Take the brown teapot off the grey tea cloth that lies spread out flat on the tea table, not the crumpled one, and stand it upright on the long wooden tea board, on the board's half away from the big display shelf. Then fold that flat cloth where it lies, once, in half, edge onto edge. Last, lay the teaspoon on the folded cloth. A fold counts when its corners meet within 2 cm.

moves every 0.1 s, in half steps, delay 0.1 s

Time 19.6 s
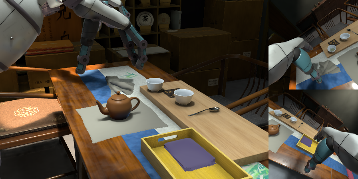C521 R484552424500600500592500538119t521486652i530630654m506630655e388568364 L473555583500600500407500463119t522514652i530370654m506370654e380536659

hold
R500502506500498500500
R498506516500494500500
R498514535500488500500
R497522555500482500500
R497530575500476500500
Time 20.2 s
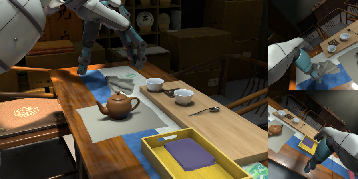C521 R484554429500600500590500544119t521486652i530630654m506630655e389568364 L473555583500600500407500463119t522514652i530370654m506370654e379536659

R495538590500470500500
R494542600501466501500
R494542603503466500500
R494542603503466500500
R494542603503466500500
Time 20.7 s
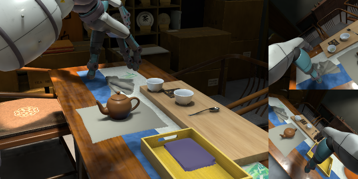C521 R484564454500600499574501568119t521486652i530630654m506630655e392558365 L473555583500600500407500463119t522514652i530370654m506370654e380536659

R495542605503466500500
R495542605503466500500
R494542603503466500500
R494542603504466499500e546424545
R495544602504468499500e553436552
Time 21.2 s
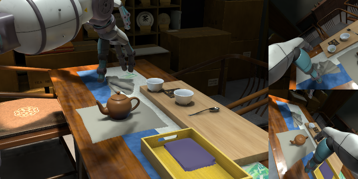C521 R482575482500600498549501587119t521486652i530630654m506630654e400535371 L473555583500600500407500463119t522514652i530370654m506370654e380536659

R496548600503468500500e558444558
R496552598503468500500
R497560592503466500500
R497562575503468500500
R497558552503472500500
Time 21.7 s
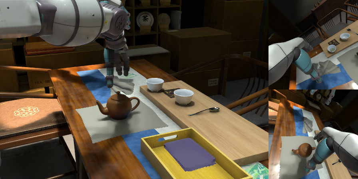C521 R482589508500600499520501598119t521486652i530630654m506630654e416520387 L473555583500600500407500463119t522514652i530370654m506370654e380536659

R498546530503478500500
R498532516503484500500
R498516507
R500506503
hold
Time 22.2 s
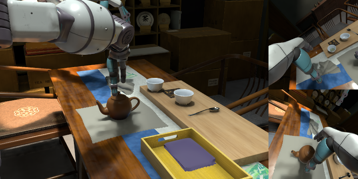C521 R482598514500600500505500600119t521486652i530630654m506630654e425521395 L473555583500600500407500463119t522514652i530370654m506370654e379536659

hold
hold
R500506500
R501516501
R500532503
R501544504
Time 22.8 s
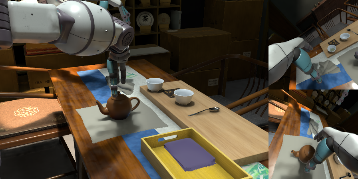C521 R482600514500600500506500600119t521486652i530630654m506630654e425522395 L473555583500600500407500463119t522514652i530370654m506370654e380536659

R501558501
R501566501
R500560500
R500548500
R500534500
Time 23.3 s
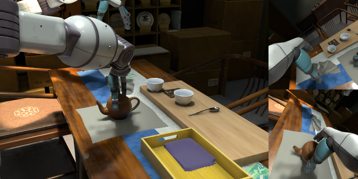C521 R482614515500600500506500600119t521486652i530630654m506630654e428526397 L473555583500600500407500463119t522514652i530370654m506370654e380536659

R499522499
hold
R500502500
hold
hold
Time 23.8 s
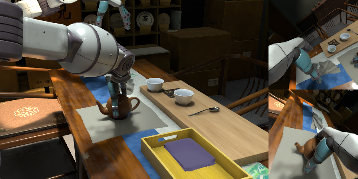C521 R482620514500600500506500600119t521486652i530630654m506630654e429528398 L473555583500600500407500463119t522514652i530370654m506370654e380536659

Rt500502501i500499501m500498500
Rt500505501i500495501m500495500
Rt500508501i500492501m500492500
Rt500509501i500493500m500490500
Rt500510500i500506498m500489500
Rt500510500m500489500
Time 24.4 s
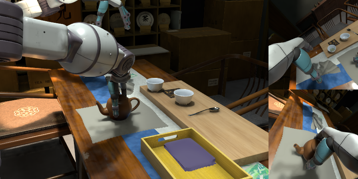C521 R482619514500600500506500600103t522496653i530619656m506620654e429527398 L473555583500600500407500463119t522514652i530370654m506370654e380536659

Rt500503500i500501499m500499500
Rt500510501i500490502m500499500
Rt500520501i500483503m500495500
Rt501525501i500483503m500491500
Ri500487501m500490500
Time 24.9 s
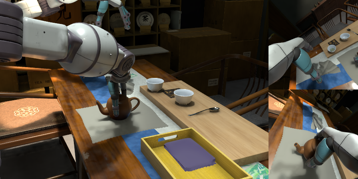C521 R482620514500600500506500600092t522504654i530617656m506617654e429528398 L473555583500600500407500463119t522514652i530370654m506370654e380536659

Rt501524499i499486500m500488499
Rt500524499
hold
Rm501489500
R500498500
R500490500
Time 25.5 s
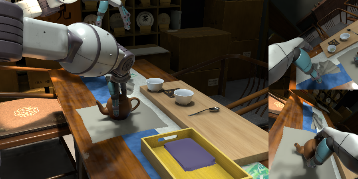C521 R482620514500600500506500600091t522504654i530615655m505616654e429528398 L473555583500600500407500463119t522514652i530370654m506370654e380536659

R500480500
R500460500
R501442499
R511426495
R526422489
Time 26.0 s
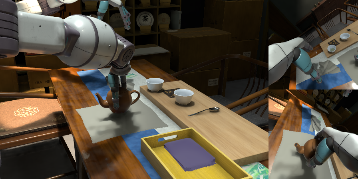C521 R482610514500600500506500600091t522504654i530616655m506616654e428525396 L473555583500600500407500463119t522514652i530370654m506370654e380536659

R554436479500510500500
R580458468500522500500
R594480460500526500500
R599494455500524500500
R601500455499524499500
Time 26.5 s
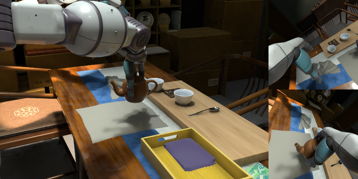C521 R500598506500600501520499598091t522504654i530616655m506616654e426523396 L473555583500600500407500463119t522514652i530370654m506370654e379536659

R601500455499524499500
R600500457499524499500
R601500455499524499500
R603498457499524499500
R601498458499524499500
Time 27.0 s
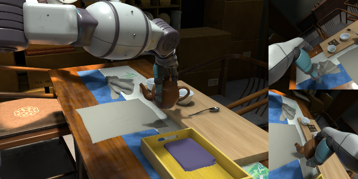C521 R527598493499600501541500591091t522504654i530616655m506616654e431523401 L473555583500600500407500463119t522514652i530370654m506370654e380536659

R600498457499524499500
R600498457499524496500
R603500457499524496500
R603500457500524497500
R601500458499524499500
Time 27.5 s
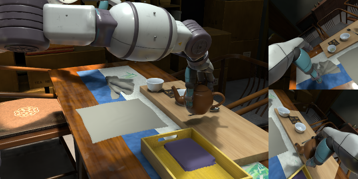C521 R554598481499600501560500580091t522504654i530616655m506616654e439526412 L473555583500600500407500463119t522514652i530370654m506370654e380536659

R597504460497522497500
R584520466497520497500
R566536473499518496500
R543548484
R521550491
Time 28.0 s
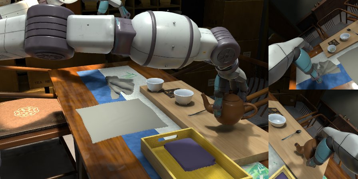C521 R576604471499600501573500568091t522504654i530616655m506616654e450534428 L473555583500600500407500463119t522514652i530370654m506370654e380536659

R506540497
R501526501
R500516500
R500514500
R500508500
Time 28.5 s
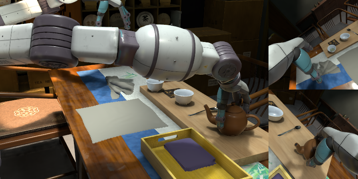C521 R577612470500600500574500568091t522504654i530616655m506616654e452540430 L473555583500600500407500463119t522514652i530370654m506370654e380536659

Rt499524499
hold
hold
R500502500t500512500i500494501m500494500
Rt501500500i500500501m500499500
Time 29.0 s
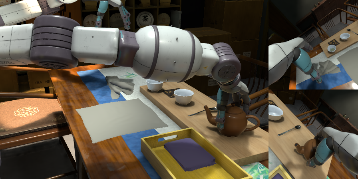C521 R577613470500600500574500568091t521504654i530616655m506616654e452541430 L473555583500600500407500463119t522514652i530370654m506370654e380536659

Rt501500500i500501500m500501500
Rt500500501
Rt500500501i500501500m500501500
Rt500499500m500501500
Rt500495500i500505500m500505500
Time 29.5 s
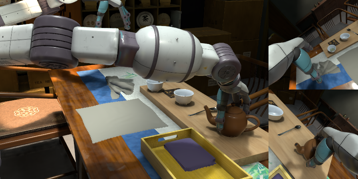C521 R577613470500600500574500568096t522502654i530618655m506618654e452541430 L473555583500600500407500463119t522514652i530370654m506370654e380536659

Rt500490499i500508499m500508500
Rt500489499i500509498m500508500
Ri500505499m500504500
Ri500501500
hold
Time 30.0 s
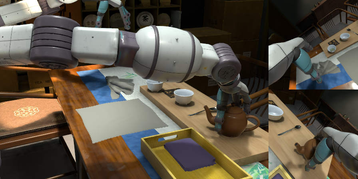C521 R577613470500600500574499568117t521490653i530629654m505626654e452541430 L473555583500600500407500463119t522514652i530370654m506370654e380536659

Ri500498501
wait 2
R500492500 L503504497500504500500t500497501i500503501m500504500
R500482500 L504510493500508500500t500494501i500507501m500507500
R500462500 L509518486500514500500t500491501i500510501m500510500
R500446500t500503500i500499500m500498500 L515526481500520500500t500489500i500510500m500510500
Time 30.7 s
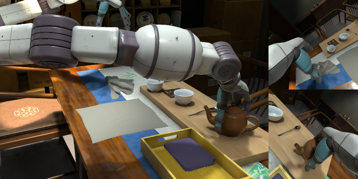C521 R577611470501600500574499568117t521489653i530626655m505626654e451540430 L474556582500600500406499465116t522511653i530374655m506374654e380537659

R500426500t500506500i500496500m500495500 L518536475500528500500t500489500i500509500m500511500
R499414501499496501500t500509500i500493500m500491500 L522544471500532500500t499489500i500510500m500511500
R493412504499486501500t500510500i500491500m500490500 L523546469499534499500t500490500i500510500m500511500
R484420510500474500500t500511500i500490500m500489500 L525548468499536499500t500489500i500511500m500511500e509536497
R467440518501468501500t500511500i500490500m500489500 L523548467499536499500t500489500i500510500m500511500e509530495
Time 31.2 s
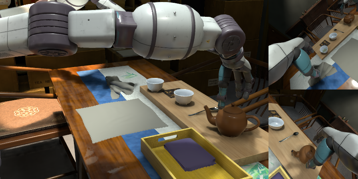C521 R577592471500600500570500571098t522499653i530618655m505618654e451532432 L478565575499600500400499490082t521494653i530391655m506391654e382544658

R450462526500466503500t500511500i500489500m500489500 L525548465500536500500t500489500i500511500m500511500
R433482534499466501500t500511500i500489500m500489500 L523546467499536499500t500490500i500511500m500511500
R420502541501466501500t500511500i500489500m500489500 L523550467497536500500t500492500i500505500m500505500
R414506546501466501500t500510500i500490500m500489500 L525548468497536500500t500498500i500504500m500504500
R414510546500466503500t500509500i500490500m500495500 L526546467500536500500t500498500
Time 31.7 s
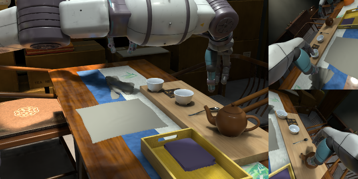C521 R562583479501600500546500589064t522516653i530601655m506600654e446527424 L485578566500600500403500524051t521478653i530407655m506407654e386554656

R411510546500468503500t500502500i500495500m500495500 L523548469500534500500t500500499i500503500
R411510546503468503500t500502500i500496500 L523548469499534499500t500494499i500505499m500503499e517530483
R413512545503466503500t500499500m500499500 L523550472499536499500t500499500i500500499m500501500
R417520543501466504500t500505499i500495499m500499499 L523548475499536499500i500499500m500499500
R427530539500466503500t500502500i500500499m500499500 L523550478500536500500m500499501
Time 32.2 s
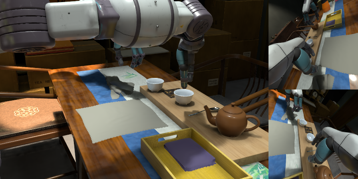C521 R539585491501600500517500599049t522523653i530591655m506592654e440527413 L491591557500600500416500554043t522474653i530411654m506410654e391562650

R437542535500466503500t500503500i500498500 L522554482500534500500m500499500
R450558529501466501500t500499501i500502501 L522554482500534500500
R460572522501466501500i500501500 L523554486500536500500
R470584515500466503500 L523554489499536499500
R480588511500468503500i500501500 L519554493500534500500e518526469
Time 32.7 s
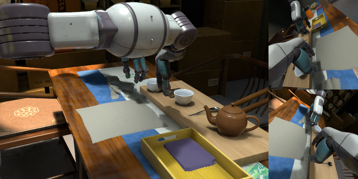C521 R524597500501600500485500599046t522525653i530590655m506591654e441532412 L497605552500600501439500579046t521475653i530409655m506409654e396572642

R486580508500474503500 L516550496500528500500
R490562504501478501500 L514538497500524500500
R493542501500486500500 L509526497500516500500
R496526501500492500500 L506516500500510500500
R497510503500496500500
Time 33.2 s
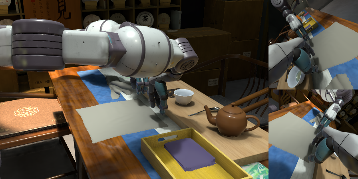C521 R521616502500600500464500593047t522524654i530591655m506591654e445540417 L501616551500600500460500592046t521475653i530409655m506409654e400579635

hold
hold
hold
hold
Le500470508
Le501444516
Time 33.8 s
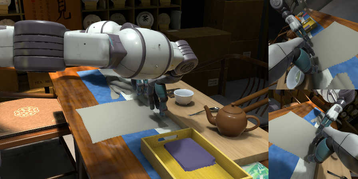C521 R520617502500600500462500592047t522524654i530591655m506591654e446540418 L501617551500600500462500592046t521475653i530409655m506409654e400579634

R500500500 Le501434516
Le498440513
Le500436508
Le501436504
Le501436501
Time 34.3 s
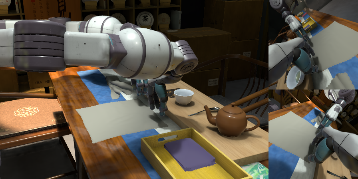C521 R520617502500600500462500592047t522524654i530591655m506591654e446540418 L501617550500600500462500592046t521475653i530409655m506409654e400563637

Le501438499
Le503442494
L500500503e503462494
Le499482499
hold
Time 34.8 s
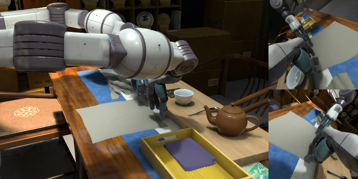C521 R520617502500600500462500592047t522524654i530591655m506591654e446540418 L501617551500600500462500592046t521475653i530409655m506409654e401548637

hold
hold
R500510500 L500508500
R500520500 L500520500
R500532500 L500534500
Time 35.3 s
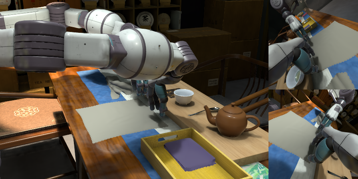C521 R520619502500600500462500592047t522524654i530591655m506591654e446540418 L501618551500600500462500592046t521475653i530409655m506409654e401548637

R501538499 L500540500
R501534499 L500534500
R500524500 L500524500
R499516501 L500516500e501504499
R499514501 L500514500e501500499
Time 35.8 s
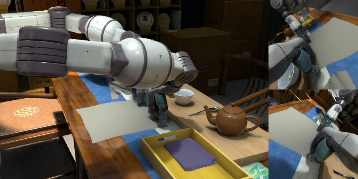C521 R520627502500600500462500592047t522524654i530591655m506591654e447544419 L501627551500600500462500592046t521475653i530409655m506409654e401553637

R500510500 L500508500
hold
Rt500501499
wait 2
L500504500
L500508500
hold
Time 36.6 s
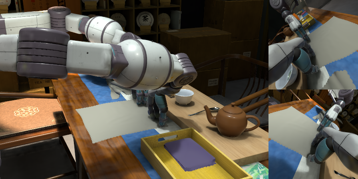C521 R520627503500600501462499592046t522525653i530591655m506591654e447545419 L501628551500600500462500592046t521475653i530409655m506409654e401554636

hold
R500506500t500503500i500498500m500498500 L501506499
R499506501t500504500i500496500m500499500 L503504497t500494500i500504500m500501500
R498506504t500510499i500493499m500497500 L503504494t501489499i500507499m500503500
R498506504t501513498i500490498m500496499 L503504494t501485497i500509498m500505499
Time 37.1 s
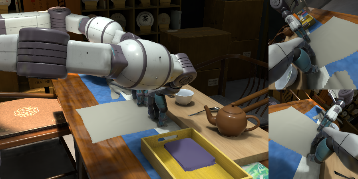C521 R520627503500600501462499592042t522527653i530589655m506590654e447545419 L501628550500600500462500592043t521473653i530411655m506409654e401554636

R498506504t501512498i500491498m500495499 L503504494t501487497i500509498m500505499
R497504503t501509498i500492498m500495499 L503504494t500491498i500507499m500505499
R497504503i500493499m500496500 L503502494i500505500
R500504503t500504500m500496500 L504502496t500497500i500504500m500503500
R500502503i500496500 L503502497t500497500i500504499m500504500
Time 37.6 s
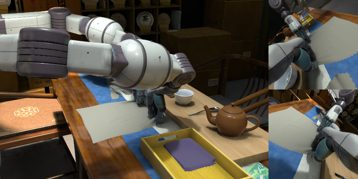C521 R519628505500600501462499592019t523542650i530579653m506583653e447545419 L501629549500600500462500592019t522458650i530421653m506416653e402554635

R500502503t500503500i500496500m500497500 L502502496t500496500i500504499
R498502504t500504500i500495500m500496500 L503502494t500496500i500504500m500504500
R498502504t500504499i500495499m500496500 L503502494i500503500
R498504504t500504499i500495499m500496500 L503502494t500497499i500503500m500503500
R498504504t500504499i500496499m500496499 Lt500496499i500503500m500503500
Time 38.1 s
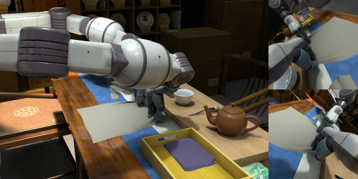C521 R519628506500600500462500592009t523547650i530573653m506578653e447544420 L502629547500600500462500592009t523454650i530427652m506421653e403554634

R498502504m500497500 L503502494i500503500m500503500
R500502503i500497500m500498500 L503500494t500497500
R498502504t499502500m500498500 L503502494t500497500i500502500m500502500
R498502504t499503500i500497500m500498500 Li500502500m500502500
Rt500504499i500497499m500498500 L503500497t500497500i500503500m500502500
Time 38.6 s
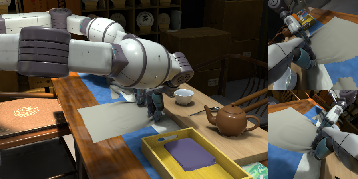C521 R518628507500600500462500592003t523549650i530570652m506574653e447544420 L503629546500600500462500592001t523450650i530431652m506426653e403555633

Rt500505499i500497499m500498500 Lm500502500
Ri500496499m500498500 L501502499t500496499i500503499m500503500
L500502500t500495499i500504499
R499500501t500506499m500498500 L500500500m500502500
Rt500506498i500495499 L500498500m500502500
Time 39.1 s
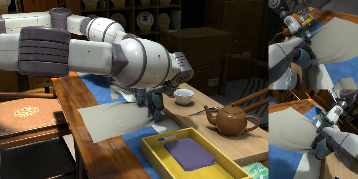C521 R518628507500600500462500592001t523549651i530569653m506572653e448544420 L503629546500600500462500592000t523449651i530432653m506429653e404555633

R500498500m500498500 L500498500t500494498i500505499m500502500
R500496500t500507498m500498500 L500496500m500502500
Ri499494498
Rm500498499 Lt501495499i500505499m500502500
Rt500508498i499493498 Li500505498
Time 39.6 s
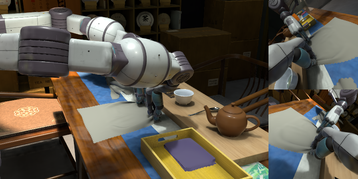C521 R518627507500600500462500592000t522549651i529570654m506570653e447544420 L503628546500600500462500592000t521446650i530433654m506432653e404554633

Rm500498499
Lt501494498i499507498m500502500
R499494499503500494500t501508497i500492497m501498499 L499494499503500494500
R494486497506500486500 L494486497507500485500e487464515
R487474493510500476500 L487474495512500475500t502493498i500507497e481446524
R482464493515500469500m500498500 L482464493513500471500m500501499e478432524
R486472494510500476500 L483474494509500478500i500507497e483446517
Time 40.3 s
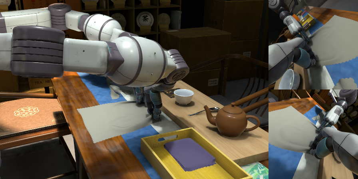C521 R518624507510599504462500592000t522549651i530569654m506569653e444542413 L502625546510599505462500592000t521446651i530434654m506434653e402548635

R494488497506498489500 L494488497503500489500
Lm500501500
R503506500 L503506503
L500500500
hold
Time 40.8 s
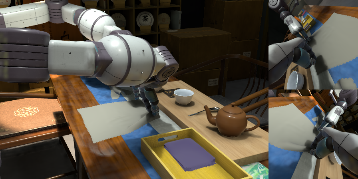C521 R517621506521597509461500592000t522549652i530569654m506568653e439542406 L501622545521597508462500592000t521446651i530433654m506434653e399541638

Lt501500500i500503499m500499500
Lt501504501i500500501m500497501
hold
hold
Lt501499500i500502499m500501500
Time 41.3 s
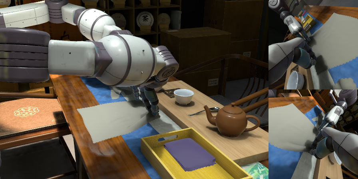C521 R516621506521597509461500592000t522549652i530569654m506568653e439542406 L501622545521597508462500592000t521449652i530433655m506432654e399541638

Lt501500500i500500499m500499500
R501502501499500501500 L501500501500500503500t500509501i500491500m500491501
R504504502498500504500 L503500500498500504500t500519502i500483501m500483501
R504506502497500508500 L503500500497500506500t500524501i499482500m500486500
R504508502496502510500 L503500503496500510500i500484500m500486500
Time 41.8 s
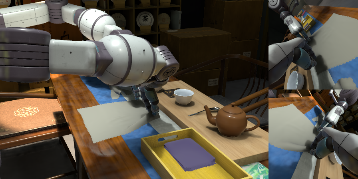C521 R517621506520598509461500592000t522549652i530569654m506568653e440542407 L501622545519598508462500592013t521458653i530425655m506423655e399541637

R506510503493500513500 L504500504494500514500i500490500m500491500
R507512504493500515500 L504500504493500515500
R508514506493500515500 L506498503493500515500
R507514504494500514500 L504500504494500514500
R506510503494500511500 L504498502495500513500
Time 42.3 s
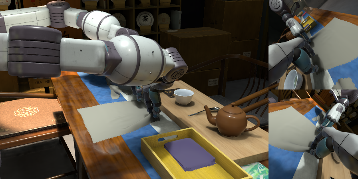C521 R518624507507600503462500592000t522549651i530569654m506568653e445543415 L501621546508600503462500592046t521475653i530409655m506409655e401547636

R504506502494500508500 L501498501497500508500
R503504503497500506500 L501500501497500506500
hold
hold
hold
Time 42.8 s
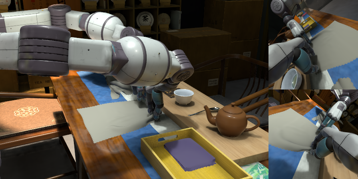C521 R518626507500600500462500592000t522549651i530569654m506568653e447543420 L502621546500600500462500592046t521475653i530409655m506409655e403550634

hold
L500506500e500492497
L500512500e503500497
L501518499e503508497
L500524500
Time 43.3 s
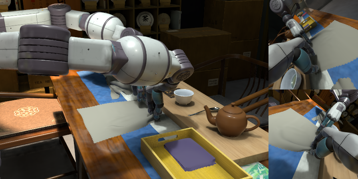C521 R518626507500600500462500592000t522549651i530569654m506568653e447543420 L502623546500600500462500592046t521475653i530409655m506409655e403550634

L501518501
L499518501
L500514500
L500512500
hold
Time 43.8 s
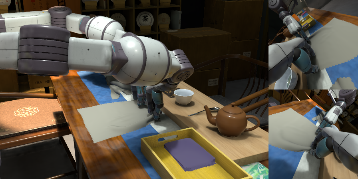C521 R518626507500600500462500592000t522549651i530569654m506568653e447543420 L502628546500600500462500592046t521475653i530409655m506409655e403553634

L500502500
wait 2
L500506500
L500508500
L500508500
hold
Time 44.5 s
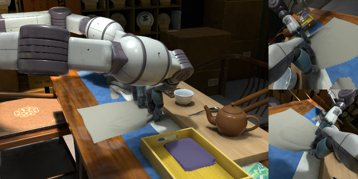C521 R518626507500600500462500592000t522549651i530569654m506568653e447543420 L502628546501600499462501592046t521475653i530409655m506409654e403554634

hold
L501506499t500498500i500501500
L502504496t500494500i500503500m500502500
L503504494t501489498i500506499m500503499
L503504494t501485498i500509499m500505499
L502504496t501488497i500508498m500505499
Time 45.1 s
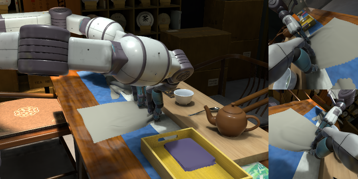C521 R518626507500600500462500592000t522549651i530569654m506568653e447543420 L502628545500600499462501592038t522470653i530412654m506411654e403554633

L502502496t500492499i500507499
L502502496t500495499i500506499m500504500
L503502494t500496500
L503502494t500496500i500505500m500503500
L502500496t500496500i500504500m500503500
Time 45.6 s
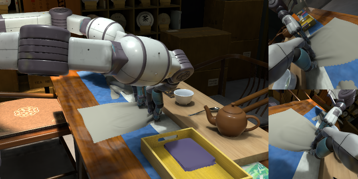C521 R518626507500600500462500592000t522549651i530569654m506568653e447543420 L503629544500600500462501592017t522457650i530421653m506417653e404554632

L502500496t500496500i500504500m500503500
L502502496t500496499i500504499m500504500
L503502494t500496499i500504499m500504500
Li500504499m500504500
L502500496t500497500
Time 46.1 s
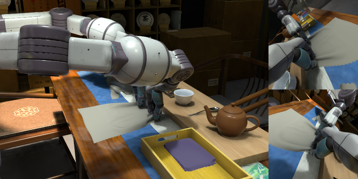C521 R518626507500600500462500592000t522549651i530569654m506568653e447543420 L503629543500600500462500592005t523451650i530427652m506423653e405554631

L502500496i500503500m500502500
L503500494t500497500m500502500e504492493
L504500496t500496499i500504500m500502500
Lm500502500
Lt500495499i500505499m500502500
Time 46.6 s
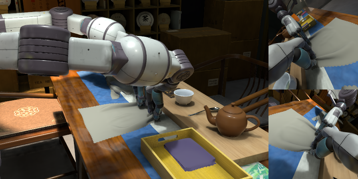C521 R518626507500600500462500592000t522549651i530569654m506568653e447543420 L504628542500600500462500592001t523449651i530429653m506427653e405553630

Lm500502500
Lt500494498i499505498
Lt500493498i499506498m500502499
L499500499
L500498500
L500496500m500501500
L500496500
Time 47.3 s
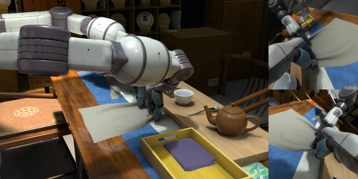C521 R518626507500600500462500592000t522549651i530569654m506568653e447543420 L504628542500600500462500592000t522449651i529429653m506430652e405553630

Li500507498m500501500
hold
Lm500501500
Lt500493498
L500498500501500499500i500507498m500501500
R496498498503500492500 L497492497503500492500
R493492496507500482500 L493482496507500482500t500492497m500502499
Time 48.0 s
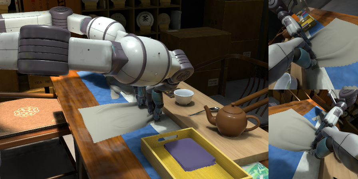C521 R518626507500600500462500592000t522549651i530569654m506568653e447543420 L504628542501600500462500592000t522449651i530430654m506431653e405553630

R486478491513500473500 L485472495513500473500i500508497
R483468491513500471500 L483464494513500471500m500502500e480426519
R487476495509500480500 L486476494509500480500
R496492498504500493500
Lt500491497
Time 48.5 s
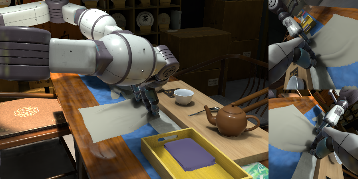C521 R516620506521597508462500592000t522549651i530569654m506568653e440541407 L501621541521597509462500592000t523449652i530430654m506432653e401539634

R504504502 L504504502
L500498500
R497496500
R497496500 L497498500
R499498499 L499498501
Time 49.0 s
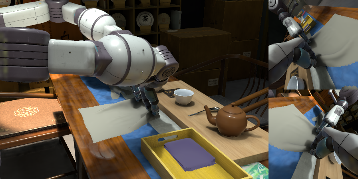C521 R516621506521597509462500592000t522549651i530569654m506568653e439542406 L501621541521597509462500592000t523449652i530430654m506432653e401539634

hold
hold
R499498501
hold
R496496498503500494500 L497496497503500494500
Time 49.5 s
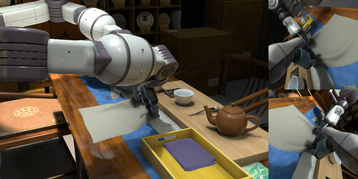C521 R516620506521597509462500592000t522549651i530569654m506568653e439542406 L501621541521597509462500592000t523449652i530430654m506432653e401539634

R486484494507500482500 L486484494507500482500
R476472490513500471500 L476470490513500471500
R471470487515500469500 L469468488513500468500
R471478487513500471500 L471478487513500471500
R475488488512500472500 L471490489512502475500e484474510
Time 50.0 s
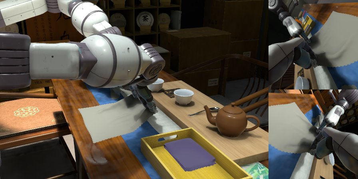C521 R513615505538591516462500592000t522549652i530569654m506568653e431542395 L498616540538591516461500592000t523449652i530430654m506432653e398524634

R473492490513498473500 L472494488512502475500e487532535
R468492487513498473500 L469492488512500472500
R462494484515500469500 L462494486513500468500
R457498481516500465500 L458496482516500465500
R452504479516500465500 L454504481518500464500
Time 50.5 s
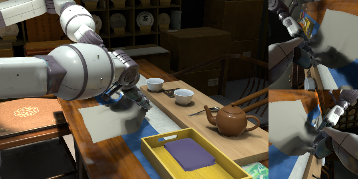C521 R505612502561576525462500592000t522549652i530569654m506568653e416548380 L490613537560576524462500593000t523449652i530430654m506432653e395530641

R452508479516498465500 L452508479518500464500
R448514478515498466500 L450514479516500465500e510562499
R444518476515500469500 L447518479515500466500e513556490
R444518476513500473500 L445520478513500471500e513554490
R447520476509500478500 L445524480512500478500e513550488
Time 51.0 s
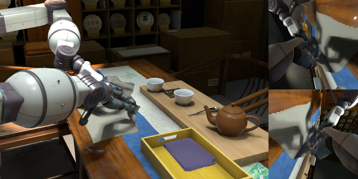C521 R493613497581549533462500592000t522549652i530569654m506568653e396557367 L478614532580550533462500593000t523449651i530430654m506432653e396546643

R450522479506500483500 L449524482509498483500e516540482
R454522481506500486500e442540478 L455522482507498485500e516536479
R458520479506500489500e437556480 L457522481507500487500e515534481
R454520481506498486500e421580481 L454524481509500486500e516538476
R447526479506498483500t501509497e398610487 L448530480509500483500e518544472
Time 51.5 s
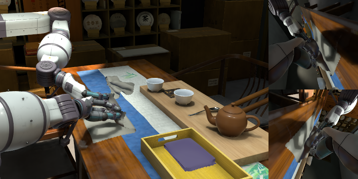C521 R480618491587533535462500593000t522549652i530569654m506568653e380567360 L465618527587533536462501593000t523449651i530430654m506432653e399557639

R447526479509500483500e384630498 L447528479507500482500e519548468
R450524479509500483500e380634510 L450524479507498485500e515554472
R459518484506498486500e389622523 L458520485507498487500e506564480
R471512489504498490500e413600528 L471514489506500489500e497558489
R483508494503500492500 L482508493504500490500e497542494
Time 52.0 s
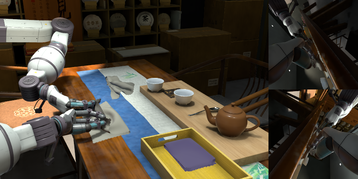C521 R467623486591517538462500592000t522549652i530569654m506568653e351598361 L452624523591518538462500592000t523449651i530430654m506432653e402571633

R493502496502500496500 L492502497
hold
hold
hold
hold
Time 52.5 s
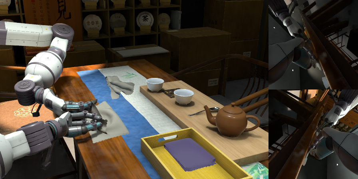C521 R465624486591514538462500592000t522549652i530569654m506568653e343607364 L449625522592514538462500592000t523449651i530430654m506432653e402576632

L501502499
R503504500 L503504500
L504504502
hold
R500500500
hold
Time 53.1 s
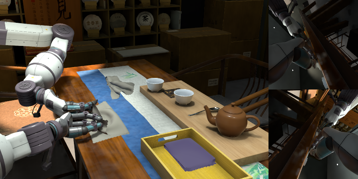C521 R465625486591514538462500592000t522549652i530569654m506568653e344607365 L450625522592514538462500592000t523449651i530430654m506432653e402576632

hold
Le506488494
Le514466486
Le522448476
Le520450475
Le513468485
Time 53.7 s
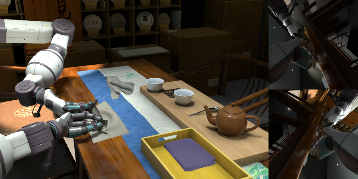C521 R465625486591514538462500592000t522549652i530569654m506568653e344607365 L450625522592514538462500592000t523449651i530430654m506432653e404570630

hold
hold
hold
R501500499 L499500501e496510507
R502500496t500504499i500496499m500501500 L498500504t500496498i499504498m500498500e490520513
R503500494t500493500i500506500m500509500 L496502507t499508501i500495500m500491501e487526518
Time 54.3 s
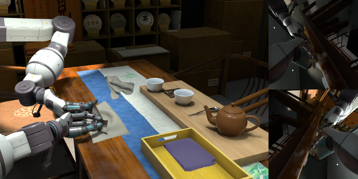C521 R465625485591514538462500592000t522549652i530569654m506568653e344607365 L450625522592514538462500592000t523449651i530430654m506432653e406567628

R503500492t499484502i500513501m500514501 L494500508t499518502i500488501m500486501e485524519
R505500487t499483502i500515501m500513501 L493500510t499519502i500486501m500486501e487516518
R503500483i500510501 L491500511i500491501
R502500482 L488500514
R502500479 L484500515
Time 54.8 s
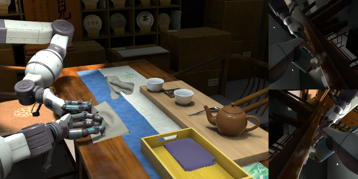C521 R466625483591514538462500592030t521533653i530584655m506584655e341609366 L448626524592514538462500592030t521467653i530416655m506416654e402571633

R499500476 L481498518
R498498472 L480498519e490494515
R501494469 L477494519e491490514
R502488468e479500501 L475488524
R506474463e485492495 L478478532
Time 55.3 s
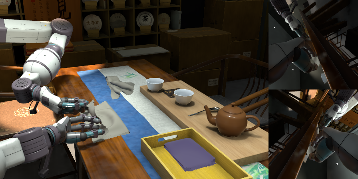C521 R466624476591514538462500592032t521532654i530584655m506584655e334612367 L443625529592514537462500593032t521468653i530416655m506415654e400570637

R511460462e495482491 L482466542
R519450465497500506500 L489456549497500506500
R525444468495500513500 L497450555494498514500
R529446478491500522500 L512448555491498522500e439416569
R530450488488502528500 L520450553488500528500e432404565
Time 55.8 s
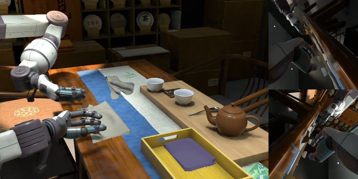C521 R469614466590519538461500592032t521532654i530584655m506584655e336604363 L439616541591519537462500592032t521468653i530416655m506415654e391560650

R533452499485500531500 L526450550485500531500e425404561
R532454502485500531500 L529452550485500534500e421408553
R535454502485500531500 L531450550485500534500e421406545
R535456499487500532500e579430502 L530450549484500535500e419408536
R535454499487502532500 L530450549485500534500e426410524
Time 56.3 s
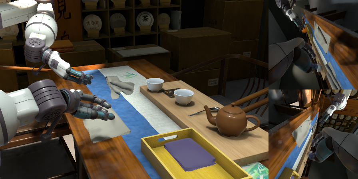C521 R477602464581548534461500592032t521532654i530584655m506584655e355576356 L446604554581547534462499592032t521468653i530416655m506415654e372535666

R534454501484502532500 L530450552484500532500
R535456499484500532500 L530452552484498532500e437434513
R535456499485500531500 L530452549485498531500e450454509
R531462501490502527500 L527462540488500528500e466474508
R525470501491502522500 L522470534490500524500e476486507
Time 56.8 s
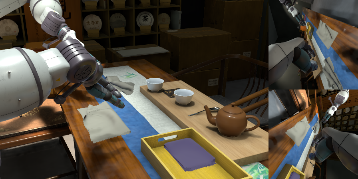C521 R485591463563573527461500592032t521532654i530584655m506584655e377563359 L453592567563573527461500592032t521468653i530416655m506415654e354517671

R517480500493500515500 L515478524491500517500e487496504
R510488499494500508500 L508488514496500510500e493506507
R504494499 L503494506498500504500
L501500501
R500500500500500500500
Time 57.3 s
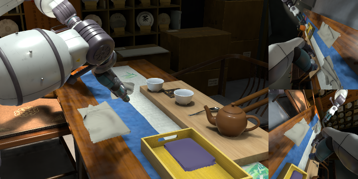C521 R489587463553582522462500592032t521532654i530584655m506584655e386558362 L456587572553582522462500593032t521468653i530416655m506415654e351516672

hold
hold
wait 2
L497500500
hold
hold
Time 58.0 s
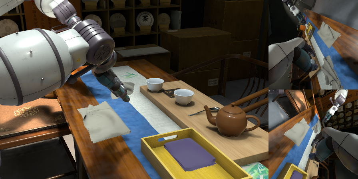C521 R489587463553582522462500592032t521532654i530584655m506584655e386558362 L456587572553582522462500592032t521468653i530416655m506415654e351516672

hold
L502502493499498501500t500495500i500505500m500503500e510512499
L505506485497494503500t500494500i500506500m500505500e520520498
L509512472494488506500t500494500i500506500e537530492
L511518459489484508500t500495500i500505500m500505500
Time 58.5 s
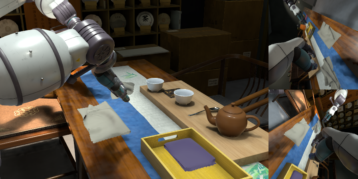C521 R489587463553582522462500592032t521532654i530584655m506584655e386558362 L457588570551583522459501591024t521464653i530421655m506419654e353518672

L515522444487478510500t500496500m500505500
L516526435486474511500t500498499i500503499m500501500
L517530428484474512500t501494498i500505498m500502499
L518530430481474512500t500500499i500501500m500501500e570522458
L518532430481472512500t500497500i500502500m500502500e570520452
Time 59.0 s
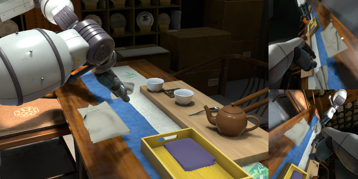C521 R489587463553582522462500592032t521532654i530584655m506584655e386558362 L460595554536591520440506579012t522457652i530427654m506423654e369525664

L517530431483472511500t500495499i500503499m500502499
L517532431484472512500t501492498i500505498m500503499
L517534434483472514500t500503501i500497500m500500501
L515540438481472512500t499506502i500495502m500499501e555536453
L514546445483474511500
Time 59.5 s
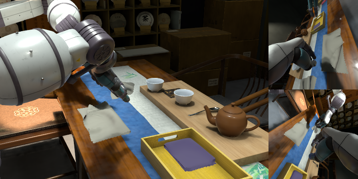C521 R489587463553582522462500592032t521532654i530584655m506584655e386558362 L463604535519597512420508559007t522455652i530428653m506426654e387532651

L512550449483474511500
L509554455484474512500
L509550463487476510500e530544471
L508542473489480508500e520536481
L503530483491488505500e512528489
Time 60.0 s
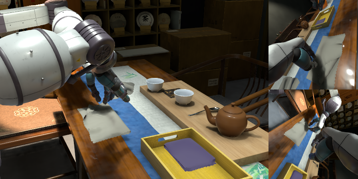C521 R489587463553582522462500592032t521532654i530584655m506584655e386558362 L465618523506600502407505538014t521459653i530425655m506425654e398544641

L500520492496492501500e506518494
L502508496
hold
hold
hold
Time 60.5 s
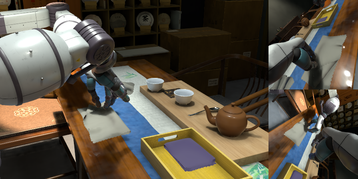C521 R489587463553582522462500592032t521532654i530584655m506584655e386558362 L466621520504600499406504533014t521459653i530425655m506425654e400548638

L500508500499500501500
L501516501
L501522501
L503522500
L501518499
L500516500
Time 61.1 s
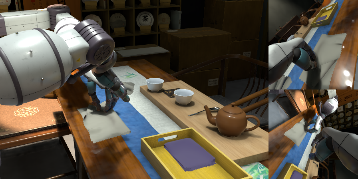C521 R489587463553582522462500592032t521532654i530584655m506584655e386558362 L466625521503600498406504533014t521459653i530425655m506425654e400551638

L497514500
L500512500
L500506500
hold
hold
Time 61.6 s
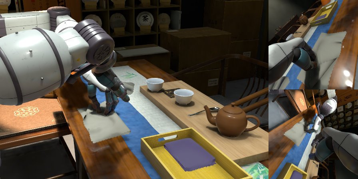C521 R489587463553582522462500592032t521532654i530584655m506584655e386558362 L466628520503600498406504533014t521459653i530425655m506425654e400554638

L499504501t500502500i500498499m500498500
L496504501
L494504503501500501500t500506500i500494499m500494500
L494504503i500496500m500496501e500492500
L494504503t500510501i500493501m500493501
L494502503t501509501i500495501
L494502503t501512501i500492500m499491500
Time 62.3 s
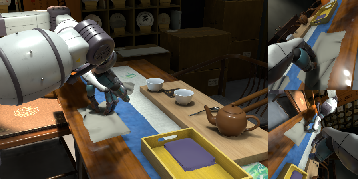C521 R489587463553582522462500592032t521532654i530584655m506584655e386558362 L465628521503600499406503533022t521462652i530420654m506420654e400552638

L494504503i500495500m499494500
L494504503t500512501i500493500m499492500
L493504501500500503500t500511500i500495500
L493504501t500513500i500493500m500492500
Lt500512500i500494500
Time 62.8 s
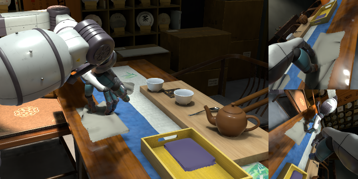C521 R489587463553582522462500592032t521532654i530584655m506584655e386558362 L463628521502600499406502533041t522472653i530410654m505410654e399552639

L494504503t500511500i500493500m501493500
L494504503t500510500i499493500m501493500
L493504501i499494500m501494501
L493504501t500505501m500495501
L494502503t500498501i501500501m500500501
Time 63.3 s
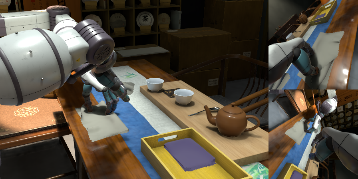C521 R489587463553582522462500592032t521532654i530584655m506584655e386558362 L462628522502600499406502533061t522483652i529402654m506402654e399553640

L494504503t500498500i501500500m500499500
L494504503t500499500m500501500
L494504503t500501500
Li500499500
Lt500503500
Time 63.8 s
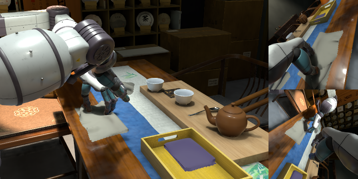C521 R489587463553582522462500592032t521532654i530584655m506584655e386558362 L460628522502600499406502533060t522481653i530401654m506400654e398553641

hold
Lt499504500
L500504500501500501500t499505500i500499500m500499500
L499504501t500507500i500497500m500498500
L496504501501500504500t500506501i500498501
L494504503t500509501i500494501m500495501
L494504503t500505501i500497501m500498501
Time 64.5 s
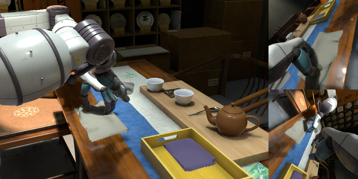C521 R489587463553582522462500592032t521532654i530584655m506584655e386558362 L460628522501600500406501533067t521486653i530399654m506399654e398552640

L494504503t500506500i500493500m500495500
L494504503t500503500i500493500m500495500
L494504503i500491499m500493500
L494504503t500502500i500492499m500493500
L494504503t500504499i500492499m500491500
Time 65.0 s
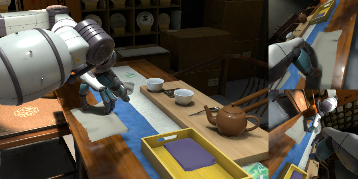C521 R489587463553582522462500592032t521532654i530584655m506584655e386558362 L458628523501600500406501533081t521493654i530391655m506392654e398552641

L494504503i500494499m500491500
L496504501t500505499i500494499m499491500
L496504501t500502500i500501500
L496504501t500503500i500501501m500492500
L496504501t500501500i500503501m500495500e500492500
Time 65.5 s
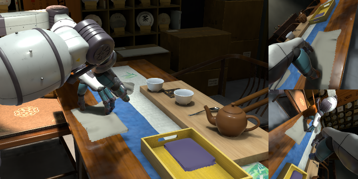C521 R489587463553582522462500592032t521532654i530584655m506584655e386558362 L457628523500600500406501533095t521498653i530382654m505384654e397552642

L494502503t500504500i500498500m500492500
L494502503t500501500i500500501m500495500
L496502501t500504500i500496500m500493500
L496502501t500501500i500499500m500497501
L496502501t501504501i500496500m500494501
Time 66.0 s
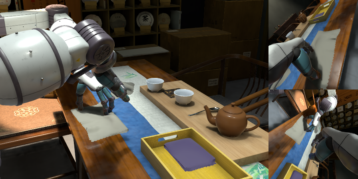C521 R489587463553582522462500592032t521532654i530584655m506584655e386558362 L455628524500600500405501533101t521501653i530382655m506378654e397551643

L497502503t501502500i500499500m500497501
L497504503t500504500i500496500m500495500
L496504501t500503500m500495500
L494504503t500506500i500495500m500492500
Lt500505499i500498500m500492500
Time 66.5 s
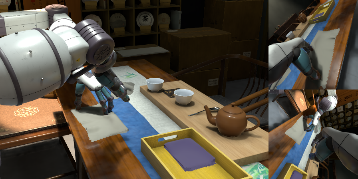C521 R488587463553582522462500592032t521532654i530584655m506584655e386558362 L454628524501600500405501533111t521507653i530376655m505374654e396552643

L499504501t500504499i500497500
hold
hold
Lm501498499
L500502500
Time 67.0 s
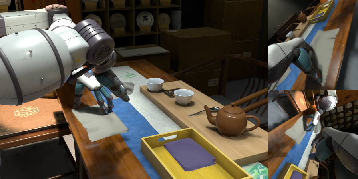C521 R488587463553582522462500592032t521532654i530584655m506584655e386558362 L453628525501600500405501533119t521512652i530373655m506369654e396552644

L500494500m501499499
L501482501
L500464503m500502500
L500450508m499503501e490462510
L500444523m499503501e481458518
L496444540e470464529
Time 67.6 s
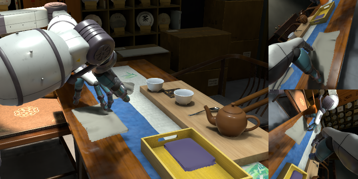C521 R489587463553582522462500592032t521532654i530584655m506584655e386558362 L453621526500600500406500533119t521512652i530374655m506369654e395547645

L496448562m500501500e451468550
L495450579m500501500e438470559
L494452586e432470559
L495454585
L497460572
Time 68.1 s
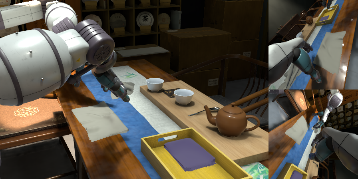C521 R489587463553582522462500592032t521532654i530584655m506584655e386558362 L453608543500600500406500533119t521513652i530374655m506371654e382538658

L497468558
L498478541
L499488525
L500496511
L500498503
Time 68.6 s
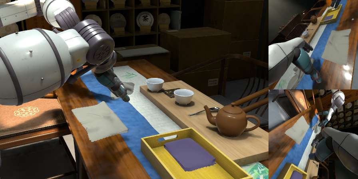C521 R489587463553582522462500592032t521532654i530584655m506584655e386558362 L452600557500600500406500533119t521513652i530374655m506372654e370536667

hold
hold
L500504492e504496499
Re500500500 L499510482499500499500e511498492
L495520463500500497500
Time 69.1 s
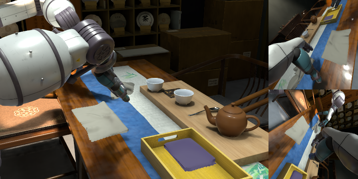C521 R488587463553582522462500592032t521532654i530584655m506584655e386559362 L452600556500600500406500533119t521513652i530374655m506372654e371536666

L493526446500500494500
L490542429499500493500
L492544419496500493500e556530457
L492550416496500493500e559530452
L492550422497500491500
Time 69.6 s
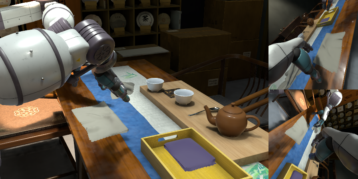C521 R489587463553582522462500592032t521532654i530584655m506584655e386558362 L450609539505600498406505533119t521513652i530374655m506372654e381541659

L493552438499500493500
L497552456499502493500
L498548472497502494500
L499540482499500496500e513534488
L499528490e509520492
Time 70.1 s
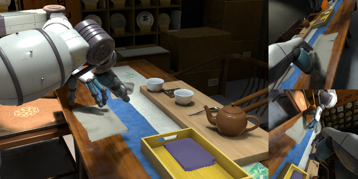C521 R489587463553582522462500592032t521532654i530584655m506584655e386558362 L449623525510599496406511533119t521513652i530374655m506372654e392552649

L500520494499500499500e503514497
L501516499
L501512501
L499508501
hold
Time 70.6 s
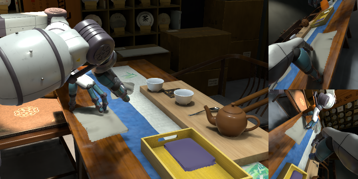C521 R489587463553582522462500592032t521532654i530584655m506584655e386558362 L449627524511599496406512533119t521512652i530374655m506372654e393556648

L500504500
hold
hold
L500504503t500499500
L501504504
L503504506
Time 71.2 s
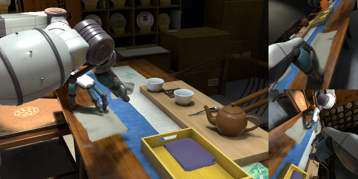C521 R489587463553582522462500592032t521532654i530584655m506584655e386558362 L449627525511599496406512533119t522513652i530374655m506372654e393556648

L504504507
L505504509
L505502509
L504502507
L504504507t498498500
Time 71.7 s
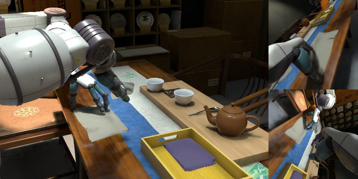C521 R489587463553582522462500592032t521532654i530584655m506584655e386558362 L450627526511599496406512533119t522513652i530374655m506372654e392556649

L503504506
L503502506
L501500504t498498500
L500494503
L500480500500500500500t499498500e500480500
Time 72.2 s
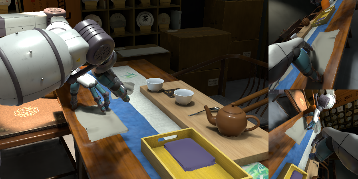C521 R489587463553582522462500592032t521532654i530584655m506584655e386558362 L451627527511599496406512533118t521511652i530374655m506372654e391556650

L501464501501500501500t500499501e500466500
L501450510501500504500t501501501e493456504
L502444523503500506500t501502500e484450512
L507442548503500506500e467450529
L510446568501500507500e452454540
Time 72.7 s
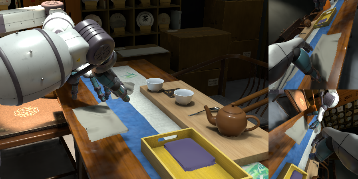C521 R489587463553582522462500592032t521532654i530584655m506584655e386558362 L451616531508600498406509533118t521511652i530374655m506372654e389547651

L514450584501500507500
L514454587503500509500
L511460578503500509500
L507466562501500507500e457478530
L508476543e473480515
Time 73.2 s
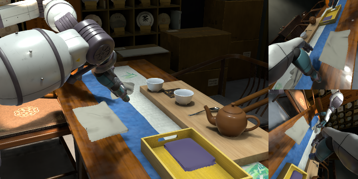C521 R489587463553582522462500592032t521532654i530584655m506584655e386558362 L454604552502600499406502533119t521512652i530374655m506372654e376538663

L505486526
L503494511501500501500
L498502504
hold
hold
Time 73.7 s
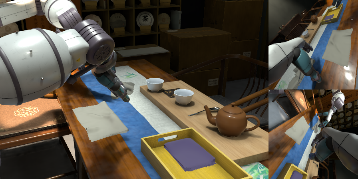C521 R489587463553582522462500592032t521532654i530584655m506584655e386558362 L455601557500600500406500533119t521512652i530374655m506372654e371535666

hold
Rt500495501i499507502m500496497
Rt500482502i497521503m501480483
Rt501471502i495531501m501474464
Rt500462498i493536496m502477451
Rt501472496m501490459
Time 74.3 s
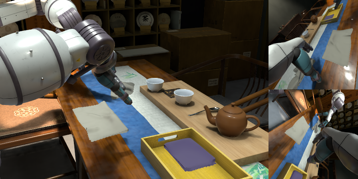C521 R489587463553582522462500592057t521508656i526611657m507560626e386558362 L455601557500600500406500533119t521512652i530374655m506372654e371535666

Rt500484496m501496480
Rm501499493
Rm500500496
Rt500499500
R506500503t500509501i500496501
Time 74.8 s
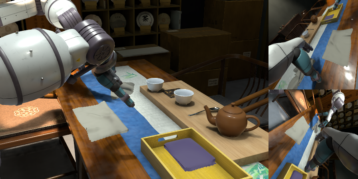C521 R489587463553582522462500592083t521487652i522627653m508554594e386558362 L455601557500600500406500533119t521512652i530374655m506372654e371535666

R513502507499500501500t500513501i500493501
R528504518498500504500t500514501i500491501
R547506529498500507500t500511500i500493499
R567510541496500510500t500511500i500496498
R582512551493500510500t500510500
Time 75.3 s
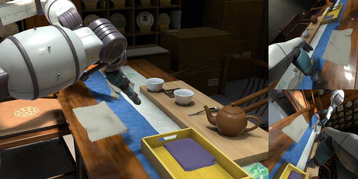C521 R496588467550584521461499592060t522503653i522613657m508554593e393554365 L455601557500600500406500533119t521512652i530374655m506372654e371535666

R591512557494500511500t500510495i499497499e600464567
R594512557494500511500t501511487i499493500e597468576
R594514557494502511500t502510484i500490496e597472584
R594510557494502508500i501489490
R594512557494500508500t501506492i502491485
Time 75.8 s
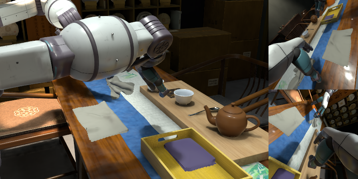C521 R521591481539590517461499592037t523521639i522602652m508554593e420545384 L455601557500600500406500533119t521512652i530374655m506372654e371535666

R594512557494500511500t501507496i503492485
R594516557494502511500t500510497i502492490
R594522557493502510500t500509499i502491496
R591530554494502508500t500505499i501490499
R587542553493502510500t500502500i501490500
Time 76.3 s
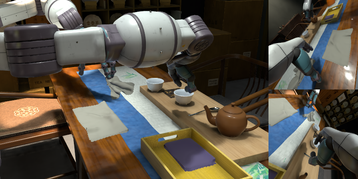C521 R545596496529595513461499592018t524533633i525587635m508554593e444541414 L455601557500600500406500533119t521512652i530374655m506372654e371535666

R574552543493500510500i500495500
R556556535493500510500i500497500
R538550522494502506500t500501500
R521534510494502503500t500503500
R510518502t500500499i500499500 L499498499
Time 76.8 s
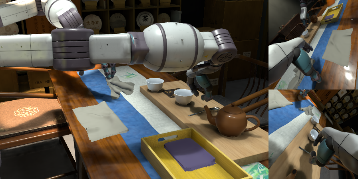C521 R561609505519598509461499592012t524534634i526580635m508554593e458549448 L455601557500600500406500533119t521512652i530374655m506372654e372535666

Rt501502499i501496499m500500498
R501502499t500502500i500499500m500501500
Rt500501500i500499500
Rt500504499i500497499m500500497
R500500500t500501500i500501500m500500501 L500500500
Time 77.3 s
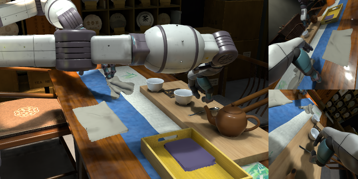C521 R561610505519598508462500592009t524537633i526578635m508555593e459550453 L455601557500600500406500533119t521512652i530374655m506372654e371535666

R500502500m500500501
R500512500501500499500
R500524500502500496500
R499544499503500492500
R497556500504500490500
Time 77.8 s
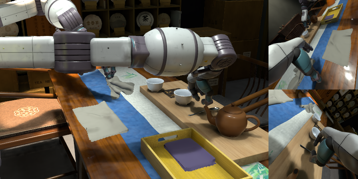C521 R562614505522597509462500592008t524538633i526579635m508555593e458551451 L455601557500600500406500533119t521512652i530374655m506372654e371535666

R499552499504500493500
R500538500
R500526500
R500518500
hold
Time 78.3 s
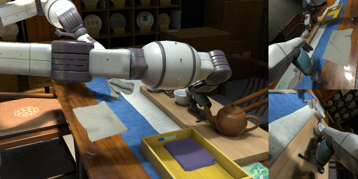C521 R561624505526596511462500592008t524538633i526579635m508555593e457556445 L455601557500600500406500533119t521512652i530374655m506372654e371535666

hold
hold
R500494500
R501482499
R503458497
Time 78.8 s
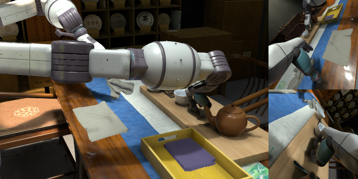C521 R561624505525596511462500592008t524538633i526579635m508555593e457556445 L455601557500600500406500533119t521512652i530374655m506372654e371535666

R506442494500502500500t500498500i500502500
R506452494499512499500t500494500i499505500
R504476496497524497500t500491501i499508500
R504488496499532496500t500491500i498510500
R504488496497536494500t500490503i498511503
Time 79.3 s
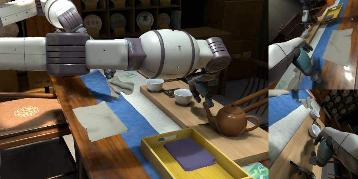C521 R563614504528596506473502596019t524531634i525585635m508555593e456550441 L455601557500600500406500533119t521512652i530374655m506372654e371535666

R503486497499536493500t496489509i497511509
R504486499499536493500t497492509
R506490497497536494500t499495505
R506492497497536494500t499499501
R507492496499536493500t498500500
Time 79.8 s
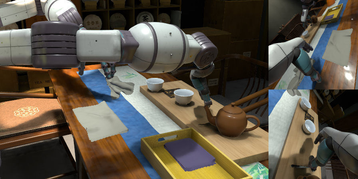C521 R565611503532594492507505600038t522518642i522598644m508555593e452542430 L455601557500600500406500533119t521512652i530374655m506372654e371535666

R507492496499536493500t500500501
R506494497497536494500t502500500
R507496496497536494500
R509496495497536494500
R507498493497536494500
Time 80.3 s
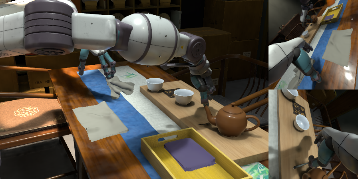C521 R567610501532592479541506591037t522519642i522598644m508555593e449532429 L455601557500600500406500533119t521512652i530374655m506372654e371535666

R507498493497536494500
R509498492497536494500
R510498490494536494500e501464535
R509502492494536494500e504482530
R511504492497536494500e505494526
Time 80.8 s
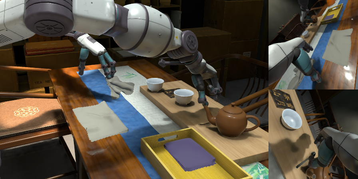C521 R568609498527590467569506572037t523519642i522598644m508555593e449520436 L455601557500600500406500533119t521512652i530374655m506372654e372535666

R513506490497536494500e508502526
R512506489494536494500e509508524
R512506489494536494500e512516524
R512504489496536493500e514524520
R512508489494536494500e515530524
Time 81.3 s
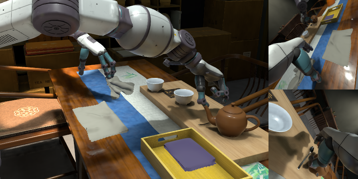C521 R571610494518588457589504545037t523519642i522598644m508555593e451521442 L455601557500600500406500533119t521512652i530374655m506372654e371535666

R510508490496532496500e512528521
R507508493497526497500e514532517
R506502494497518497500e510526510
R503504497497510497500e507518507
R501502499
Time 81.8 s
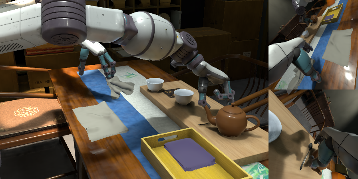C521 R573612492510587452597502523037t523519642i522598644m508555593e454528446 L455601557500600500406500533119t521512652i530374655m506372654e371535666

hold
hold
hold
R500508494500498500500
R500516489500496500500
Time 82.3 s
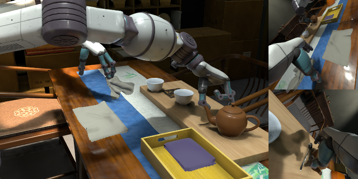C521 R573612492510587451597501522037t523519642i522598644m508555593e454529446 L455601557500600500406500533119t521512652i530374655m506372654e371535666

R502528482500492500500
R502534479501490499500
R502530482501492499500
R502522487
R502516493500498500500
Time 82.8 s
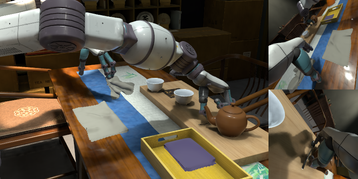C521 R574619487514587452596500528037t523519642i522598644m508555593e454532442 L455601557500600500406500533119t521512652i530374655m506372654e371535666

R502514496
R501512499
R501514499
hold
Rt501499501
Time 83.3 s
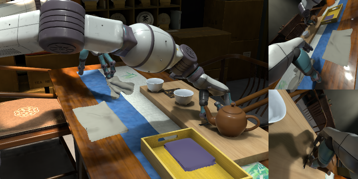C521 R574621487514587452596501529037t521519642i522598644m508555593e454533442 L455601557500600500406500533119t521512652i530374655m506372654e371535666

Rt502499501
hold
Rt503499501
Rt504498501
hold
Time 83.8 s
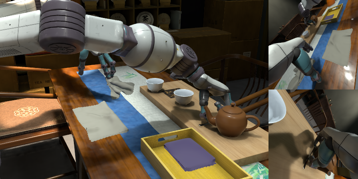C521 R574621487514587452596501529037t521519642i522598644m508555593e454533442 L455601557500600500406500533119t521512652i530374655m506372654e371535666

R500510497
R499508499t504498501
R499506501t504498501
R498506504t504498501
R496506510
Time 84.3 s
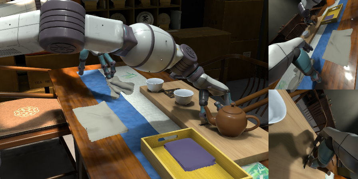C521 R574621487514587452596501529038t522518643i522598644m508555593e454533442 L455601557500600500406500533119t521512652i530374655m506372654e371535666

R491506517t504499501
R488504522
R487502527t501500500
R485500531t499501500
R485500534t498501499e504508507
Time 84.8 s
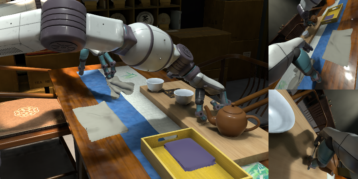C521 R571622492514587452596500529039t525517643i522598644m508555593e454532443 L455601557500600500406500533119t521512652i530374655m506372654e371535666

R485500534e504516499
R485502531t498501499e503520500
R484502529
R487500527t499500500
R488500522
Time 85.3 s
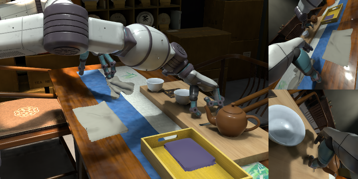C521 R567622501514587452596500529037t523518642i522598644m508555593e455535444 L455601557500600500406500533119t521512652i530374655m506372654e371535666

R493500515
R497500508
hold
hold
hold
R497496497501496499500
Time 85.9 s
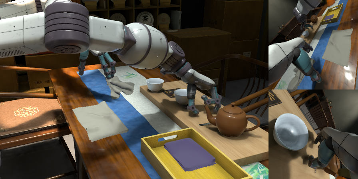C521 R566622504514587452596500529038t522518642i522598644m508555593e455534446 L455601557500600500406500533119t521512652i530374655m506372654e371535666

R496492493502492496500
R495484486503488494500
R493480479506482492500
R494482465506474489500
R495486455507470487500
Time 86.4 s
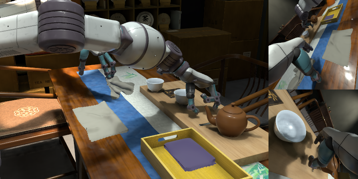C521 R565618501522587456593495538038t522518642i522598644m508555593e453533438 L455601557500600500406500533119t521512652i530374655m506372654e371535666

R498492452509470489500
R501496455507474490500
R502500462506482492500
R503506469503488494500
R509512472
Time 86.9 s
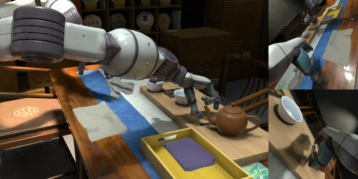C521 R565616491541585468580484558038t522518642i522598644m508555593e445534418 L455601557500600500406500533119t521512652i530374655m506372654e371535666

R512516475
R509516480
R505514487
R503510494
R501508499
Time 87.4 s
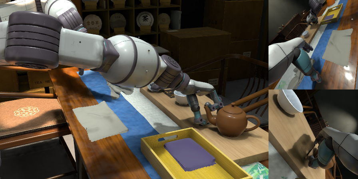C521 R567620485542585469578483560038t522518642i522598644m508555593e444536415 L455601557500600500406500533119t521512652i530374655m506372654e371535666

hold
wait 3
R500504500
hold
hold
R501504501t502499501
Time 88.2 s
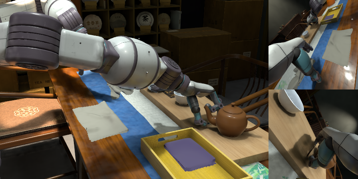C521 R567620485542585469578483560037t522519642i522598644m508555593e444537415 L455601557500600500406500533119t521512652i530374655m506372654e371535666

R500502506
R500502511
R502502517
R502502520
R502502523t503500500
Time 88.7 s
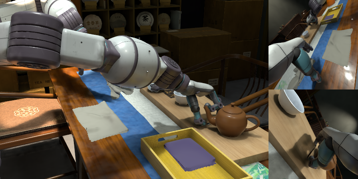C521 R567620487542585469578483560038t522518643i522598644m508555593e445537417 L455601557500600500406500533119t521512652i530374655m506372654e371535666

R505502526
R508504526
R511504529
R511502531t502500500
R511502531
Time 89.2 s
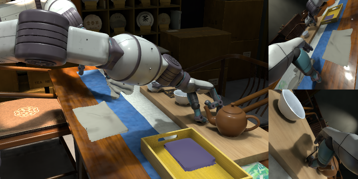C521 R569620493542585469578483560038t523518643i522598644m508555593e447536422 L455601557500600500406500533119t521512652i530374655m506372654e371535666

R511502531
R511502531e509512524
R512502533501500499500e509512521
R511504531e511506526
R509502530
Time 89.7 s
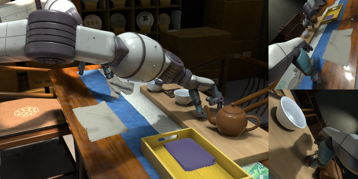C521 R572620501542585469579483560037t523519642i522598644m508555593e450537429 L455601557500600500406500533119t521512652i530374655m506372654e372535666

R509502527
R509502521
R505502514
R503502509
R503502506t501499500
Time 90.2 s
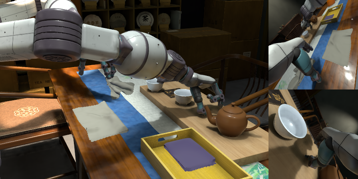C521 R574620507542585469579483560037t523519642i522598644m508555593e453537435 L455601557500600500406500533119t521512652i530374655m506372654e372535666

hold
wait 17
Rt500499501
hold
hold
hold
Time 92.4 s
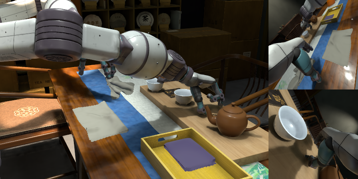C521 R574620508542585469578483560037t523519643i522598644m508555593e453537435 L455601557500600500406500533119t521512652i530374655m506372654e371536666

hold
hold
hold
Rt501499500
hold
hold
hold
Rt501498500
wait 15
Rt501499501
hold
hold
hold
hold
hold
hold
hold
hold
hold
hold
Rt500498500
hold
hold
Rt501498500
hold
hold
hold
hold
hold
hold
Rt501499501
hold
hold
Rt501499500
hold
hold
hold
Rt501500500
hold
hold
R500502500
hold
hold
Rt502499500
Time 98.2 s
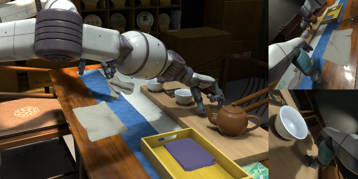C521 R574621508542585469578483560037t522519642i522598644m508555593e453537435 L455601557500600500406500533119t521512652i530374655m506372654e371536666

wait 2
R500500500501498501500
R501498499501496504500t501500500
R502492496501494507500
R500488497504490510500
R500482494505488514500t499500501
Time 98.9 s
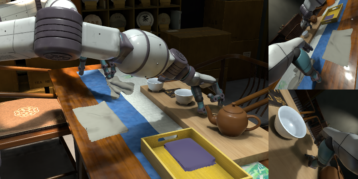C521 R574620507540587472577485562038t524518642i522598644m508555593e453536435 L455601557500600500406500533119t521512652i530374655m506372654e372536666

R500480492505484517500t500502497i501498497
R500478489507482519500t501506491i502495491
R502480484508480520500t501509492i502492492
R500482483507480521500t501510495i502491495
R499486479507480521500t500509498i501490499
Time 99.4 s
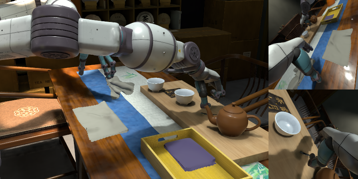C521 R573615505529594482567493574027t524526634i525591636m508555593e452535433 L455601557500600500406500533119t521512652i530374655m506372654e371536666

R499492479507480521500i501490500
R499496482505482520500t500504500i501495500
R500500489505484517500t500504500i500496500
R502502493504488513500t500496500
R500504494503492509500t500499499i500495499m500500498
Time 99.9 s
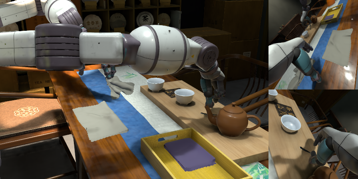C521 R572613501515598491555499584012t524535633i526580636m508555593e453544432 L455601557500600500406500533119t521512652i530374655m506372654e372536666

R500504497503496506500t500499500i500499500m501500500
Rt500504500m500500501
R501500499t500504500
Rt500501500i500499500
Rt501503499i501496498m500500497
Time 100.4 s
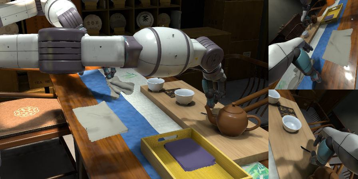C521 R572614500512599493552499585011t524536633i526579636m508555593e454547435 L455601557500600500406500533119t521512652i530374655m506372654e372536666

R500502500t500502500i500500499m500499500
R500508500500498500500i500501500m500500501
R500518500
R500532500500498500500
R500540500
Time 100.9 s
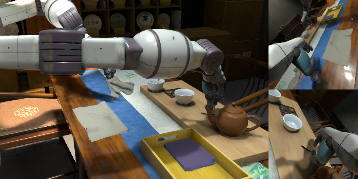C521 R572617500512599493552500586008t524538633i526578635m508554593e454548435 L455601557500600500406500533119t521512652i530374655m506372654e372536666

R500536500
R500528500
R500518500
R500512500
R500508500
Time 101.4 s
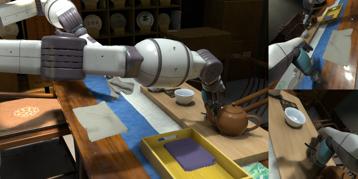C521 R573624500512599493551499586008t524538633i526578635m508554593e454552435 L455601557500600500406500533119t521512652i530374655m506372654e372536666

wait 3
R499502501
R500506500
hold
Ri500501501
R500504500
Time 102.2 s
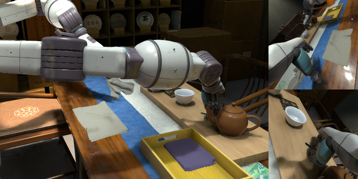C521 R572625501512599494551499586008t524538633i526578635m508554593e454552436 L455601557500600500406500533119t521512652i530374655m506372654e372536666

Ri499501501
Rt500501500i500499501
Rt500505500i500496501
hold
Ri501495500
Rt500503500i501495500
hold
Rt500503500i500496501
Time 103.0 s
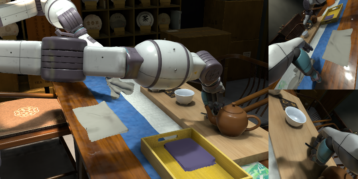C521 R573625501512599494551499586000t524543633i527572635m508554593e454552436 L455601557500600500406500533119t521512652i530374655m506372654e372536666

Rt500503500i500496501
Rt500504500i500496501
Rt500499500i500500501
Rt500501499i500499499m500500498
Rt500502498i500498498m500499496
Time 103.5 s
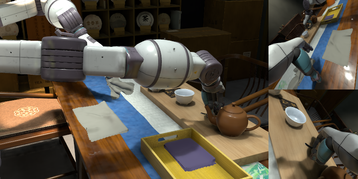C521 R572625501512599494551499586000t524545634i527568636m508554593e454552436 L455601557500600500406500533119t521512652i530374655m506372654e372536666

hold
Rt500503499i500497499m500500496
Rm500500496
Rm500500496
Rt501503499m500500496
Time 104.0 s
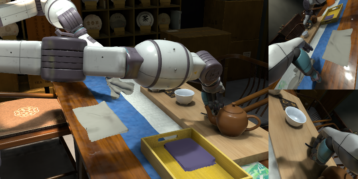C521 R572625501512599494551499586000t524546633i528568635m508554587e454552436 L455601557500600500406500533119t521512652i530374655m506372654e372536666

hold
R501496499m500500496
R501488499
R500482500m500501498
R499476501m500501499
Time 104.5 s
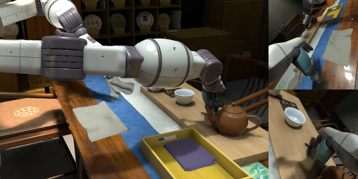C521 R573624500512599493551499586000t524547633i528567635m509554581e454552436 L455601557500600500406500533119t521512652i530374655m506372654e372536666

R500468500
R500460500
R500454500
R500454500
R501468499
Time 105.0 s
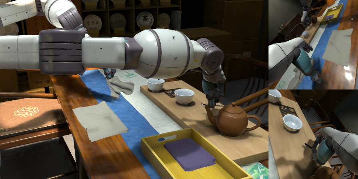C521 R573614501512599493551499586000t524547633i528567635m509555581e454547435 L455601557500600500406500533119t521512652i530374655m506372654e372536666

R499490499499500501500
R500500500
hold
R500498500
R494492503
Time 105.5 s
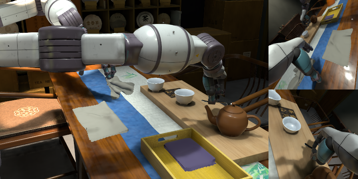C521 R572611500512599493551500586000t524547633i528567635m509555581e454545435 L455601557500600500406500533119t521512652i530374655m506372654e372536666

R487482504
R474466508
R459454512
R437454516500502500500
R419466514500504500500
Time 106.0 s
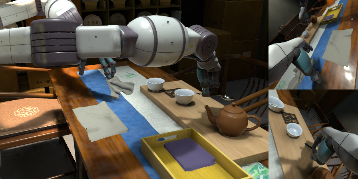C521 R566603503512599493552500586000t524547633i528567635m509555581e451540430 L455601557500600500406500533119t521512652i530374655m506372654e371536666

R404486509501506501500
R397502508501508501500
R392510506501510501500
R392510506500510503500e459486437
R391510505500510503500
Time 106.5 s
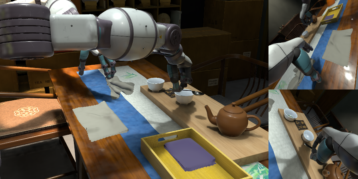C521 R539602506513599492558499581000t524547633i528567635m509555581e440531412 L455601557500600500406500533119t521512652i530374655m506372654e371536666

R392512506500510503500
R392512506500510503500
R392510506500510503500
R394510505500510503500e470506460
R394512505500510503500e474514464
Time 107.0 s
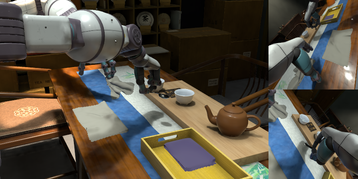C521 R510604508511599491566499575000t524547633i528567635m509555581e430529398 L455601557500600500406500533119t521512652i530374655m506372654e371536666

R394512505499510501500e477512470
R394512508499510501500e479512473
R394516508500510503500
R398520506500510503500
R411532505499508501500
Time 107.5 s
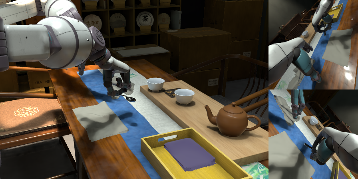C521 R482608510510599491573499569000t524547633i528567635m509555581e423532390 L455601557500600500406500533119t521512652i530374655m506372654e372536666

R424544504499508501500
R439554503499508501500
R452560505499508501500
R462560503500506503500
R469556502500506503500e515522510
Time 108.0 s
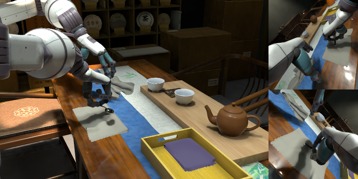C521 R464621512509599489578500563000t524547633i528567635m509555581e424535390 L455601557500600500406500533119t521512652i530374655m506372654e371536666

R479542501
R489530500
R497520500
R500516500
hold
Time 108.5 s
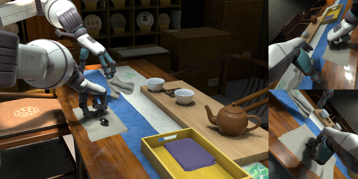C521 R460630512508599489579500561000t524547633i528567635m509555581e427539392 L455601557500600500406500533119t521512652i530374655m506372654e371535666

R500502500t500501500m500500501
Ri500498500m500500502
hold
Rm500500502
Rt500500499i500502499m500500503
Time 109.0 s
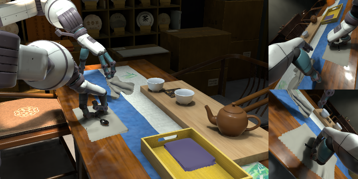C521 R460631512508599489579500561000t524546633i528567635m509555583e427539392 L455601557500600500406500533119t521512652i530374655m506372654e371535666

Rt500495500i499507500
Rt500492501i499510500m500498506
Rt500493501i499509501m500498506
Rt500496500
Rm500501504
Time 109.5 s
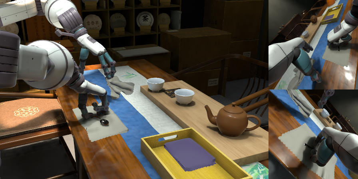C521 R460631512508599489579500561005t524539634i527577635m509553590e427539392 L455601557500600500406500533119t521512652i530374655m506372654e371535666

hold
hold
R500490500
R500478500
R500458500
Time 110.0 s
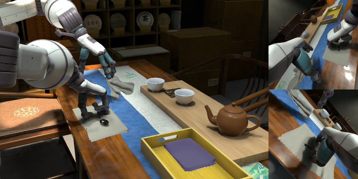C521 R460629512508599489579500561007t524538633i526578636m509554593e427539392 L455601557500600500406500533119t521512652i530374655m506372654e372536666

R502442496
R503430486
R506426472500502500500
R511424451e443512444
R516426432e431536433
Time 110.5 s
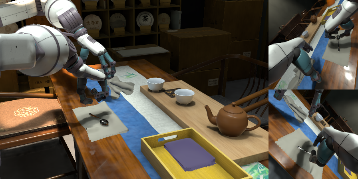C521 R461613508509599489580500561007t524538633i526578636m509554593e421535386 L455601557500600500406500533119t521512652i530374655m506372654e371536666

R517428425
R519432427
R517440434
R514452445
R509466463
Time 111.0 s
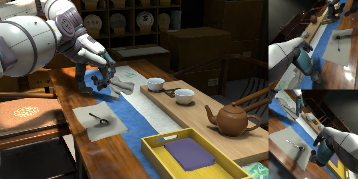C521 R465595489508599490580499561007t524538633i526578636m509554593e402546371 L455601557500600500406500533119t521512652i530374655m506372654e371536666

R506480477
R504490490
hold
hold
R500502500
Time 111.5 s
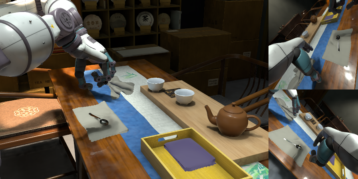C521 R466591485508599489580500561007t524538633i526578636m509554593e398549368 L455601557500600500406500533119t521512652i530374655m506372654e372536666

hold
hold
hold
hold
hold
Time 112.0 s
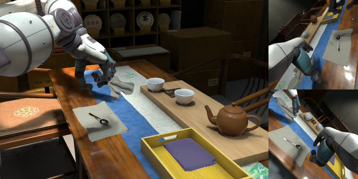C521 R466591485508599489580500561007t524538633i526578636m509554593e398549368 L455601557500600500406500533119t521512652i530374655m506372654e372536666

hold
hold
hold
hold
hold
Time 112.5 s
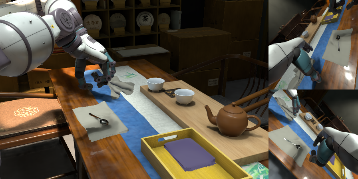C521 R466591485508599489580500561007t524538633i526578636m509554593e398549368 L455601557500600500406500533119t521512652i530374655m506372654e372536666

done
